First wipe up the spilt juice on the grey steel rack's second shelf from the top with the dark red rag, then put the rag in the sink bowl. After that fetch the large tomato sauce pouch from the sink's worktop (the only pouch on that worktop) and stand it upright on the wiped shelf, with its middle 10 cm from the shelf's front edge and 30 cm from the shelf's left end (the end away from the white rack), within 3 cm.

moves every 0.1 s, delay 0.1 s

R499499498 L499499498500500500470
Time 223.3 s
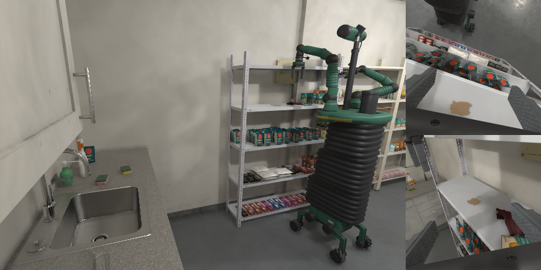C514 R824492808406530515513492599110e932515752 L721496774500600500410500456110e764457716

L500500499500501500500
L501502499499504500500
L503504499498508501500
L505507499497513502500
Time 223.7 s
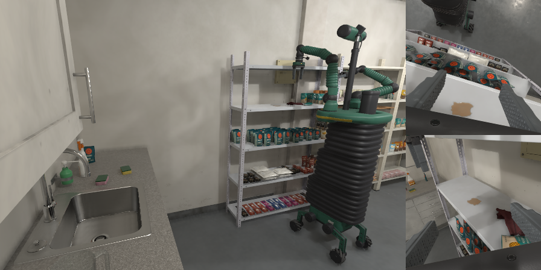C514 R824492808406530515513492599110e932515752 L722496774500600499408499460080e764457716

L507510500496516502500
L508511501496517502500
L507511501496518503500
L507511501496518503500
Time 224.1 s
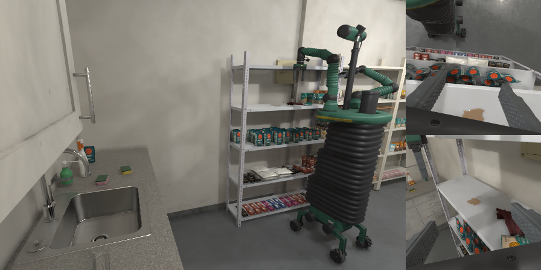C514 R824492808406530515513492599110e932515752 L725501775496600494402494482080e766457715

L508511500496518503500
L508511500496519502500
L507511500495519502500
L507511501495518502500
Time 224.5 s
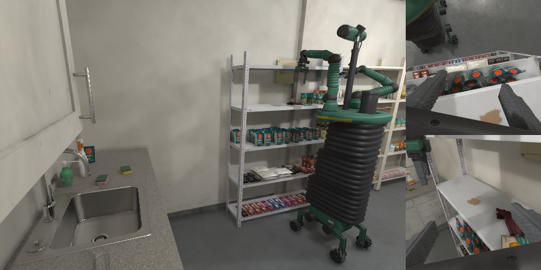C514 R824492808406530515513492599110e932515752 L728506775489599489401490510080e767457714

L507511502496518503500
L507511501496518503500
L507511501496518502500
L507511501496518502500
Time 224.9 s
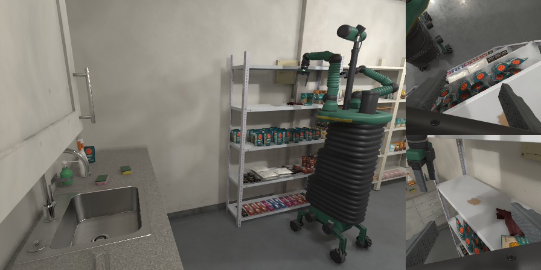C514 R824492808406530515513492599110e932515752 L732512777482597486408488537080e769457713

L507511501496518503500
L507510502496518503500
L507510503495518502500
L506510503495518502500
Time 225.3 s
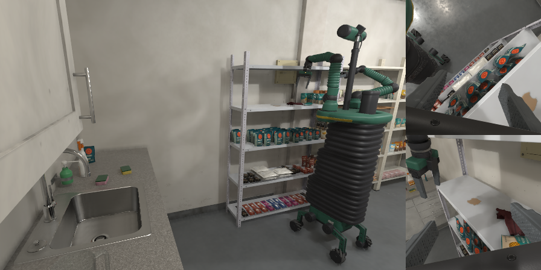C514 R824492808406530515513492599110e932515752 L735517778474596486422488561080e770457711

L506510504496518502500
L506510505496519502500
L506510505496519503500
L506509506496518503500
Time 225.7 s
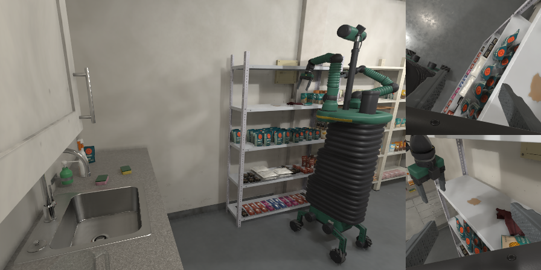C514 R824492808406530515513492599110e932515752 L738521780467594487442491581080e770457711

L505509506496518502500
L505509508496518502500
L504508508496518502500
L505508509496518502500
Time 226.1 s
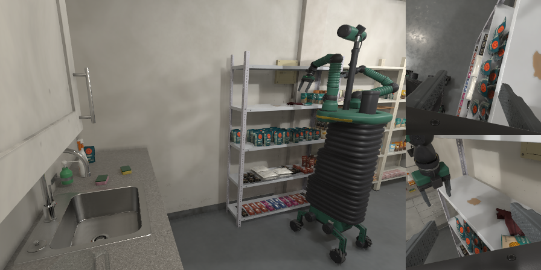C514 R824492808406530515513492599110e932515752 L741526784461592491466495594080e770457712

L505508510496518503500
L505508512497518504500
L505509515500518504500
L506511519502518505500
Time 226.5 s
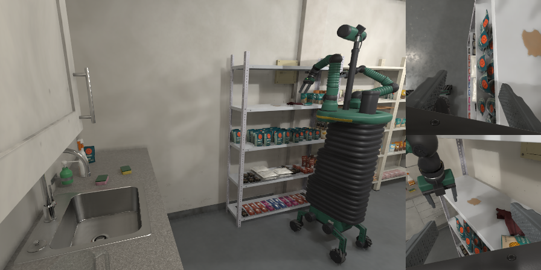C514 R824492808406530515513492599110e932515752 L743530789455589497492499600080e770457714

L506510522503518506500
L506510524504518507500
L505509526505518507500
L505508528505517506500
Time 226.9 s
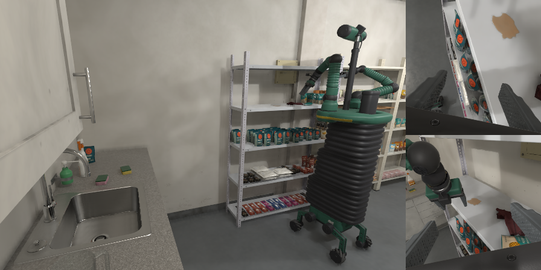C514 R824492808406530515513492599110e932515752 L746535799448584513519496598080e770457715

L505507529504517506500
L504507531504518507500
L503506532505518507500
L503506533505518506500
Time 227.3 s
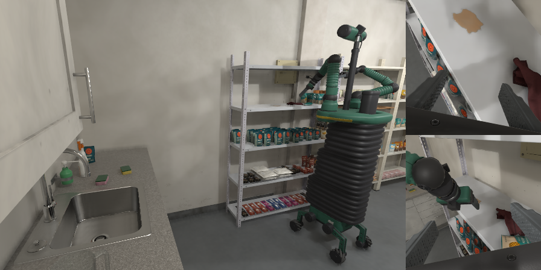C514 R824492808406530515513492599110e932515752 L748538813446578531543494590080e770457719

L503506534504518506500
L503505534504518506500
L504505534505518506500
L504505533505518507500
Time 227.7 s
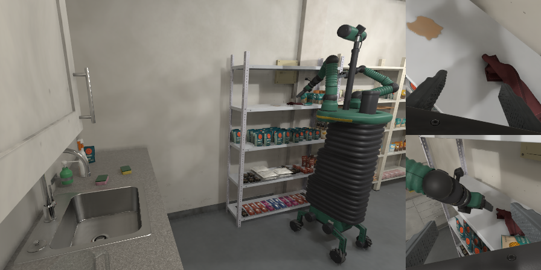C514 R824492808406530515513492599110e932515752 L750541827450571549566495575080e769458725

L504505533505518507500
L504504532505517506500
L503503527504515505500
L502502520503512504500
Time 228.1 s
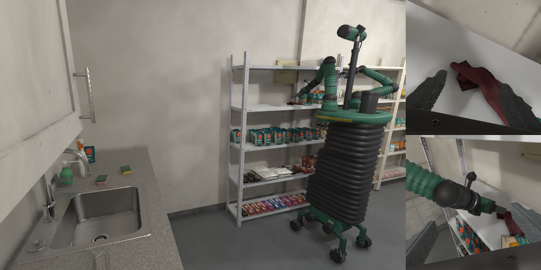C514 R824492808406530515513492599110e932515752 L753544842457564564583498556080e768460731

L501501512502507502500
R499498498 L499499504502503501500
hold
hold
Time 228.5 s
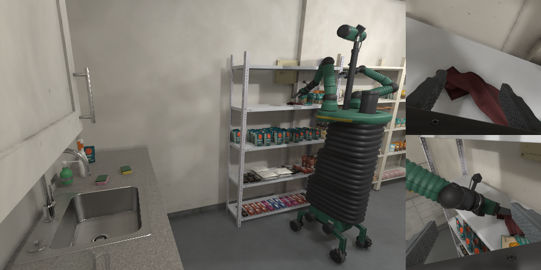C514 R823492809406530515513492599110e932515752 L753545846461561569587500549080e767461735

hold
hold
hold
L498497498
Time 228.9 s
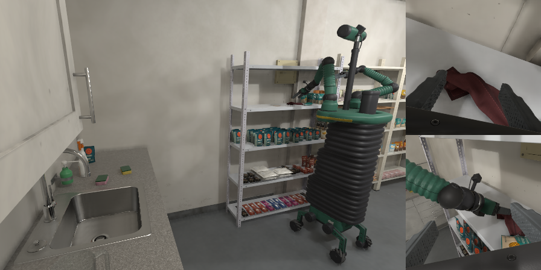C514 R824492808406530515513492599110e932515752 L753545846462561570587500548080e767461734

hold
L499497497
hold
hold
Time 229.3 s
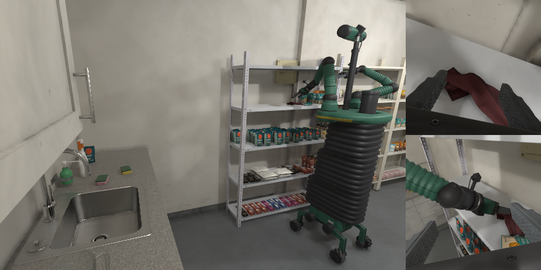C514 R823492808406530515513492599110e932515752 L753544846462561569587500549080e767460734

L495507507
L491516516
L490521519
L491522516
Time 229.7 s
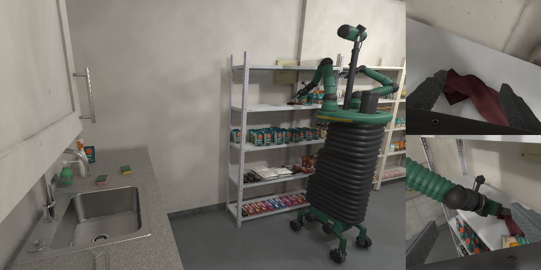C514 R824492808406530515513492599110e932515752 L751549850461561569587500548080e766462739

L493522511
L495521506
L497517503
L497514501
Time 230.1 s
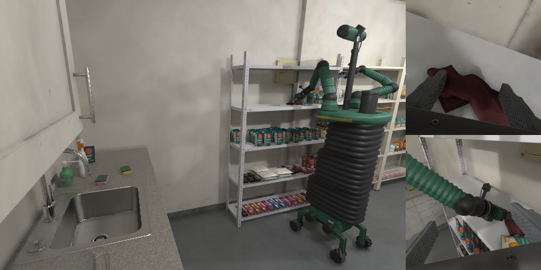C514 R823492809406530515513492599110e932515752 L748559856461561569587500549080e764466748

L498508500
hold
hold
L499500498500500500460
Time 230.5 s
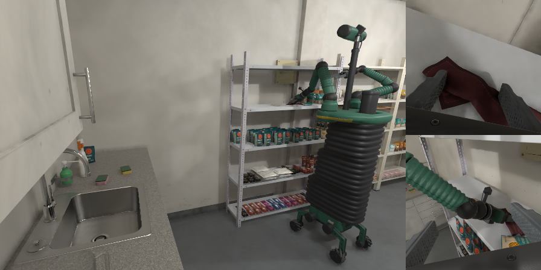C514 R824492808406530515513492599110e932515752 L748562856461561570587500549080e764468751

L499500499500500500490
L500500499500500499490
L500500499499500499490
L499500498499500500490
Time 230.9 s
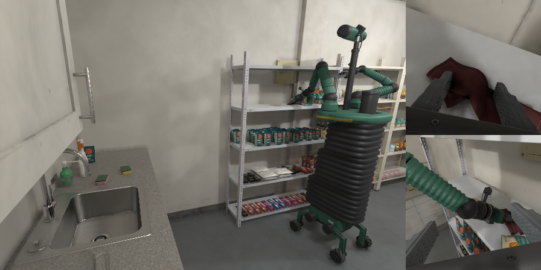C514 R824492808406530515513492599110e932515752 L748562856461561570587500549060e764468751

L499500498500500500490
L499500498500500499490
L499500498500500499490
L500500498500500500490
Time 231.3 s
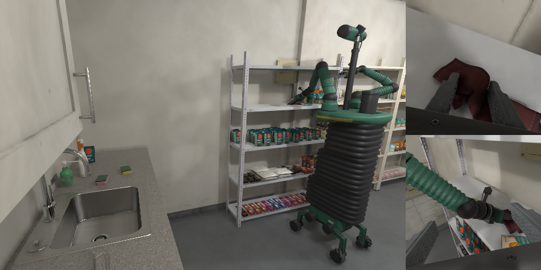C514 R824492808406530515513492599110e932515752 L748562856461561569587500549040e764468751

L500500498500500500490
L500500499500500500490
L499500499500500500490
L499500499500500499490
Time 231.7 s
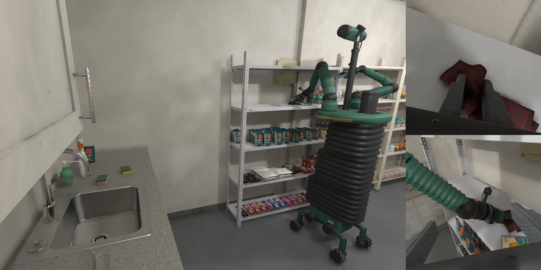C514 R824492808406530515513492599110e932515752 L748562856461560570587500549021e764468751

L499500498499500499490
L499500498499500500492
L500500498500500500494
hold
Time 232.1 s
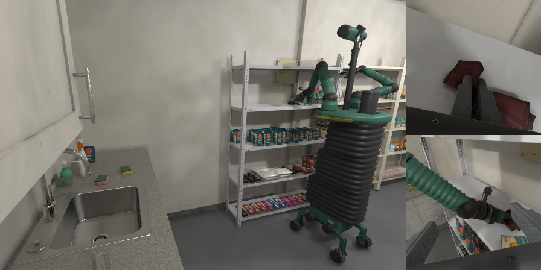C514 R824492808406530515513492599110e932515752 L748562856461561569587500549007e764468751

L499500498
hold
L497495497
L493487495
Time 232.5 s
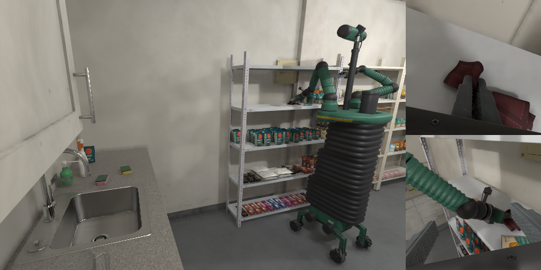C514 R824492808406530515513492599110e932515752 L748562856461560570587500549007e764468751

L486475492
L481464489
L474462484
L467465480
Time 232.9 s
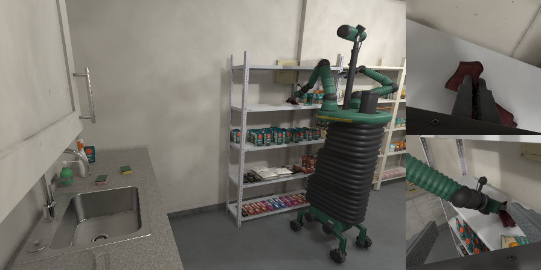C514 R823492809406530514513492599110e932515752 L742551853461561570587500549007e763464744

L461474478499503500500
L458485478499510499500
L464493481499511499500
L475497486499507500500
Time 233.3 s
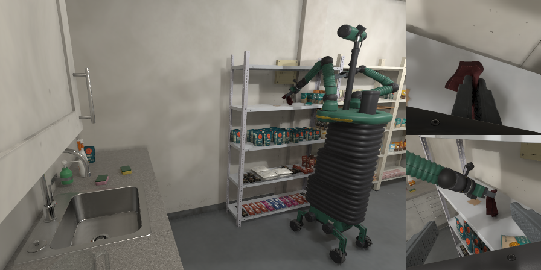C514 R824492808406530515513492599110e932515752 L726542845468562572591500541007e762460731

L484499490499504500500e492499493
L487499492499504500500e488500493
L486498492500504500500e484500492
L486499492500504500500e480501491
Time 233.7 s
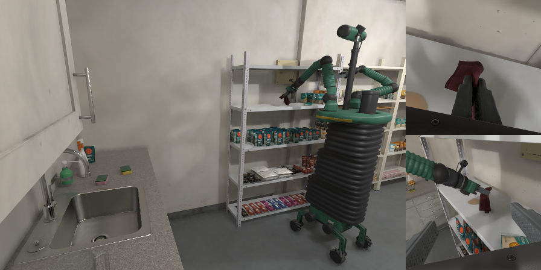C514 R824492808406530515513492599110e932515752 L719541841473562573594500535007e759459727

L484499490500503500500e476502488
L480498489500504500500e468505483
L477497487500505500500e460509478
L476496486500506499500e456512474
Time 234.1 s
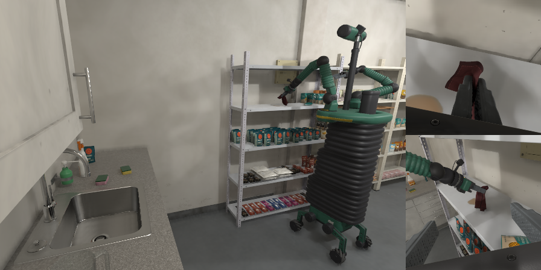C514 R824492809406530515513492599110e932515752 L712541837476563574595500530007e749460722

L475497485500507499500e449520470
L468498482500509500500e431537460
L461498479500511500500e425554454
L463504479500510499500e438557462
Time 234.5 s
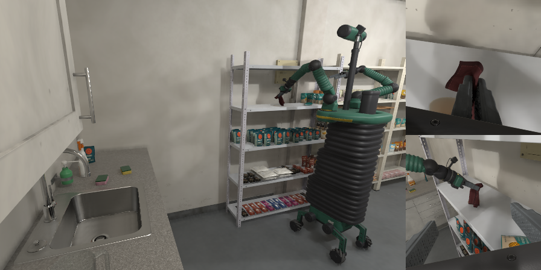C514 R824492809406530514513492599110e932515752 L700541831485563576598501519007e726469709

L472514483500507499500e455551475
L483523490e470540487
L493530495e480530494
L501533499e487520501
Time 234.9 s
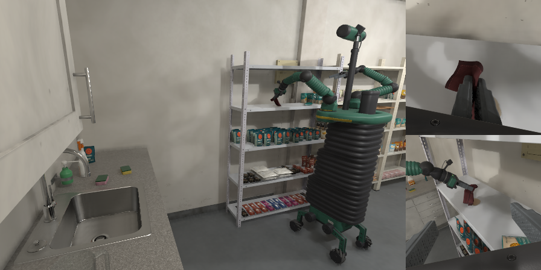C514 R822492808406530515513492599110e932515752 L689548825492563577599499511007e706490697

L505531501
L505525501
L504518500
L502509499
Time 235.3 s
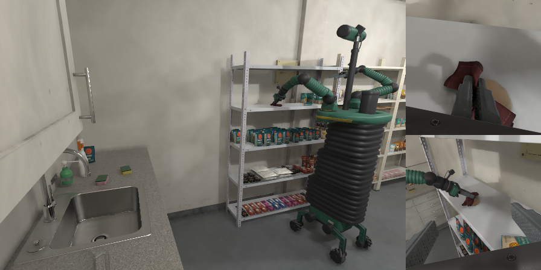C514 R823492808406530515513492599110e932515752 L690560826492563577599500511007e702495698

hold
hold
hold
L501501498
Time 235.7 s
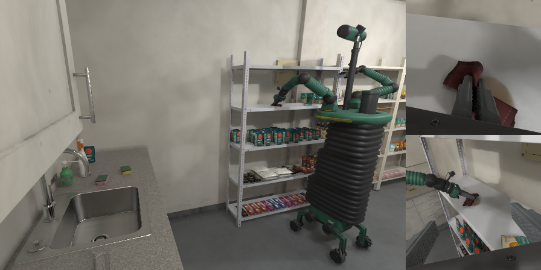C514 R823492808406530515513492599110e932515752 L690562826492563577599500511007e703494699

L502502496499501500500
L503502494
L506503493
L510503494
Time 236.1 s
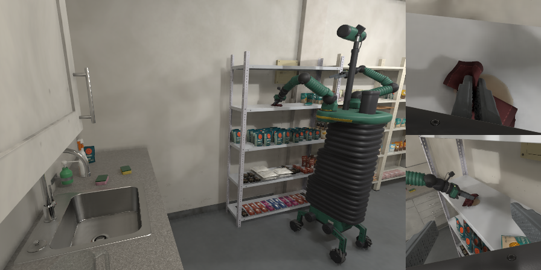C514 R823492808406530515513492599110e932515752 L691562825492563577599500510007e703494698

L513503498
L515503502
L514503508
L511504513
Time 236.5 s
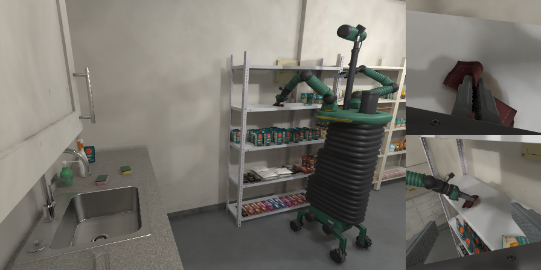C514 R823492808406530515513492599110e932515752 L696562824492563577599500510007e706489700

L505503516
L498503516
L488504513
L481504507
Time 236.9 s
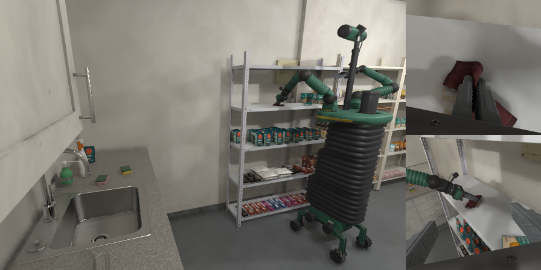C514 R824492808406530515513492599110e932515752 L697562830492563577599500510007e706488706

L476504499
L474504490
L478504482
L484504476
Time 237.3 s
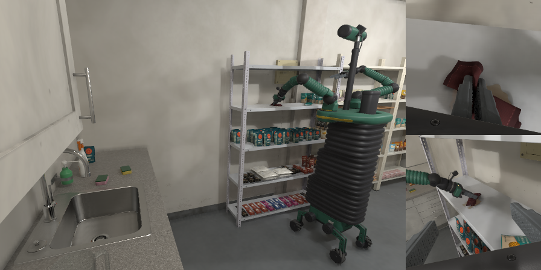C514 R824492808406530515513492599110e932515752 L689562829492563577600500510007e701495703

L496504473
L507504474
L520504480
L530504489
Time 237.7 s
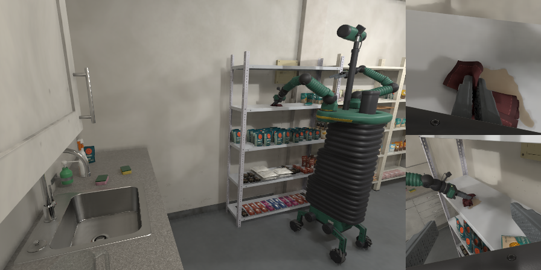C514 R823492808406530515513492599110e932515752 L689562820492562578599500510007e703496694

L535504502
L536505513
L530504524
L520504532499501499500
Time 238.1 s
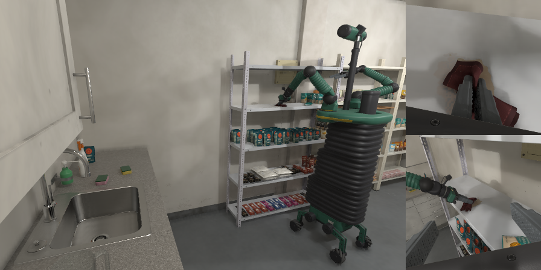C514 R823492807406530515513492599110e932515752 L702562821491563577599501510007e713481700

L504504535
L488505534
L475504527
L466504518
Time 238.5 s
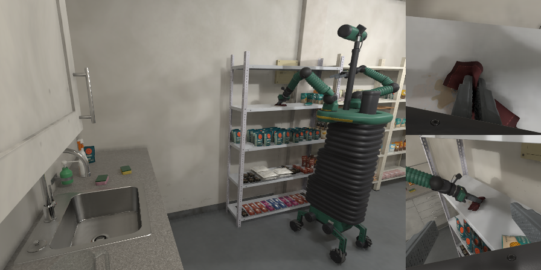C514 R824492807406530515513492599110e932515752 L703562834493563577600500509007e710483711

L460504507
L458504496
L459504484
L464505476
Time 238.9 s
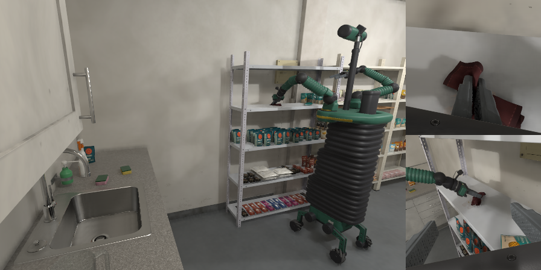C514 R824492808406530515513492599110e932515752 L689562836493563577600500509007e702494710

L474505469
L485505464
L497504463
L508504464
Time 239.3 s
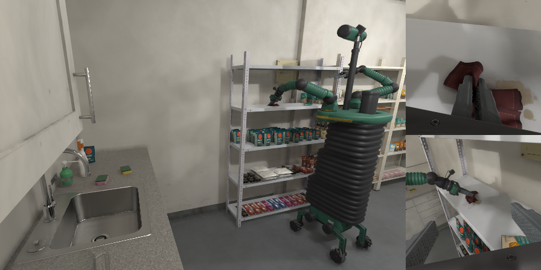C514 R824492808406530515513492599110e932515752 L681562824492562578600500510007e697506697

L521505471
L531505479
L536504490
L538504499
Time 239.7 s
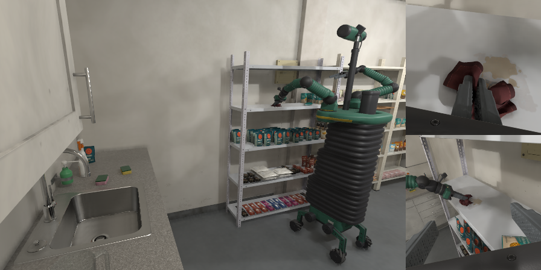C514 R823492808406530515513492599110e932515752 L689562814492562578599501510007e702502686

L538505509
L536505517
L531504525
L524504531
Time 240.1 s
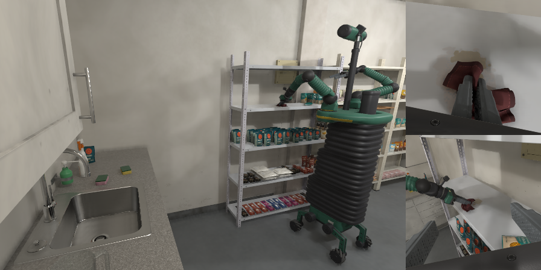C514 R823492807406530515513492599110e932515752 L704562818492563577599501510007e707490692

L512504536
L500504538
L487504535
L477504529
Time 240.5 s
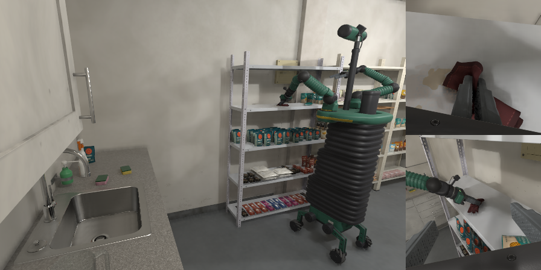C514 R824492807406530515513492599110e932515752 L708562832492563577600500509007e704491705

L467504519
L461504510
L458504500
L458504491
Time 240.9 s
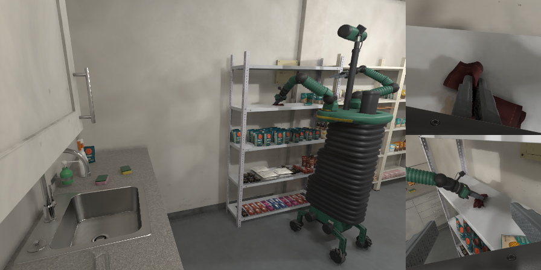C514 R824492808406530515513492599110e932515752 L696562839493563577600500509007e702494712

L462504482
L467505474
L476505468
L485505464
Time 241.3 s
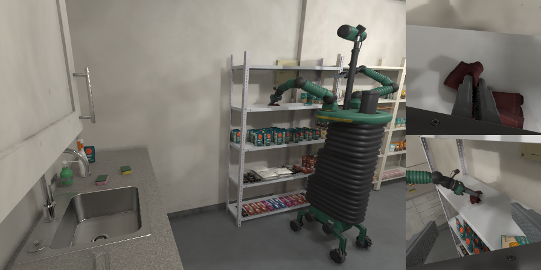C514 R824492808406530515513492599110e932515752 L682562831493563578600500509007e697503704

L497504462
L509504464
L521504471
L531504479
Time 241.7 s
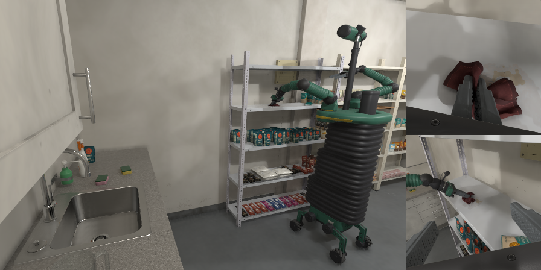C514 R823492808406530514513492599110e932515752 L683562818492562578600501510007e699507690

L536504490
L537504498
L527504502
hold
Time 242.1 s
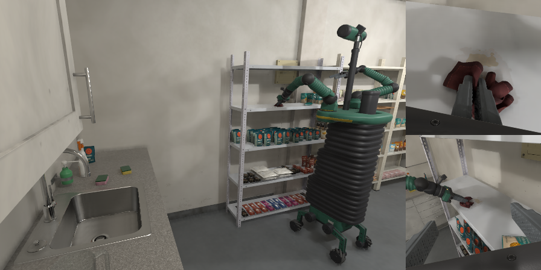C514 R823492808406530515513492599110e932515752 L696562814492563578599501510007e705495687

hold
hold
L503504502
L511504510
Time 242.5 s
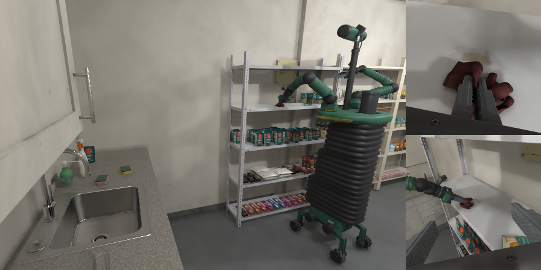C514 R823492808406530515513492599110e932515752 L698562814492563577599501510007e706493688

L520504521499500498500
L523504529
L521504533
L512504531
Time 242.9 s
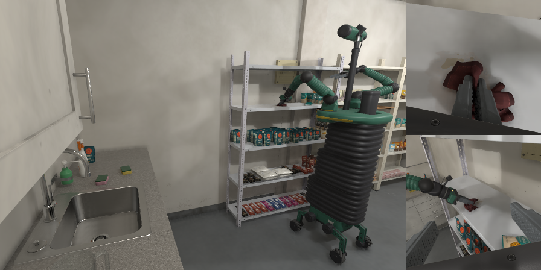C514 R823492807406530515513492599110e932515752 L705562822492563577599500510007e705491695

L501504527
L487505519
L475505511
L465505503
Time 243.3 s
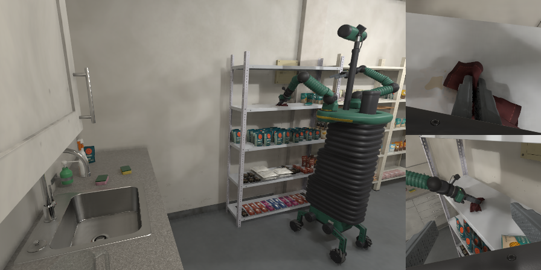C514 R824492808406530515513492599110e932515752 L704562831493563577600499510007e703492705

L460505496
L461505488
L466506483
L477506481
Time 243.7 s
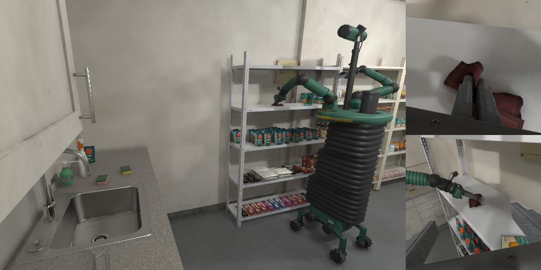C514 R824492808406530515513492599110e932515752 L691562829493563578600499509007e701497702

L490506481498500500500
L505505486
L518505492
L529505500
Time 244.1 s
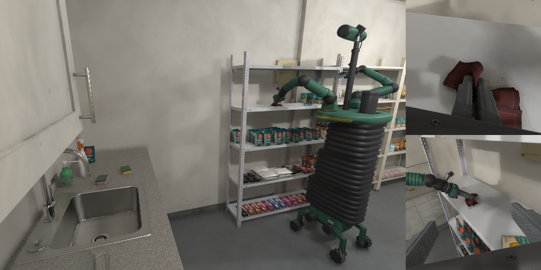C514 R823492808406530515513492599110e932515752 L690562824493562578600500510007e701499696

L534505507
L535504515
L531504521
L520504524
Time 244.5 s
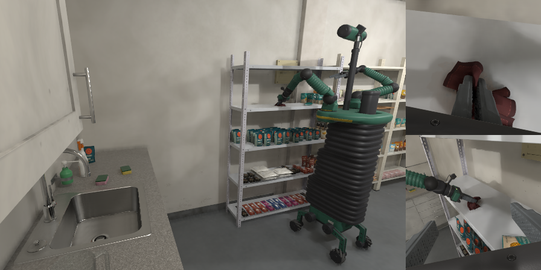C514 R823492807406530515513492599110e932515752 L702562827492563577600500510007e708486703

L507504523
L491505517
L478505511
L467505504
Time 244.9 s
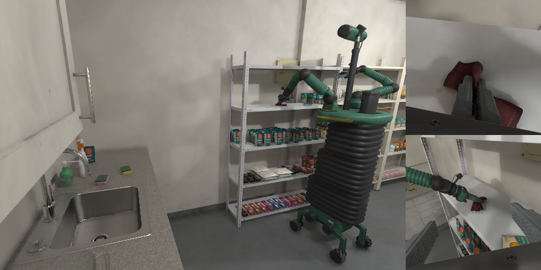C514 R824492808406530515513492599110e932515752 L704562835493563577600500509007e707486711

L461505497
L461506489
L464506483
L474506480
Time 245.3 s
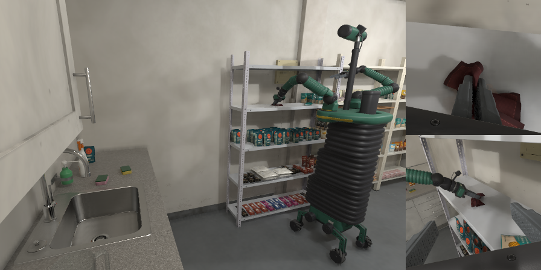C514 R824492808406530515513492599110e932515752 L691562833493563577600499509007e702494707

L487506481
L503505485
L516505491
L527505498
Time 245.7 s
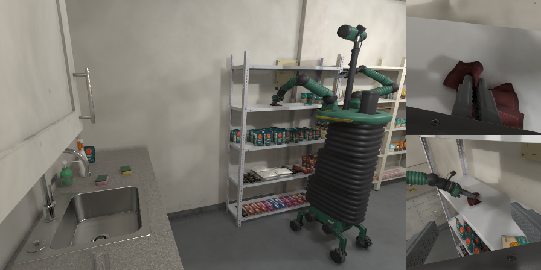C514 R823492808406530515513492599110e932515752 L688562827493562578600500510007e701497700

L534505505
L536504513
L533504518
L524504521
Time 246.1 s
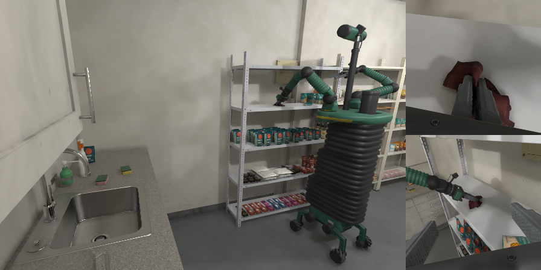C514 R823492807406530515513492599110e932515752 L700562829492563577600500510007e711482708

L511504521
L494505516
L480505510
L470505502
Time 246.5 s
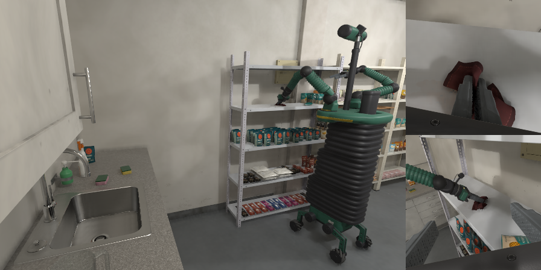C514 R824492808406530515513492599110e932515752 L703562837493563577600500509007e712481716

L463505495
L462506485
L466506477
L474506469
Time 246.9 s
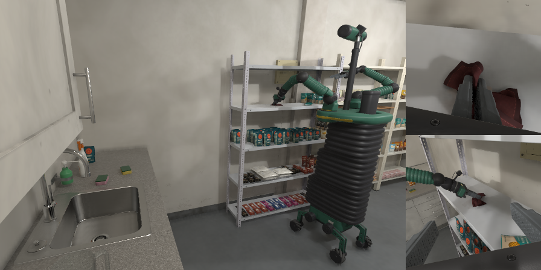C514 R824492808406530515513492599110e932515752 L691562834493563577600499509007e703492709

L484506465
L496505464
L507505465
L517505470
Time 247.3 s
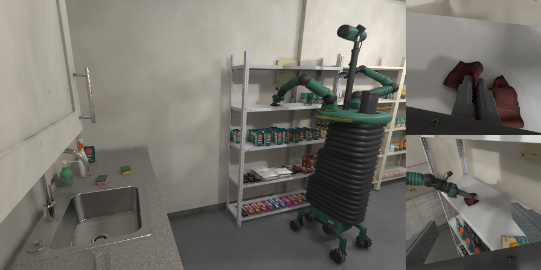C514 R824492808406530515513492599110e932515752 L687562821493562578600500510007e702497696

L524505476
L519505485
L510505494
hold
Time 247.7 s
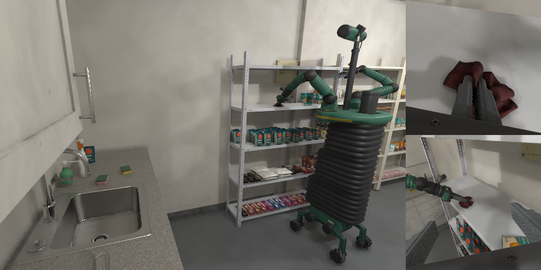C514 R824492808406530515513492599110e932515752 L694562813492562578599500510007e709489689

hold
hold
hold
hold
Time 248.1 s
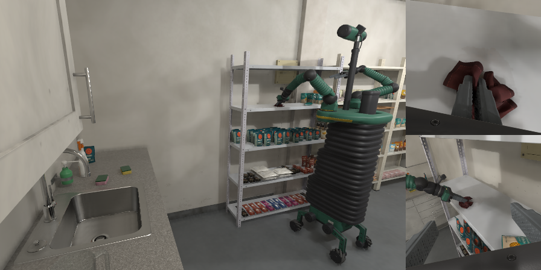C514 R823492808406530515513492599110e932515752 L694562813492563578600500510007e709488689

L507505503
L517505509
L526505515
L529505518
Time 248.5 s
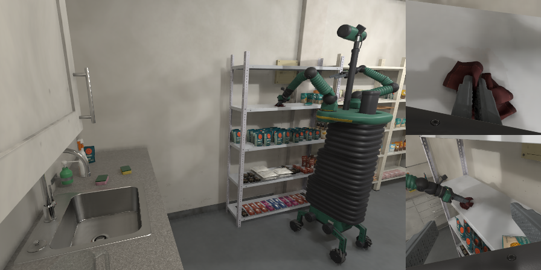C514 R823492807406530515513492599110e932515752 L698562815492563578600500510007e712484693

L525505520498500499500
L519504520
L504504516
L487505510
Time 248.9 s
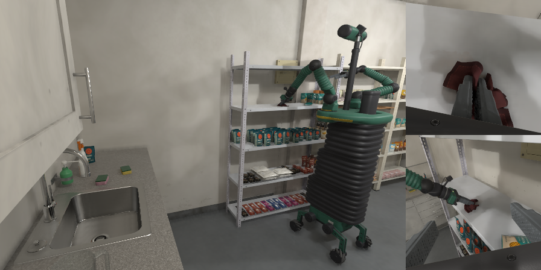C514 R824492808406530515513492599110e932515752 L707562822492563577599500510007e727469711

L473505501
L464505494499500499500
L460505488
L463505487
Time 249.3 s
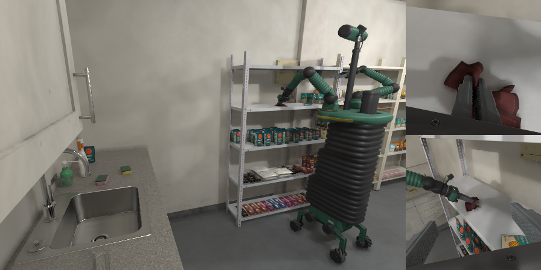C514 R825492808406530515513492599110e932515752 L698562822493564577600499509007e711483701

L471506486
L481506486
L495505490
L509505496
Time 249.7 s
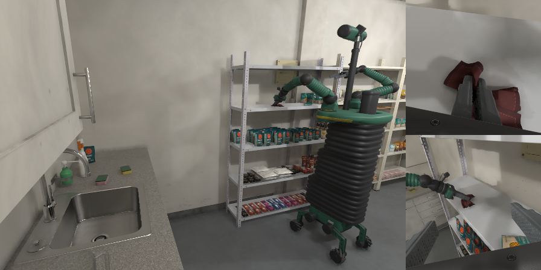C514 R824492808406530515513492599110e932515752 L689562817493563577600499509007e703496691

L521505502
L529505508
L533505512
L534505512
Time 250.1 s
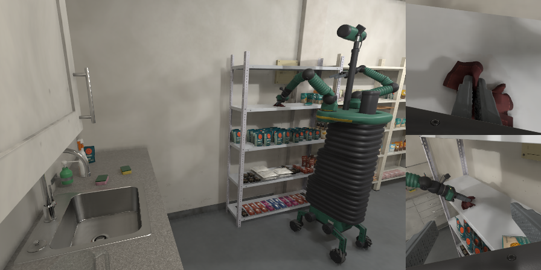C514 R823492807406530515513492599110e932515752 L697562818493563577600499510007e709487695

L526504509
L514504506
hold
hold
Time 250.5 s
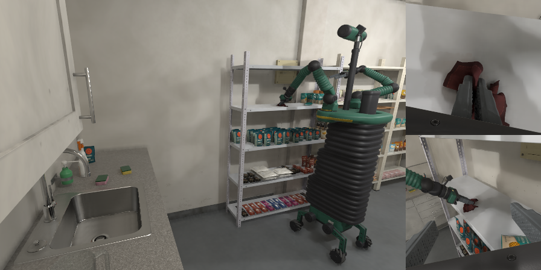C514 R824492808406530515513492599110e932515752 L705562821492564577599500510007e725470710

hold
L502494499e473522475
L502480498e463534458
L500463496e472531458
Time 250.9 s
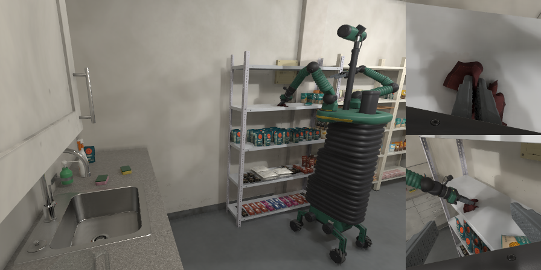C514 R824492808406530515513492599110e932515752 L706560821493564576600499510007e721473706

L506456493500500499500e489518468
L512455488500496500500e511497477
L517461485500492500500e528481483
L518472485499491500500e534476488
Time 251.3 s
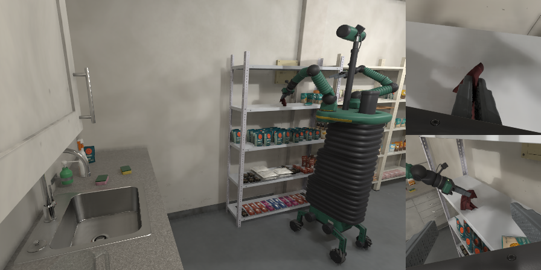C514 R822492808406530514513492599110e932515752 L708543818490564576599499514007e717479692

L516483487499492500500e531480493
L510492493
hold
L498500500500500500500
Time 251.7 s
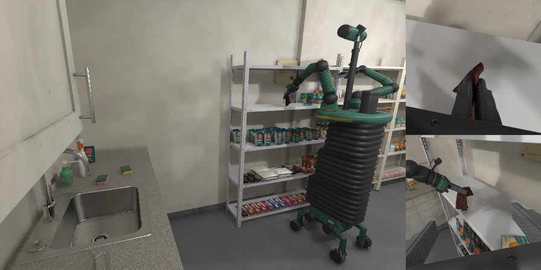C514 R824492808406530515513492599110e932515752 L714537814482565574597500523007e729471688

L497500499
hold
hold
hold
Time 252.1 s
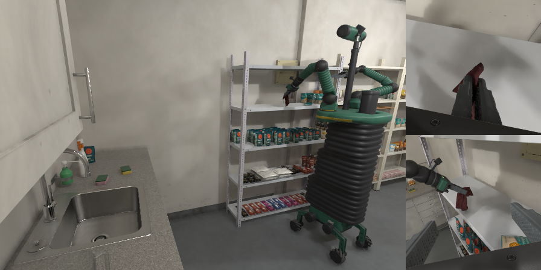C514 R823492808406530515513492599110e932515752 L713537814482565574597500524007e729471688

hold
hold
B500501501
B501504503
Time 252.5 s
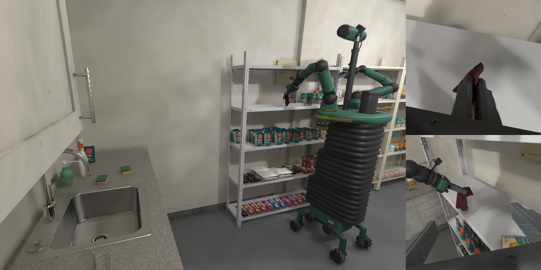C514 R823492808406530515513492599110e932515752 L713537814482565574597500524007e729471688

B502509506
B504514509
B505519512
B506523516
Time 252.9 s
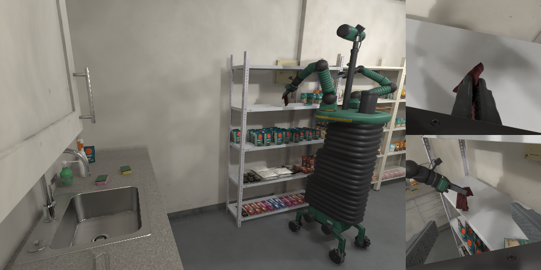C514 R818492808405530512511492599110e928515753 L708537811480565573597500526007e726471686

B507528519
B508532522
B509537525
B510540528
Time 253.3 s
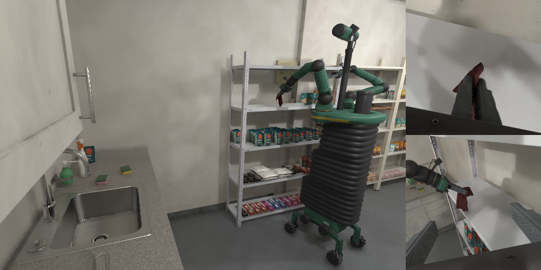C514 R799492804405530507504492600110e914514756 L688537800476565572595500532007e716472677

B510544530
B511548533
B512552535
B513555537
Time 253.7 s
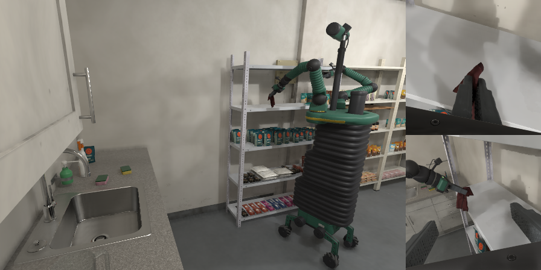C514 R771492797405530497495492600110e891514760 L661537783469565569591500540007e701472663

B513558539
B514561542
L499499497 B514564543
B515566544
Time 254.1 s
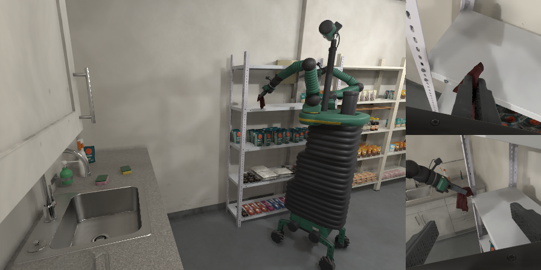C514 R735492784406530486483492598110e860514762 L628537756461565565586500551007e683472643

B515567546
B515569547
B515570548
B516571549
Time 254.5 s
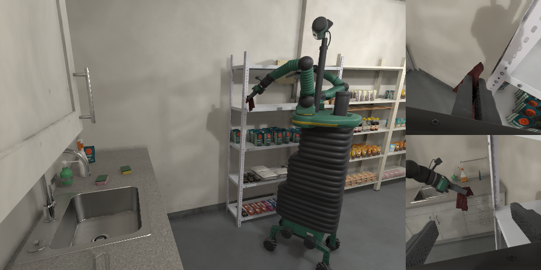C514 R697492763409530473469493595110e825515759 L595537721453565559578500563007e666472617

B516572549
B516573549
B516573549
B516572549
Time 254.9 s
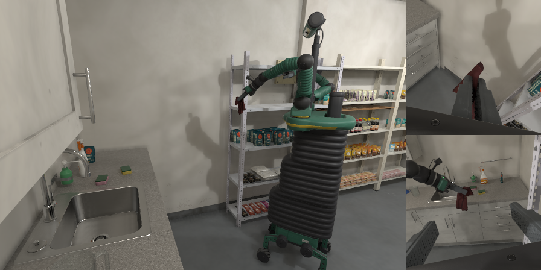C514 R660492736414530459455493589110e787515751 L566537678444565551567500574007e651471587

B516571549
B515571548
B515570547
B515568546
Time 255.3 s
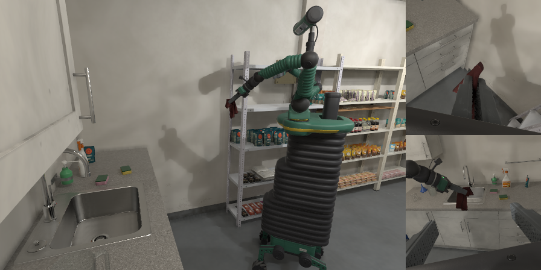C514 R628492704421530447442493581110e752515738 L544537633437565543556500583007e642471555

B515565545
B514564543
B514561542
B513559540
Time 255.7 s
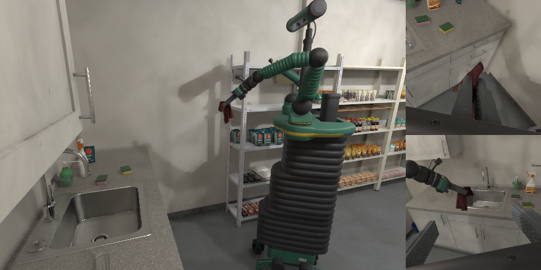C514 R604492670429530437432492573110e721515720 L530538588432565534544499590007e637471524

B513555538
B512552536
B511549533
B511546530
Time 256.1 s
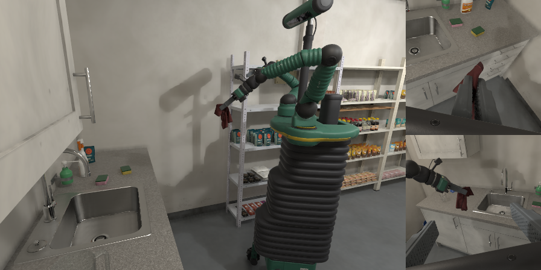C514 R587492639437530429424492564110e697515703 L523538549429565526533499594007e637471498

B510541528
B509537526
B508533523
B507528519
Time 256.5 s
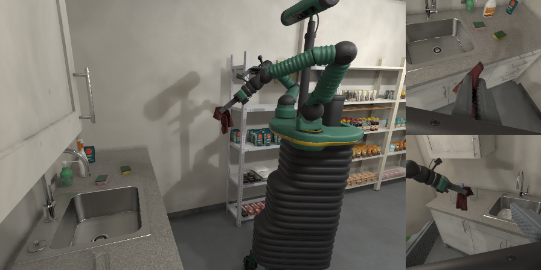C514 R577492615443531424419492558110e680515687 L520538520427565520525499597007e639471478

B506524516
B505519513
B504515510
B502510507
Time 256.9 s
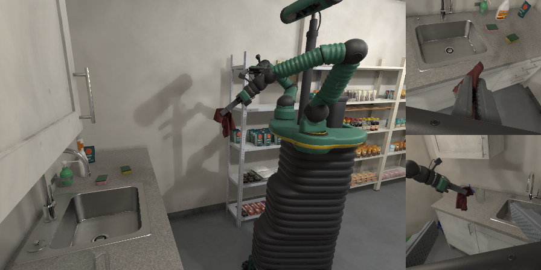C514 R572492602446531421416492554110e671515678 L520538505426565516521499598007e640471467

B501505504
B501500502
B504496501
B509492503
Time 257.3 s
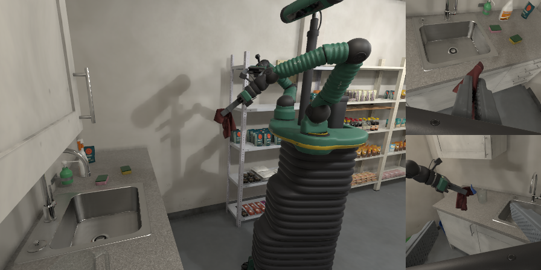C514 R572492599447530421416492553110e669515675 L520537501426565515520499598007e641471464

B513488505
B517484507
B522479508
B526475510
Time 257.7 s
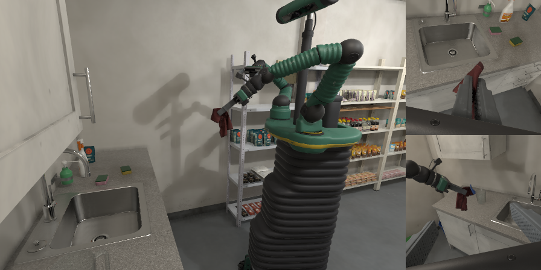C514 R565492604448530420415492552110e661515680 L515537505425565514518499598007e637471469

B530472512
B534469513
B537466514
B540463516
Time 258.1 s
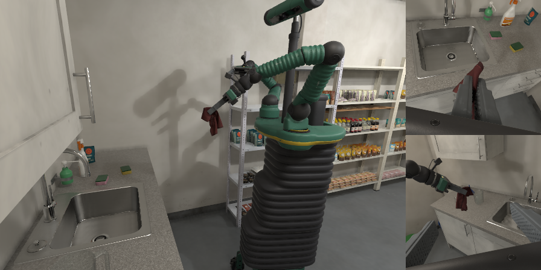C514 R549492613451530418413492549110e644515692 L503537513425565511514499599007e627471480

B543460517
B546458518
B548456519
B550455519
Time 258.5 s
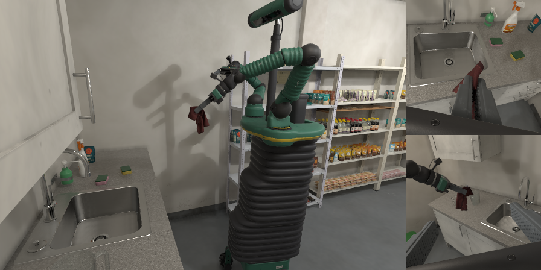C514 R526492625456530415410492544110e618515708 L486537522424565507509499600007e612471496

B552453520
B553452521
B553451521
B553451520
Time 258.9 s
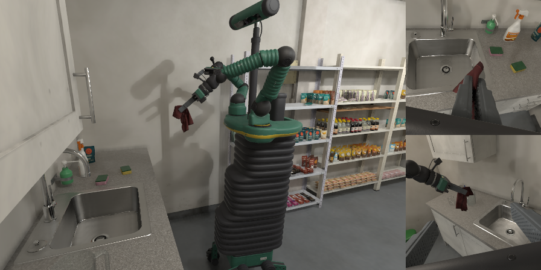C514 R498492637461530413408492538110e585515726 L465537532424565502503500600007e592471513

B554451520
B554452521
B552452521
B551453520
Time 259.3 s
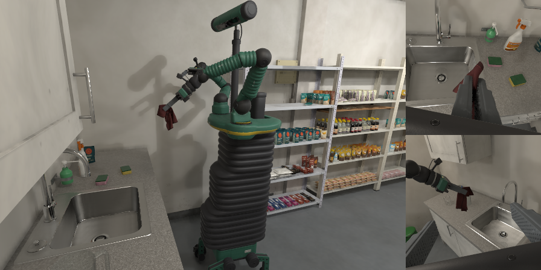C514 R473492648466530411406492533110e551515742 L445537541424565498497500600007e571471530

B550455519
B547457518
B545459518
B542461517
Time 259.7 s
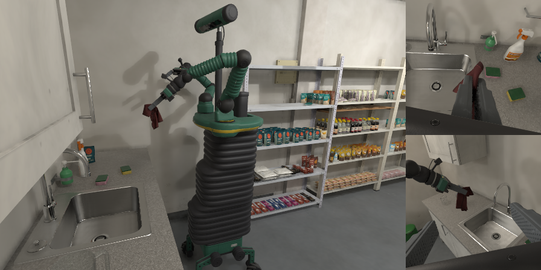C514 R442492657472530409404493527110e518515755 L421537549424565493491500600007e550471545

B539464515
B536467514
B533470513
B529473511
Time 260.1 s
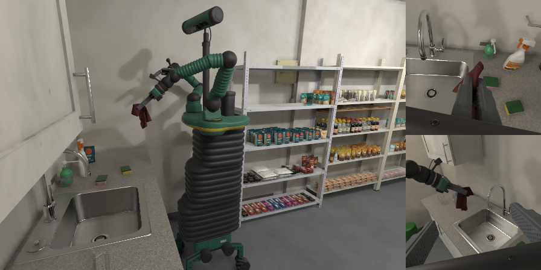C514 R420492662477530408403493522110e490515764 L404537553425565490486500599007e533471555

B524477509
B520481508
B516485507
B512489505
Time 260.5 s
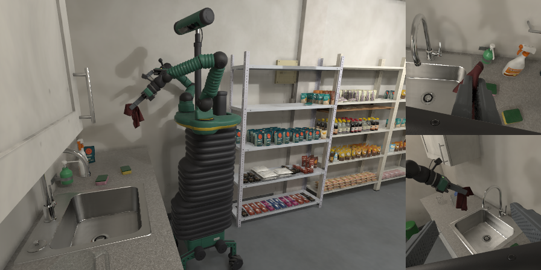C514 R407492665479530407402493519110e473515769 L394537556425565488483500599007e522471562

B507493503
hold
hold
hold
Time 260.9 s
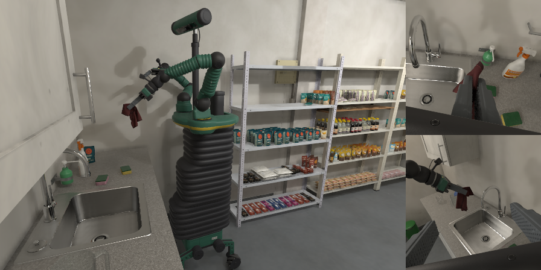C514 R403492666480530407402493519110e467515771 L391537556425565487483500598007e519472564

R503499499 L503499499
R500503500e500505500 L500503500e499503501
R499508501e500510500 L499508501e499509501
R500513501e500515500 L500513501e500515500
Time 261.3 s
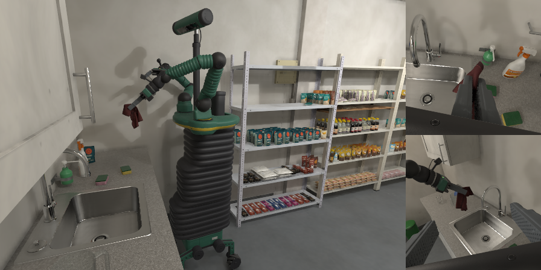C514 R404493665480530407402492519110e467515771 L392539556425565487483500598007e518472564

R501517500e500518500 L501517500e500518500
R502522500e500522500 L501522500e499519502
R502526499e501525501 L501526499e497519504
R501525499e501524500 L501525499e498520503
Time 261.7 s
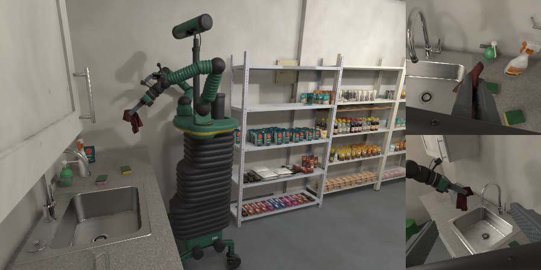C514 R404502666480530407402492519110e467523771 L392547556425565487483500598007e518479564

R501521500e500522500 L501521500e500521501
R501520500e500521500 L501520500e501521500
R501520500e500521500 L501520499e500521501
R501521499e500521500 L501520499e500521501
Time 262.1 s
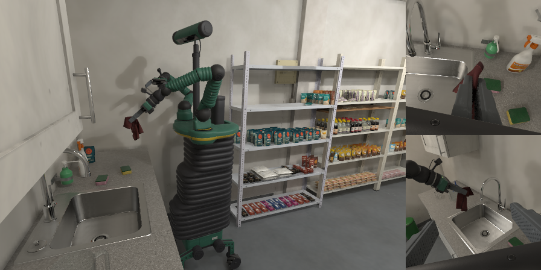C514 R404512666480530407402492519110e468533771 L392558556425565487483500598007e518488565

R501519499e500520500 L501519499e501522500
R501519499e500521500 L501520500e501522500
R502521500e500522500 L501521500e500522501
R501521500e500523500 L501521500e500521501
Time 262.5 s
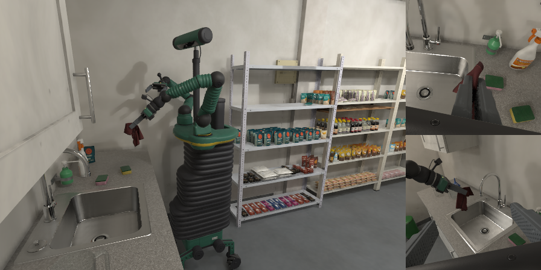C514 R404521665480530407402492519110e468542771 L392567556425565487483500598007e518497565

R501521500e500522500 L501521500e500521501
R501520500e500522500 L501520499e500521500
R501520500e500521500 L501520499e500521500
R501519499e499520500 L501519500e501521500
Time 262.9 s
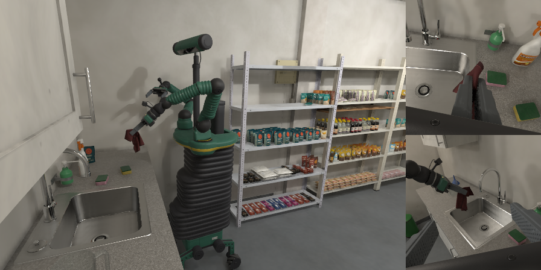C514 R404531666480530407402492519110e468552771 L392576556425565487483500598007e518506565

R501519499e500520500 L501519500e500521501
R501520500e500521500 L501520499e500521501
R501521500e500522500 L501521499e500521501
R501521500e500522500 L501520500e500521501
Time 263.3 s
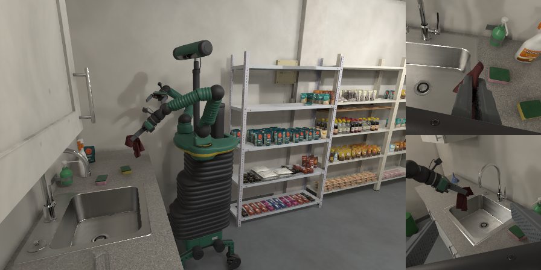C514 R404540666480530407402492519110e468561771 L392585556425565487483500598007e518516565

R501517500e499520500 L501517500e501522500
R501513500e498517499 L501513500e503523497
R501507499e499510499 L501508500e502515498
R501502499 Le500505500
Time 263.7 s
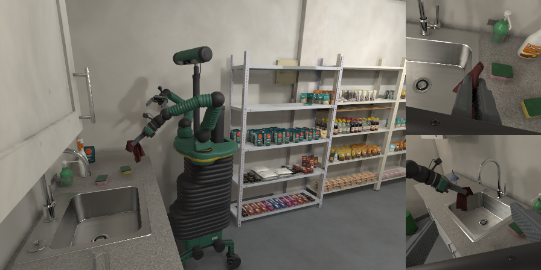C514 R404547666480530407402492519110e467569771 L392592556425565487483500598007e518525564

hold
hold
hold
hold
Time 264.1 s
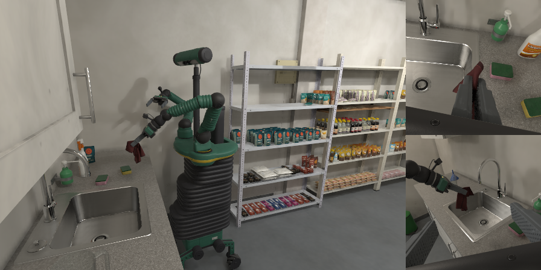C514 R404547665480530407402492519110e467570771 L392592556425565487483500598007e518527564

R494505501500502500470 L498505494
R484512501501505499500 L495513488
R472521502501508498500 L490522480500499499500
R461527503501511498500 L486530474
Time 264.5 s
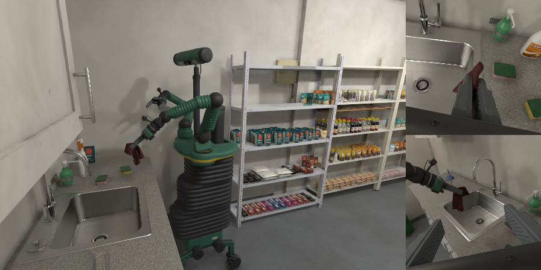C514 R399551666476531408403493523085e468570771 L391596553425565487483500598007e516526563

R456532503502512497500e499492498 L483535470500499499500
R455533504502513497500e497489497 L484536469
R459530504502512498500 L486532471500498500500
R465527504502511498500 L488528475500498499500e455493512
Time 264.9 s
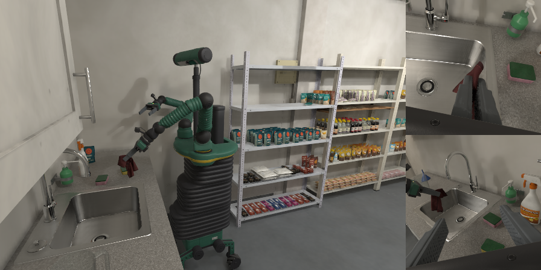C514 R381564667462534414408497539080e467567770 L383612540426566487482499598007e502526560

R466526505501511498500 L489526476e454497512
R461528505501512498500 L487530474e455506503
R456532505502513498500 L484535472499498499500e458516492
R454533504502514498500 L483540473
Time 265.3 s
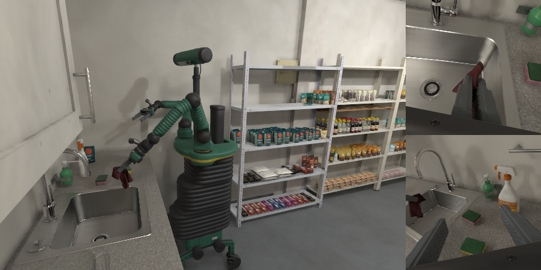C514 R365577669451536421415499552080e463561768 L377626531427567486481499598007e483527562

R454533504502514498500 L484542476500498499500
R454533505503514497500 L485540481500498499500
R455533505503514497500 L486538485500498499500
R454532505503514497500 L487538488499498499500
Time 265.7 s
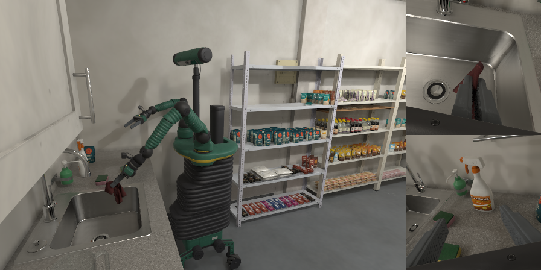C514 R345592671439541432426501567080e451550762 L370644522429569485479499598007e468538555

R454532505503514497500 L487539490500498499500e465528500
R454531505503514496500 L486539492500498498500
R454531504503514496500 L486540494
R454531504503514497500 L487541495500499499500e471535502
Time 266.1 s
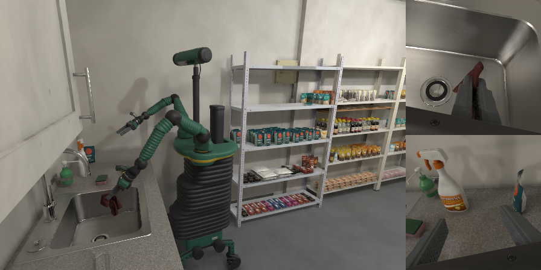C514 R325606672430547446440502580080e434540750 L363661518431570484478500597007e456550553

R455530504504513497500 L487541496500498499500
R455530504504513496500e457500455 L487540497500498499500
R455530504503514496500e458505454 L487540497500498499500
R456530504503514497500e460509452 L488541496500499499500
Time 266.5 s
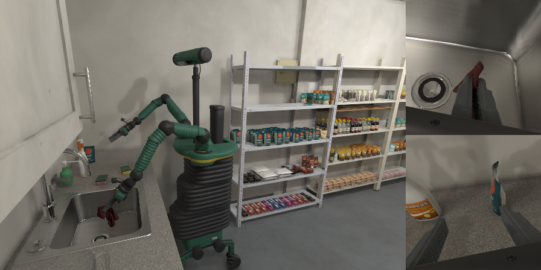C514 R305621674425553461455502589080e415539733 L357678516432572484476500597007e445565553

R460527503503512497500e465511452 L488538496500499499500
R469521501503509498500e474511459 L491531497500498499500
R480513501502507498500e483509469 L494521498
R492505502 L498510499
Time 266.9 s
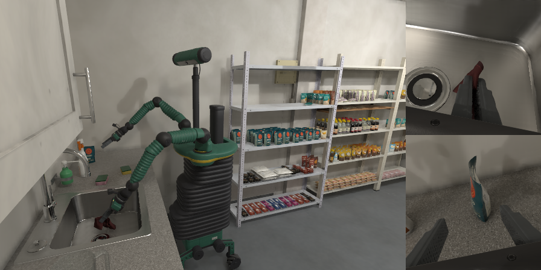C514 R289632675423557473468501595080e401544717 L352694515434573483475500597007e442582551

R499499501
L501497501
hold
hold
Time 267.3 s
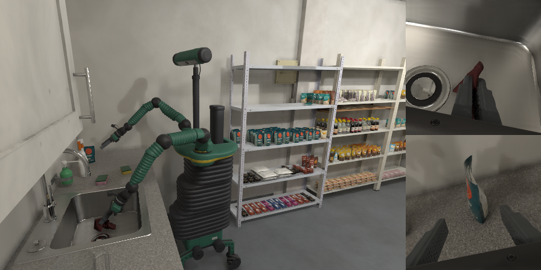C514 R288633675422558475470501595080e399545713 L352695514434573483475500597007e441585551

hold
L500499502
R502497501
hold
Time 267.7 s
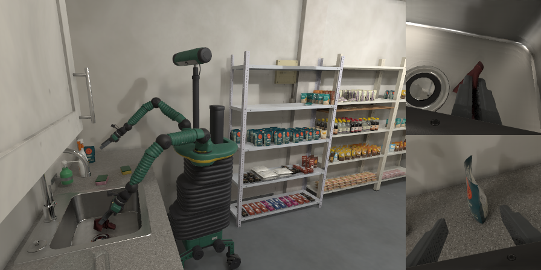C514 R288633675422558476470500595080e399545713 L352695515434573483475500597007e441585551

hold
R501498500
hold
hold
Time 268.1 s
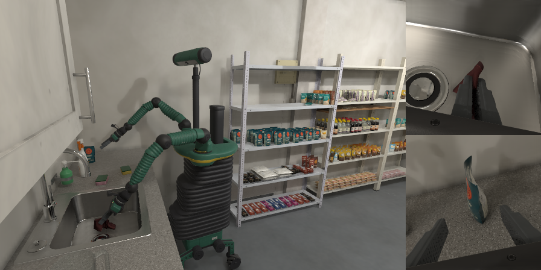C514 R288633675422558476470500595080e399545713 L352695515434573483475500597007e441585552

hold
hold
R498501499 L501498501500500500540
R493504498 L501497501500500500540
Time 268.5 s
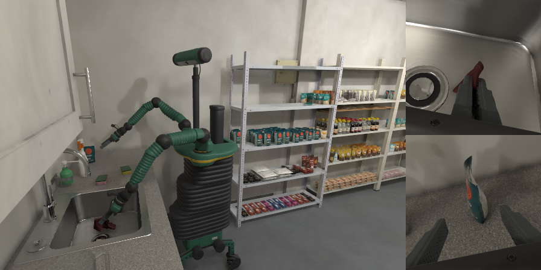C514 R287633675422558476470500595080e399545713 L352695515434573483475500597007e441585552

R488508497 L501497501500500500540
R485511496 L502495501500500500540
R483512495 L506486502500500501536
R482512494500500501500 L511475503
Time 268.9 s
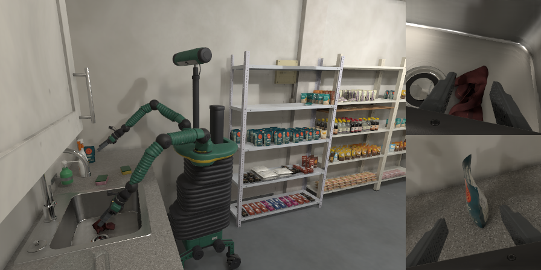C514 R281637673422558475470500595080e396550711 L352694515434573483475500597060e441585552

R483512495 L517465505500500502500
R483512495 L520457507500500502500
R482512496 L521453507499501502500
R482512495 L522453506499501502500e517456505
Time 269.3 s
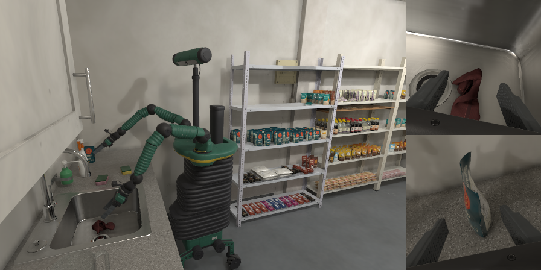C514 R273643671422558475470500595080e390559708 L359679516432571482475500597075e442569555

R482512495501499501500 L522454506500500502500e521458504
R483512495 L522453506500500502500
R484512495 L522453506500501502500
R485510496 L521455506500501502500
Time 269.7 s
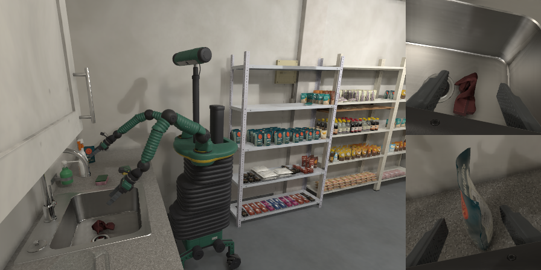C514 R265649669422558475469500595080e385570703 L368659518429568481475501597075e449550559

R489507497 L518462506
R493504498 L514470504500501501500
L508483503
L503494501
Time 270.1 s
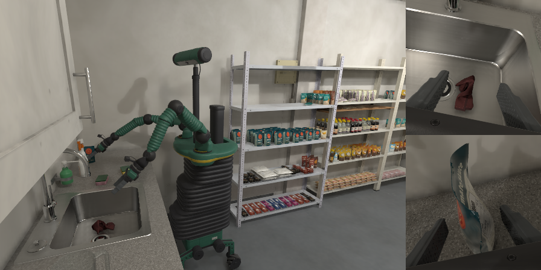C514 R261653667422558475469499595080e383579699 L374645520428567481475501597075e459537563

L501499500501500500500
L501499500
hold
hold
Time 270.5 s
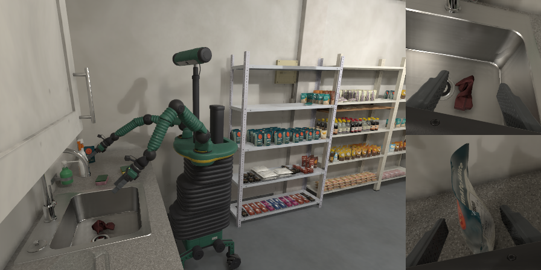C514 R260653667422558475469499595080e383579699 L374645520428567482475500597075e460536563

hold
L501498500
R501497501
hold
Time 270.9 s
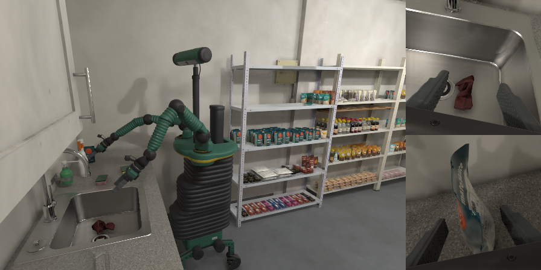C514 R260653667422558475469499595080e383579699 L374645520428567482475500597075e460536563

L502498500
hold
hold
R502498500500500500460
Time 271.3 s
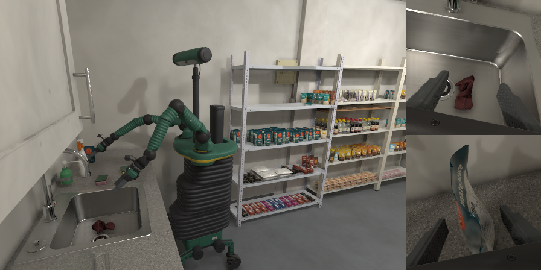C514 R260652668422558475469499595080e383579699 L375644520428567482475500597075e460536563

R502498500500500500460
R501498500500500500460
R501498500500500500460
R502498500500500500462
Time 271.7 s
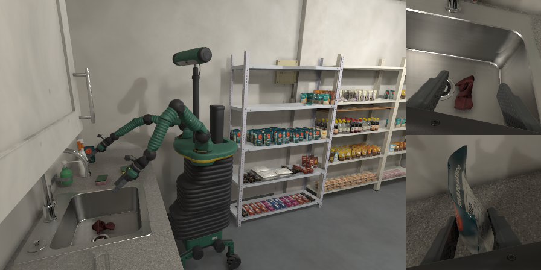C514 R260653668422558475469499595038e383579699 L375644520428567482475500597075e460536563

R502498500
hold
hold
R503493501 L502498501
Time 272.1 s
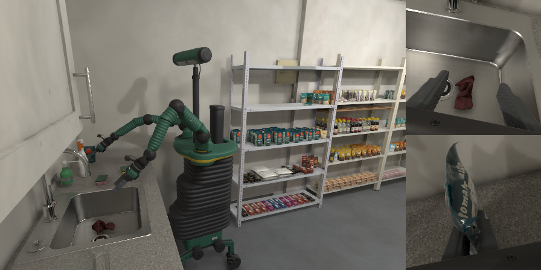C514 R260652667422558475469499595012e383579699 L375644520428567482475500597075e460536563

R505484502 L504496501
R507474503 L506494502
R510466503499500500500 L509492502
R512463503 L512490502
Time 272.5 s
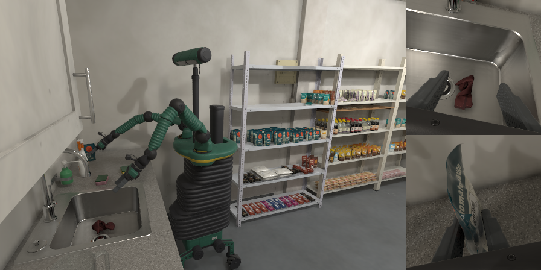C514 R262646668422558475469499595029e384573700 L376643521428567482475500597075e461535563

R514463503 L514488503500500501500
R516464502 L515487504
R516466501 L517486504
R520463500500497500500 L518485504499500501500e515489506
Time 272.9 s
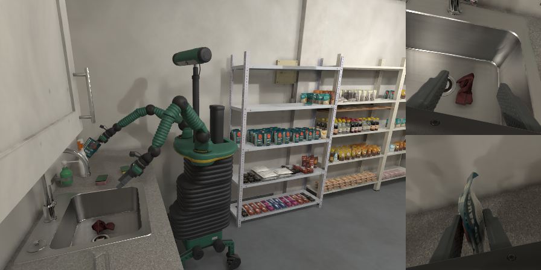C514 R267632669422558475469500595031e389559702 L381639522427566482475500597075e465531566

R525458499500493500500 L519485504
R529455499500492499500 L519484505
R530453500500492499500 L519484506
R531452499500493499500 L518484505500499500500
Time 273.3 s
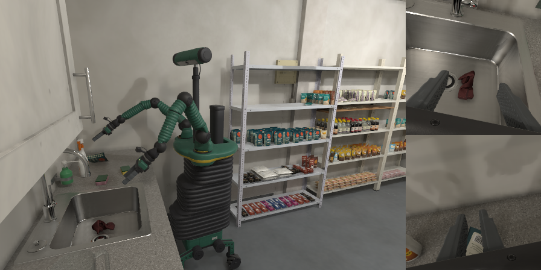C514 R278614669424557469462500592013e398545708 L389632524427565481475500597075e472526569

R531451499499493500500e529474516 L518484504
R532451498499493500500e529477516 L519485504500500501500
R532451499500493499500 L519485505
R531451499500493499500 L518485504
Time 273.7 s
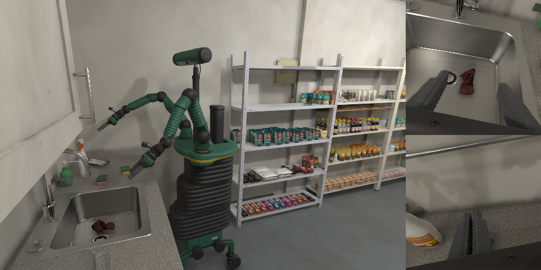C514 R291594668427557462454500589003e411533714 L397626526426565480474500597075e478521575

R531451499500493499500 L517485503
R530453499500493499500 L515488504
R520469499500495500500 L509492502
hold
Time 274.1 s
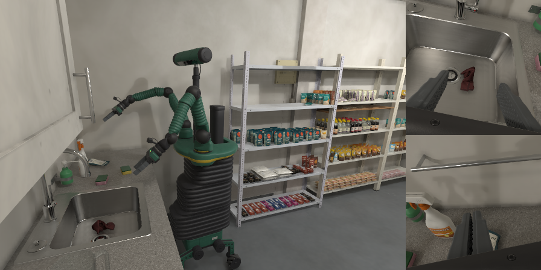C514 R303574668431558456446500584003e424524715 L403621527426565480474500597075e484517581

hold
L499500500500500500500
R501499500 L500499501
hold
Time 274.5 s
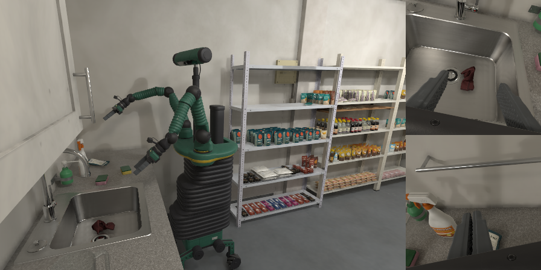C514 R303574668432558455445500584003e426523715 L403621527426565480474500597075e484517581

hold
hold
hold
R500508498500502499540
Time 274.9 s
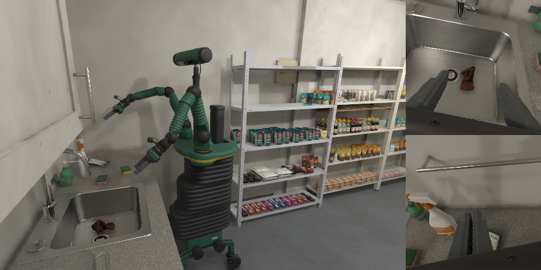C514 R303574668432558455445500584003e426523715 L403621527426565480474500597075e484517581

R500518496500505498540
R500532493501508498540
R500543492502511497540
R500550490502513496540
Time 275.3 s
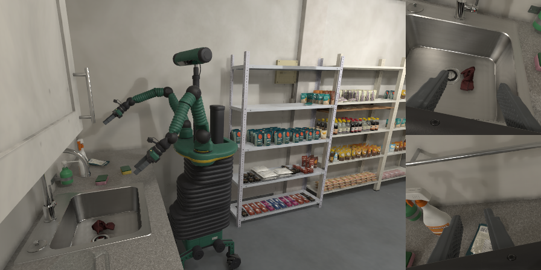C514 R303584666430560461452501588042e424523712 L403621527426565480474500597075e484517581

R499552489501514495540
R500553489501515495540
R500553490502515495532e485510442
R500553490502515496500e485516437
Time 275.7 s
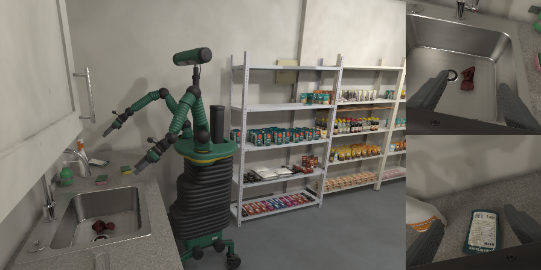C514 R302608661429566476471503596099e418525698 L403621527426565480474500597075e484517581

R500552490503514496500e486522437
R500552491503514496500e487529437
R500549491502514496500e490535437
R500540493502511497500e495535445
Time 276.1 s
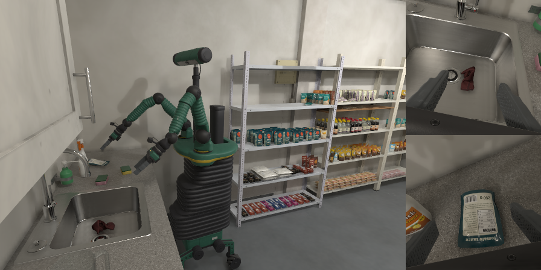C514 R301631657430571492491502600110e412533674 L403621527426565480474500597075e484517581

R500529494502508498500e498531457
R501515497501505499500e500519475
Re500508489
hold
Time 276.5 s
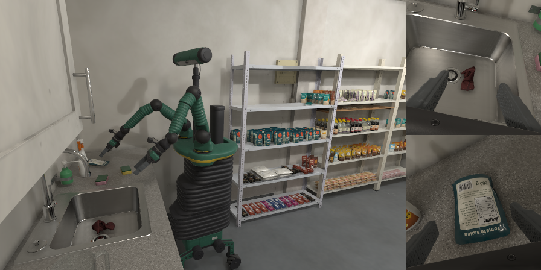C514 R301641654432573500500500600110e410544657 L403621527426565480474500597075e484517581

hold
R494505502
R487511502
R481518503e484526494
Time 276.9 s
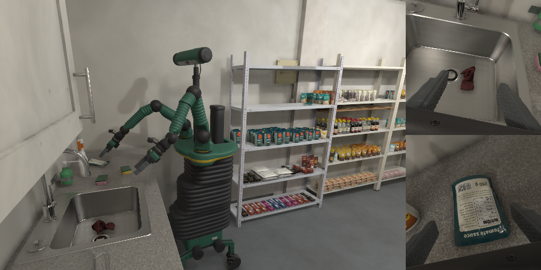C514 R299643655432573501501500600110e410545656 L404621527426564480474500597075e484517581

R477520504500500501500e483531494
R479519503500500501500e484529497
R483516503
R486513502
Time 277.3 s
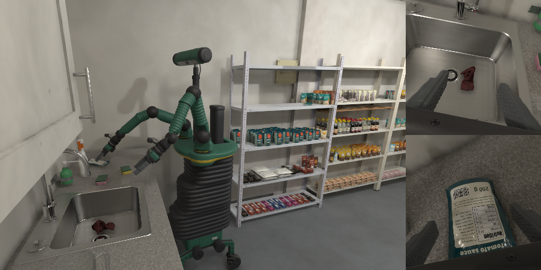C514 R290652656432573501501500600110e403557654 L403621527426565480474500597075e484517581

R487512502
R487513501
R487513501
R488511502
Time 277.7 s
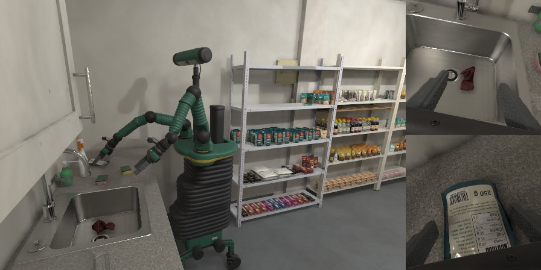C514 R284658656432573501501500600110e399566654 L403621527426565480474500597075e484517581

R491509501
R495505501
hold
hold
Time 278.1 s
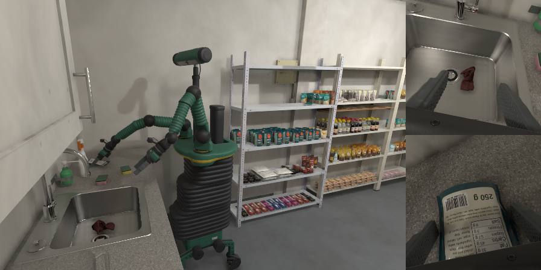C514 R281662656432573501501500600110e396573655 L403621527426565480474500597075e484517581

hold
R501498501500500500460
R501498501500500500460
R501499501500500500460
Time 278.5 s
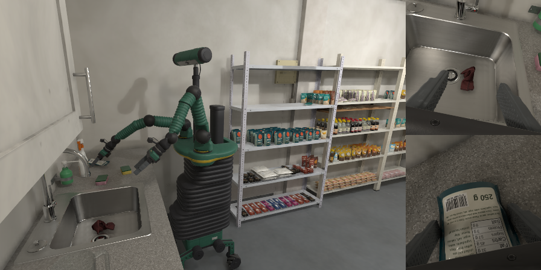C514 R281662656432573501501500600096e396573655 L403621527426565480474500597075e484517581

R501499501500500500490
R501499500500500500490
R501499501500500500490
R501499501500500500490
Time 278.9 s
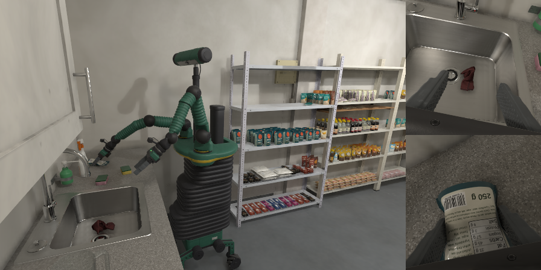C514 R281661656432573501501499600069e396574654 L403621527426565480474500597075e484517581

R501500502500500500490
R501499501499500500490
R501499501499500500490
R500500502500500500490
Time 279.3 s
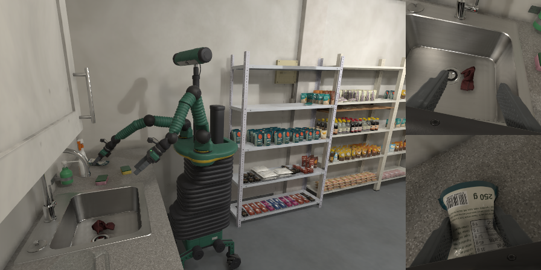C514 R281661656432573501501500600060e396573655 L403621527426564480474500597075e484517581

R501500501500500500490
R501500501500500500490
R500500502500500500490
R500501502500500500490
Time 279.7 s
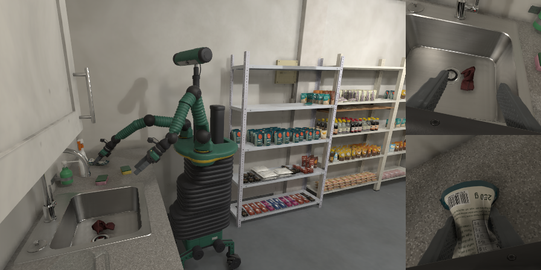C514 R281661656431573501501500600047e396573655 L403621527426564480474500597075e484517581

R501501502500501500490
R501502502500501499490
R500503502500500499500
R500504501
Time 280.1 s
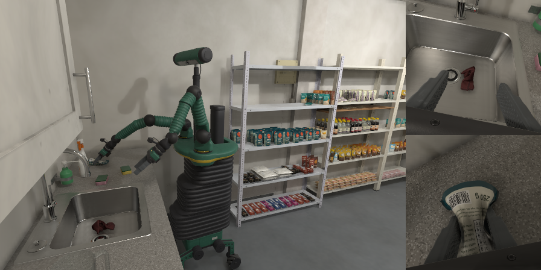C514 R281660656431573501501500600038e396573654 L404621527426564480474500597075e484517581

hold
hold
R501504501500500499506
hold
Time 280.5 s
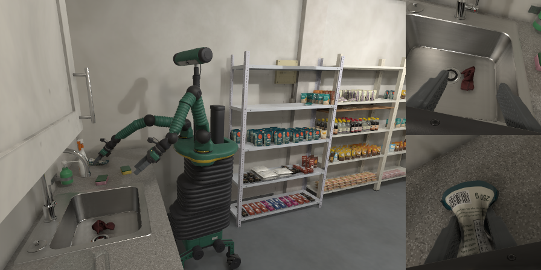C514 R281660656431573501501500600038e396573655 L404621527426564480474500597075e484517581

hold
hold
hold
hold
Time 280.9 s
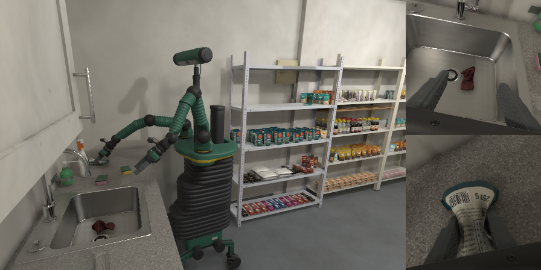C514 R281660656431573501501500600039e396573655 L404621527426564480474500597075e484517581

hold
hold
hold
hold
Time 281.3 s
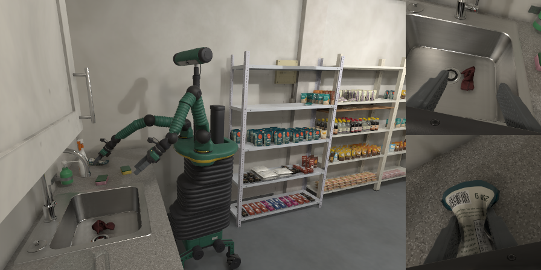C514 R281660656431573501501500600039e396573655 L404621527426564480474500597075e484517581

hold
hold
hold
hold
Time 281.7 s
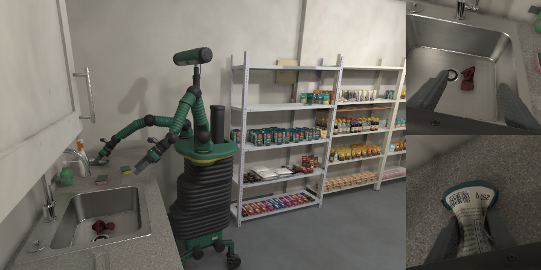C514 R281660656431573501501500600039e396573655 L404621527426564480474500597075e484517581

R502494501
R504484501
R505474501
R506466502
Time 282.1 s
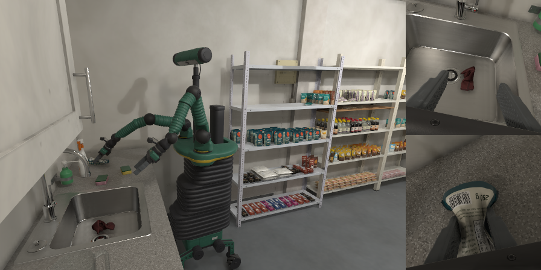C514 R282657656432573501501500600039e397571654 L403621527426565480474500597075e484517581

R509461502
R510463502
R510467504501500500500
R510472504502498500500
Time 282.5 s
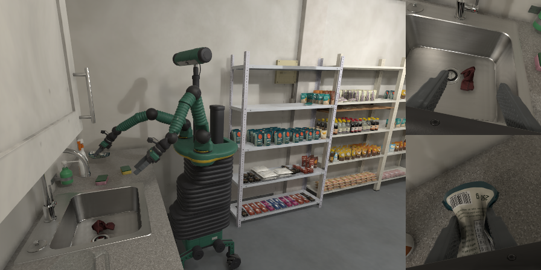C514 R285642656432573501501500600039e402560653 L403621527426564480474500597075e484517581

R508480504506493501500
R505486502509488502500
R504489502511486502500
R504489502512486502500
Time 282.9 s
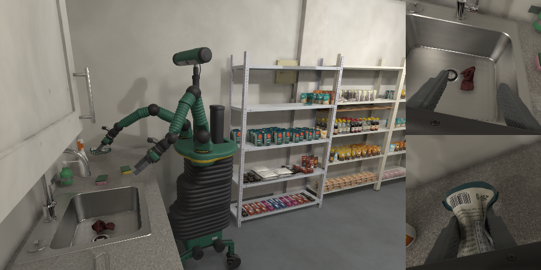C514 R287635657430572499489490599039e405553655 L403621527426565480474500597075e484517581

R505490503511486502500
R505490502511486503500
R506490503511486503500
R506490503511485502500
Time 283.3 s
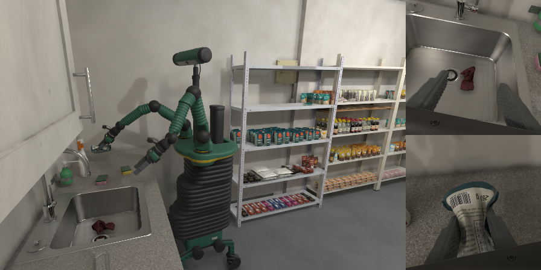C514 R289632657428570497469472591038e406546660 L403621527426565480474500597075e484517581

R506490502511485502500
R506490502511486503500
R506489502511486503500
R507488502511485502500
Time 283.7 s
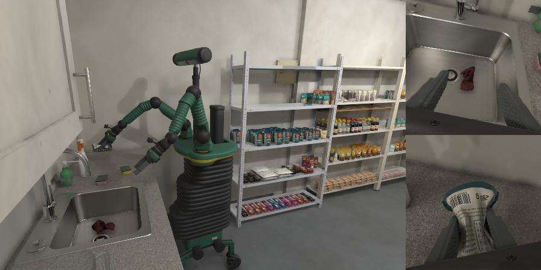C514 R291628658427568493453457577038e407540668 L403621527426565480474500597075e484517581

R508488503512485502500
R507488503512485503500
R507488502511486503500
R507488502511486502500
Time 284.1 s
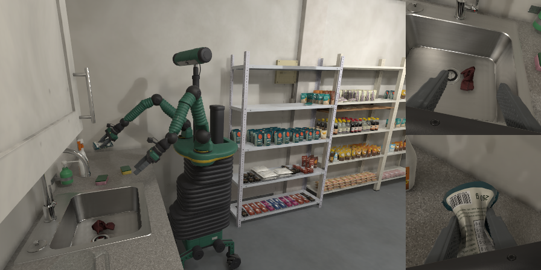C514 R293624659426566489440442556038e408535676 L403621527426565480474500597075e484517581

R508489503511486502500
R508489503511485502500
R508488503511485503500
R508486503511486503500
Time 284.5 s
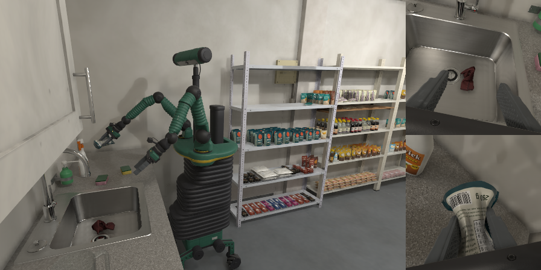C514 R296620660427566485433433532038e410532683 L403621527426565480474500597075e484517581

R509486503511486502500
R509486502512485502500
R509485503512485503500
R509485503511486503500
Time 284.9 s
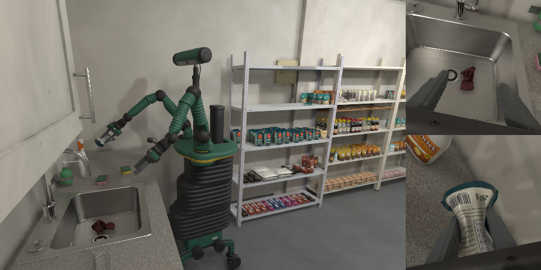C514 R299615661428566480432427505038e413528689 L403621527426565480474500597075e484517581

R508485503511486502500
R508485503512485502500
R508484502511485503500
R508485502511486503500
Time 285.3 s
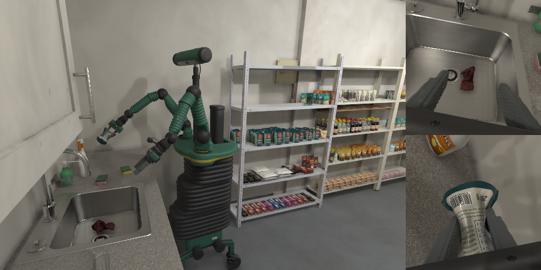C514 R302610662430568477436426478038e416526694 L403621527426565480474500597075e484517581

R508484503511486504500
R508482503511486505500
R507481502510486506500
R507480502510486506500
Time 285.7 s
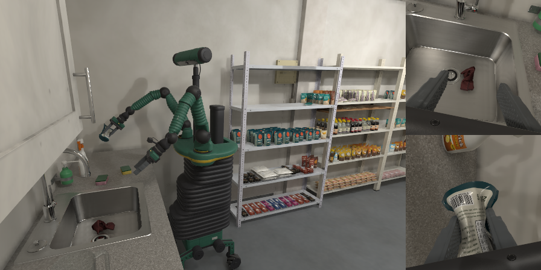C514 R305604662431568474446428456038e420523699 L403621527426565480474500597075e484517581

R507479502510486507500
R507477502510486507500
R508474502510486507500
R508472503510486507500
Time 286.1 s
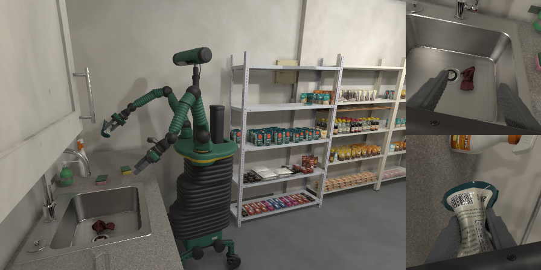C514 R307595663430565469466433434038e424521704 L403621527426565480474500597075e484517581

R509472503509485508500e510498518
R509472502509485507500e510499518
R509471503510486507500e509499515
R508471503510486507500e509499512
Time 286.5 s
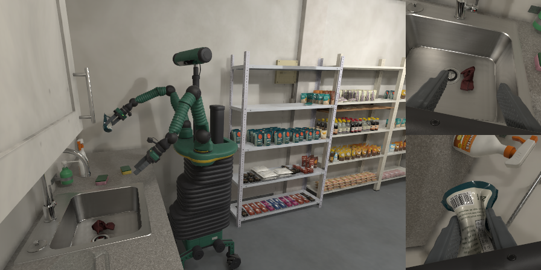C514 R311584664431563464489441420038e430520710 L403621527426565480474500597075e484517581

R508472502509486507500e508500512
R509472502509486507500
R509471502510486508500
R509472502510486508500
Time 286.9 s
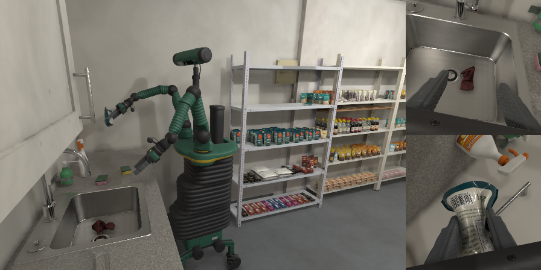C514 R314573665432561459511454412038e434519715 L403621527426565480474500597075e484517581

R509472503509486507500
R509472503509485507500
R509472503510485507500
R509472502510486507500
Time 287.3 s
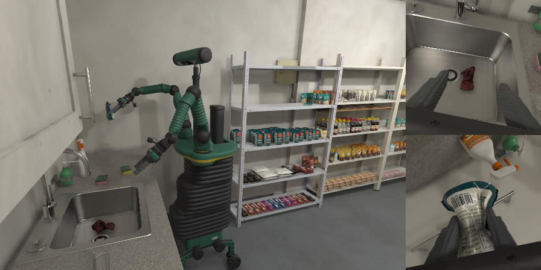C514 R317563666435560455532467411038e437519719 L403621527426565480474500597075e484517581

R510472502509486507500
R510472502509486507500
R509473503509486507500
R508475502509487507500
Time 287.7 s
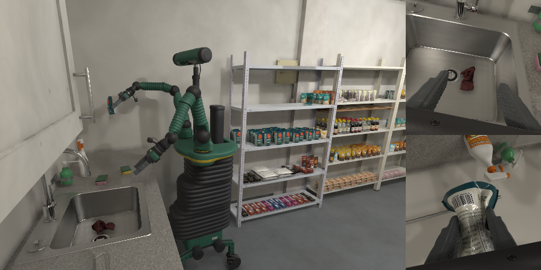C514 R321550667439561450555487417038e437520722 L403621527426565480474500597075e484517581

R507479502507490506500
R506484501505493504500
R504491501503496502500
hold
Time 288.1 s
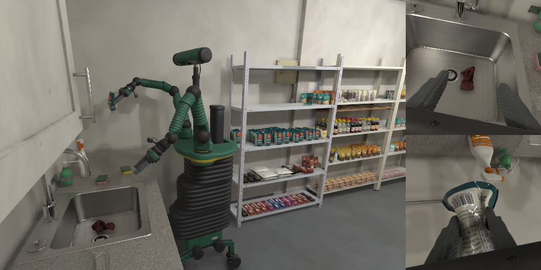C514 R323543668441562448566499425038e436521724 L403621527426565480474500597075e484517581

hold
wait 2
R503497499
hold
R503498499
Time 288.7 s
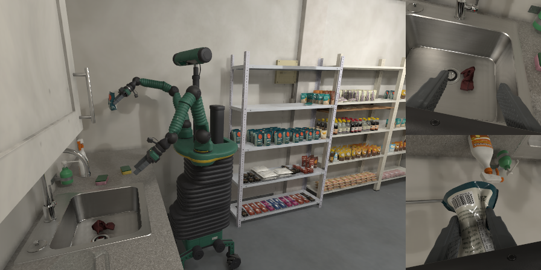C514 R323543668442562448566499425038e436521723 L403621527426565480474500597075e484517581

hold
hold
hold
hold
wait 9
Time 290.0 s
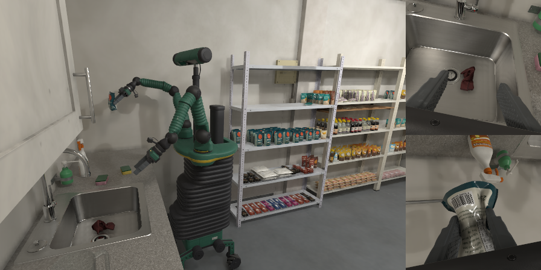C514 R323543667442562448566499425038e436521723 L403621527426565480474500597075e484517581

hold
hold
hold
hold
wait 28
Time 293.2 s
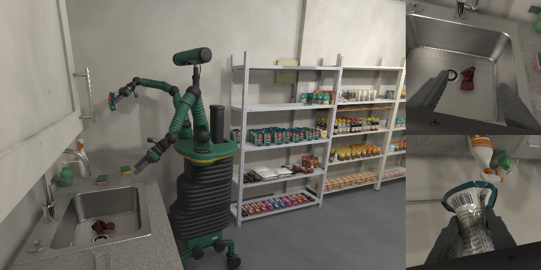C514 R323543667442562448566499425038e436521723 L403621527426565480474500597075e484517581

hold
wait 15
B497501496
B491503490
B485506483
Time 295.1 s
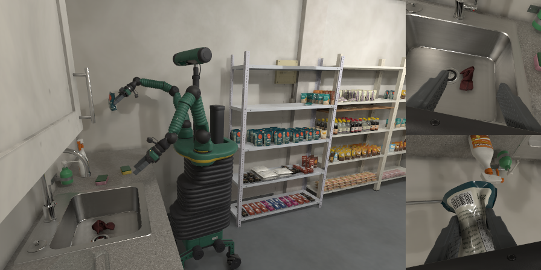C514 R323544669441562448566499425038e437521724 L402621528426565481475500597075e484517581

B480509477
B475511471
B469513464
B464515458
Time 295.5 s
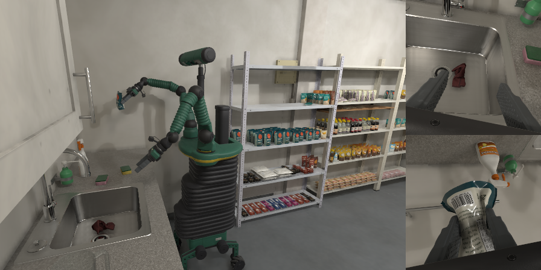C514 R336543682437562453560499420038e451521727 L404621535425565486483500598075e488517582

B459518453
B455520447
B451522442
B448523438
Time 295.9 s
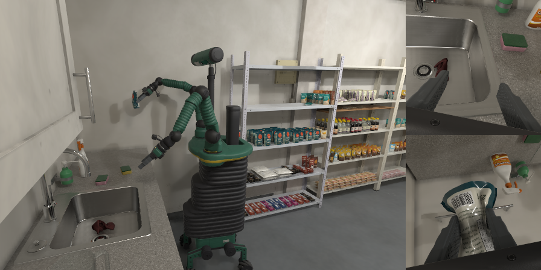C514 R362543705431562463547499412038e481521732 L406621549424565498498500600075e497517582

B444525434
B441527431
B439529428
B437529426
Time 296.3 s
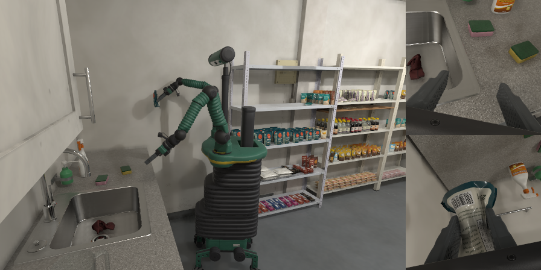C514 R402543729425562477528499404038e522521731 L414621567425565514518501598075e509517581

B436530424
B435531422
B434531422
B434531422
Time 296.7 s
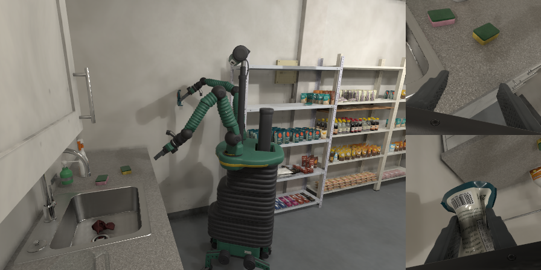C514 R453543745422562496505499400038e570521719 L427621585430565531541501591075e522517577

B435531422
B436530424
B437529426
B439528427
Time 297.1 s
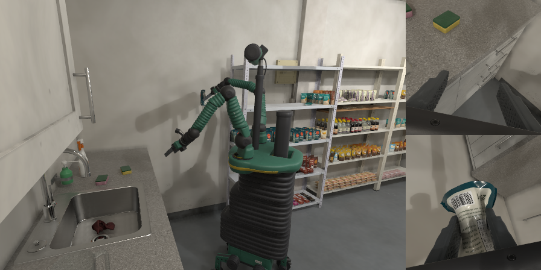C514 R506543748423562514481499402038e614521696 L444621600439565546561500579075e534517569

B441527430
B444526434
B447524438
B451522442
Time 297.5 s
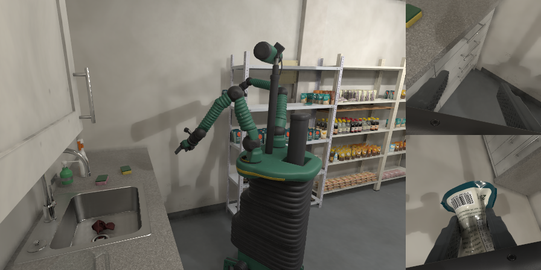C514 R553543741427562530461499408038e648521667 L461621609450565558576501565075e543517560

B455520447
B459518452
B464516458
B469513464
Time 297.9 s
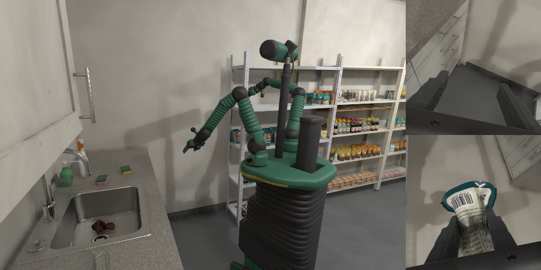C514 R587543730433562541447499415038e670521640 L475621613460565565585500552075e549517552

B474511469
B479509476
B485506483
B491503489
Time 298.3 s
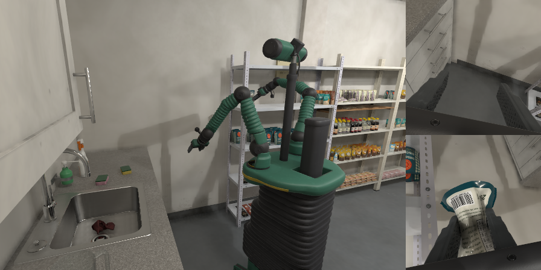C514 R604543721437562547440499420038e681521623 L482621615466564568590500544075e551517547

hold
B504496497
B512488495
B519479492
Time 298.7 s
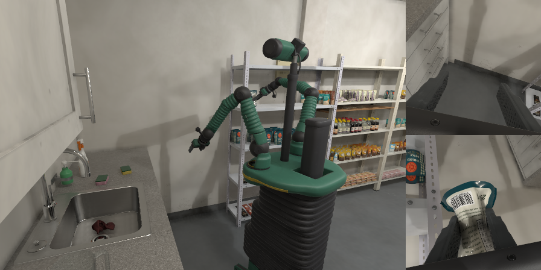C514 R607543720438562548438500421038e683521620 L484621617467564569590500543075e552517547

B526471489
B533464486
B538458484
B541454482
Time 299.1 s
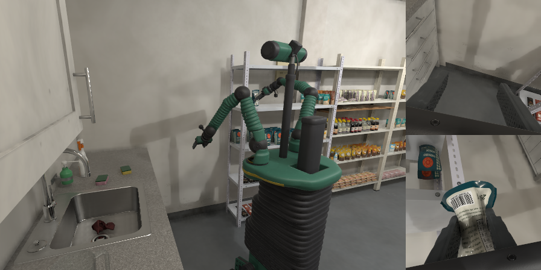C514 R618543739440562551435500424038e690522634 L491621640470564570592500539075e556517565

B543453481
B543453481
B542454481
B539457482
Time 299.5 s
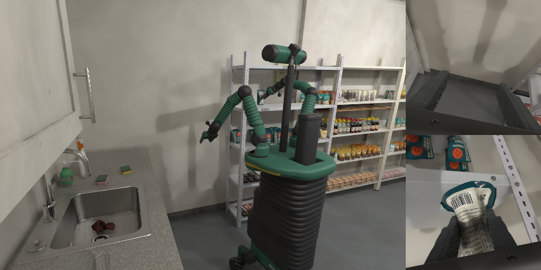C514 R637543768443562553431499427038e702522657 L505621676474565572594500534075e564517596

B535462484
B529468487
B523475490
B515484493
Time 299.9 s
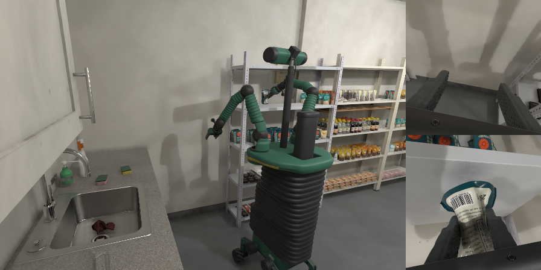C514 R654544788445562556428499430038e712521675 L517621702477565573595501530075e573517621

B507493497
hold
hold
hold
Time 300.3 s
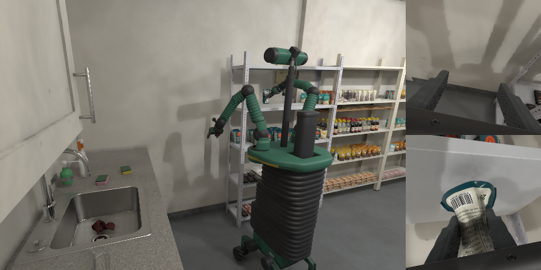C514 R656543791446562557428499431038e715521679 L518621706478565573596500529075e574517627

hold
hold
hold
hold
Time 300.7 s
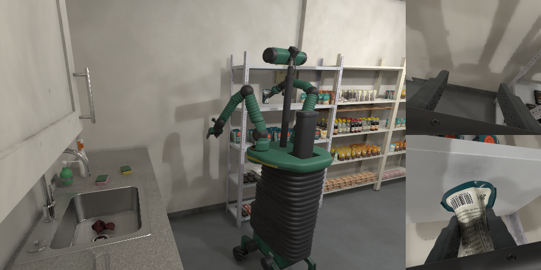C514 R655543791446562556428499431038e715521680 L518621706478565573596500529075e575517627

hold
hold
hold
hold
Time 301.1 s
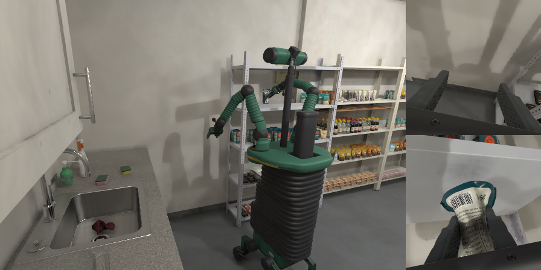C514 R655543791446562557428499431038e715521680 L518621706478565573596500529075e575517627

R501499508500502500500
R502501519501504500500
R503503530501507500500
R504506536501509500500
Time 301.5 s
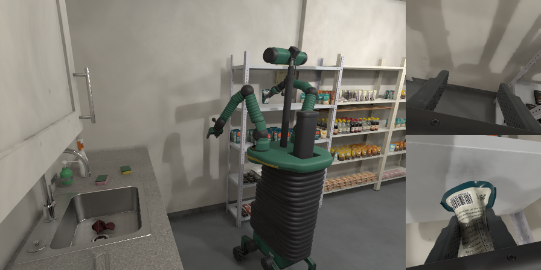C514 R656544796448562558425500434038e714522683 L518621706478564573596500529075e575517627

R502510531501507500500
R502514521502504500500
R502513510
R502511502
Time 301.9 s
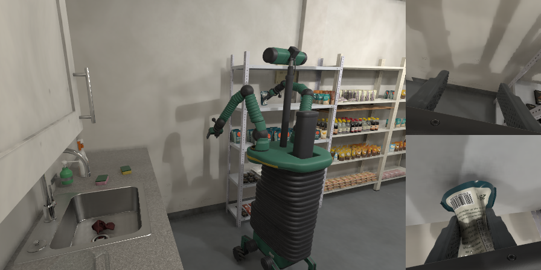C514 R656550809453562563420500440038e711526692 L518621706478565573596500529075e575517627

R501509499
R501507499
R500505499
hold
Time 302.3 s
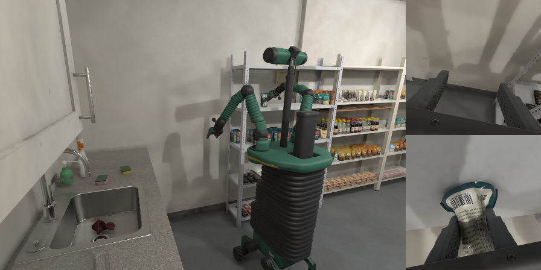C514 R657553809453561564420501440038e712526692 L518621706478564573596500529075e575517627

R500502499499500500500
hold
hold
R500498499500500500500
hold
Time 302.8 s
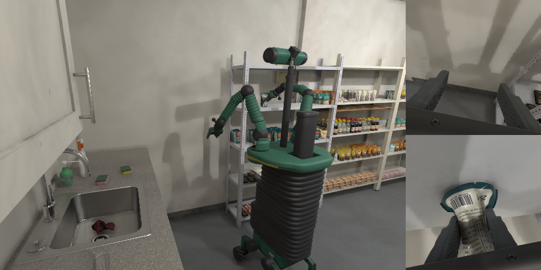C514 R657554809453561564420500440038e712526692 L518621706478564573596500529075e575517627

hold
hold
hold
R500498499500500500500
R500498499
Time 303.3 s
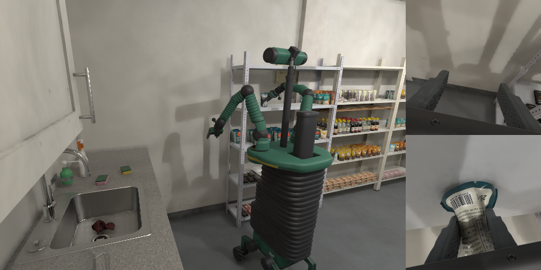C514 R657553809453560564420500440038e712526692 L518621706478565573596500529075e575517627

hold
hold
R500499498500500500540
R500499498500500500540
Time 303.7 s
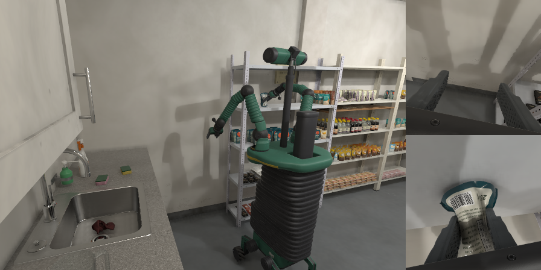C514 R657553809453560564420500440038e712526692 L518621706478565573596500529075e575517627

R500499499500500500540
R500499499500500500540
R500499499500500500540
R501498499500500500518
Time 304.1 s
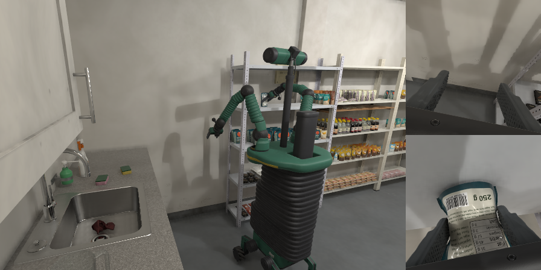C514 R656553809452561564420500440079e712526692 L518621706478565573596500529075e575517627

hold
R501498498
hold
hold
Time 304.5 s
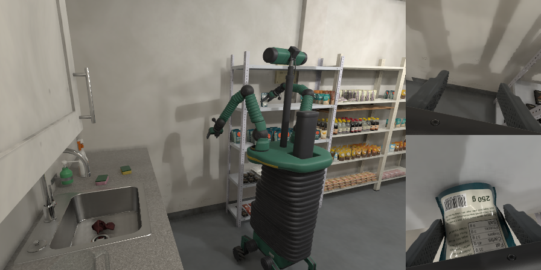C514 R657553809452561564420500440090e712526692 L518621706478565573596500529075e575517627

hold
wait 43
R501499498499500499500
hold
R501498499
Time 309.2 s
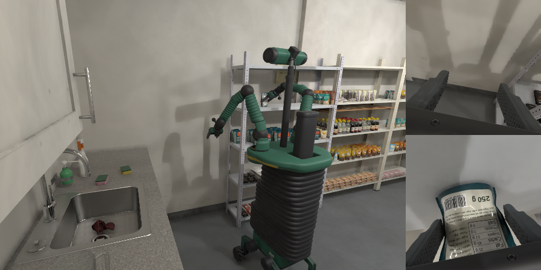C514 R657553809453562563420500440090e712526692 L518621706478565573596500529075e575517627

hold
hold
R501498498500500500520
hold
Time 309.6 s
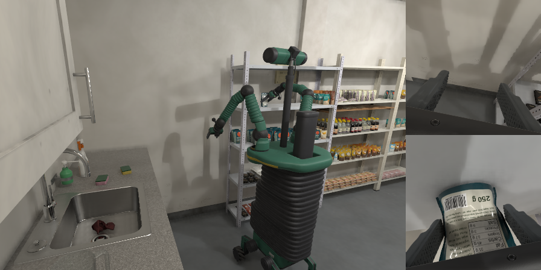C514 R657553809453562563420500440090e712526693 L518621706478565573596500529075e575517627

hold
R500499499
hold
hold
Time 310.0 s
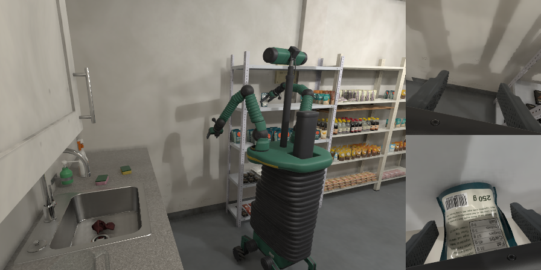C514 R657553809453562563420500440110e712526693 L518621706478565573596500529075e575517627

R501498498
R505499492
R510500486
R514498480
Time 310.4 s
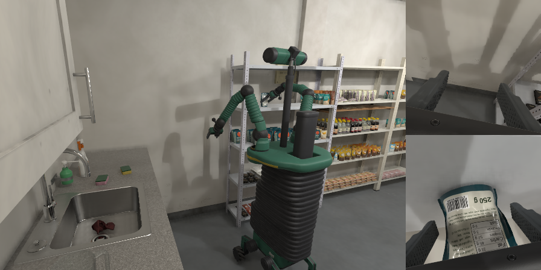C514 R658554808453562563420500440110e712526692 L518621706478565573596500529075e575517627

R516494477
R517490475
R518486473
R521481470
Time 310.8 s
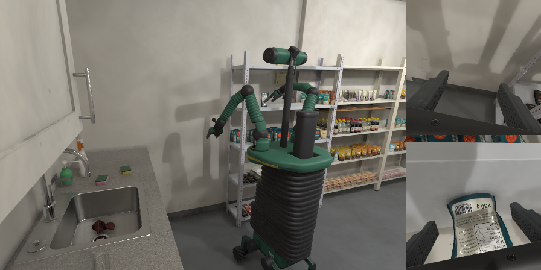C514 R665551799453561564420500441110e716522682 L518621706478565573596500529075e575517627

R524477466
R522478468
R517482475
R509489486
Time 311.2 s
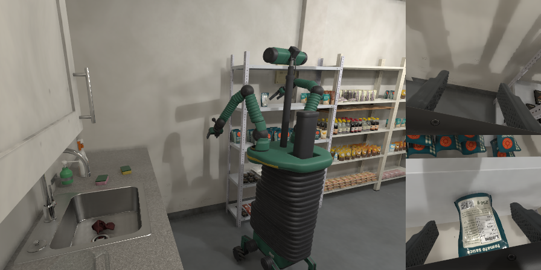C514 R674543786453561564419500441110e717519668 L518621706478564573596500529075e575517627

R503495495
hold
hold
hold
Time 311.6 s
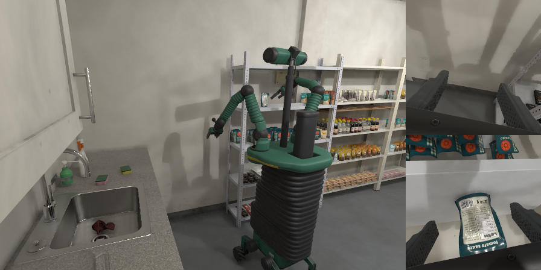C514 R675541784453562563420500440110e718519666 L518621706478565573596500529075e575517627

hold
hold
hold
hold
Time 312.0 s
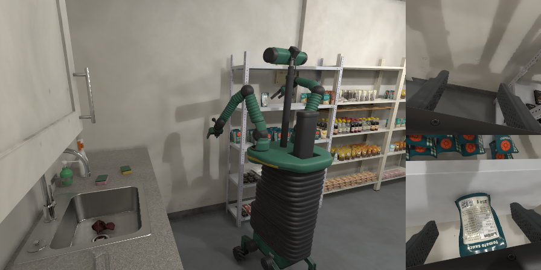C514 R676541784453562563420500440110e718519666 L518621706478565573596500529075e575517627

hold
hold
hold
hold
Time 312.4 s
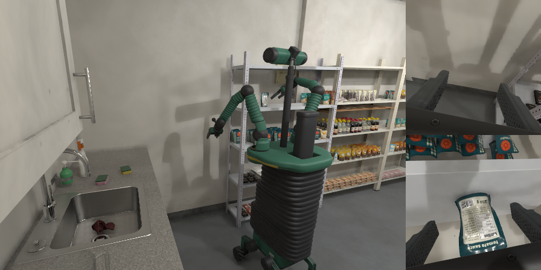C514 R676541784453562563420500440110e718519666 L518621706478565573596500529075e575517627

hold
hold
hold
hold
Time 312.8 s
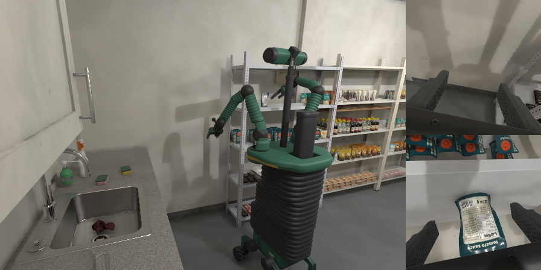C514 R676541784453562563420500440110e718519666 L518621706478565573596500529075e575517627

done
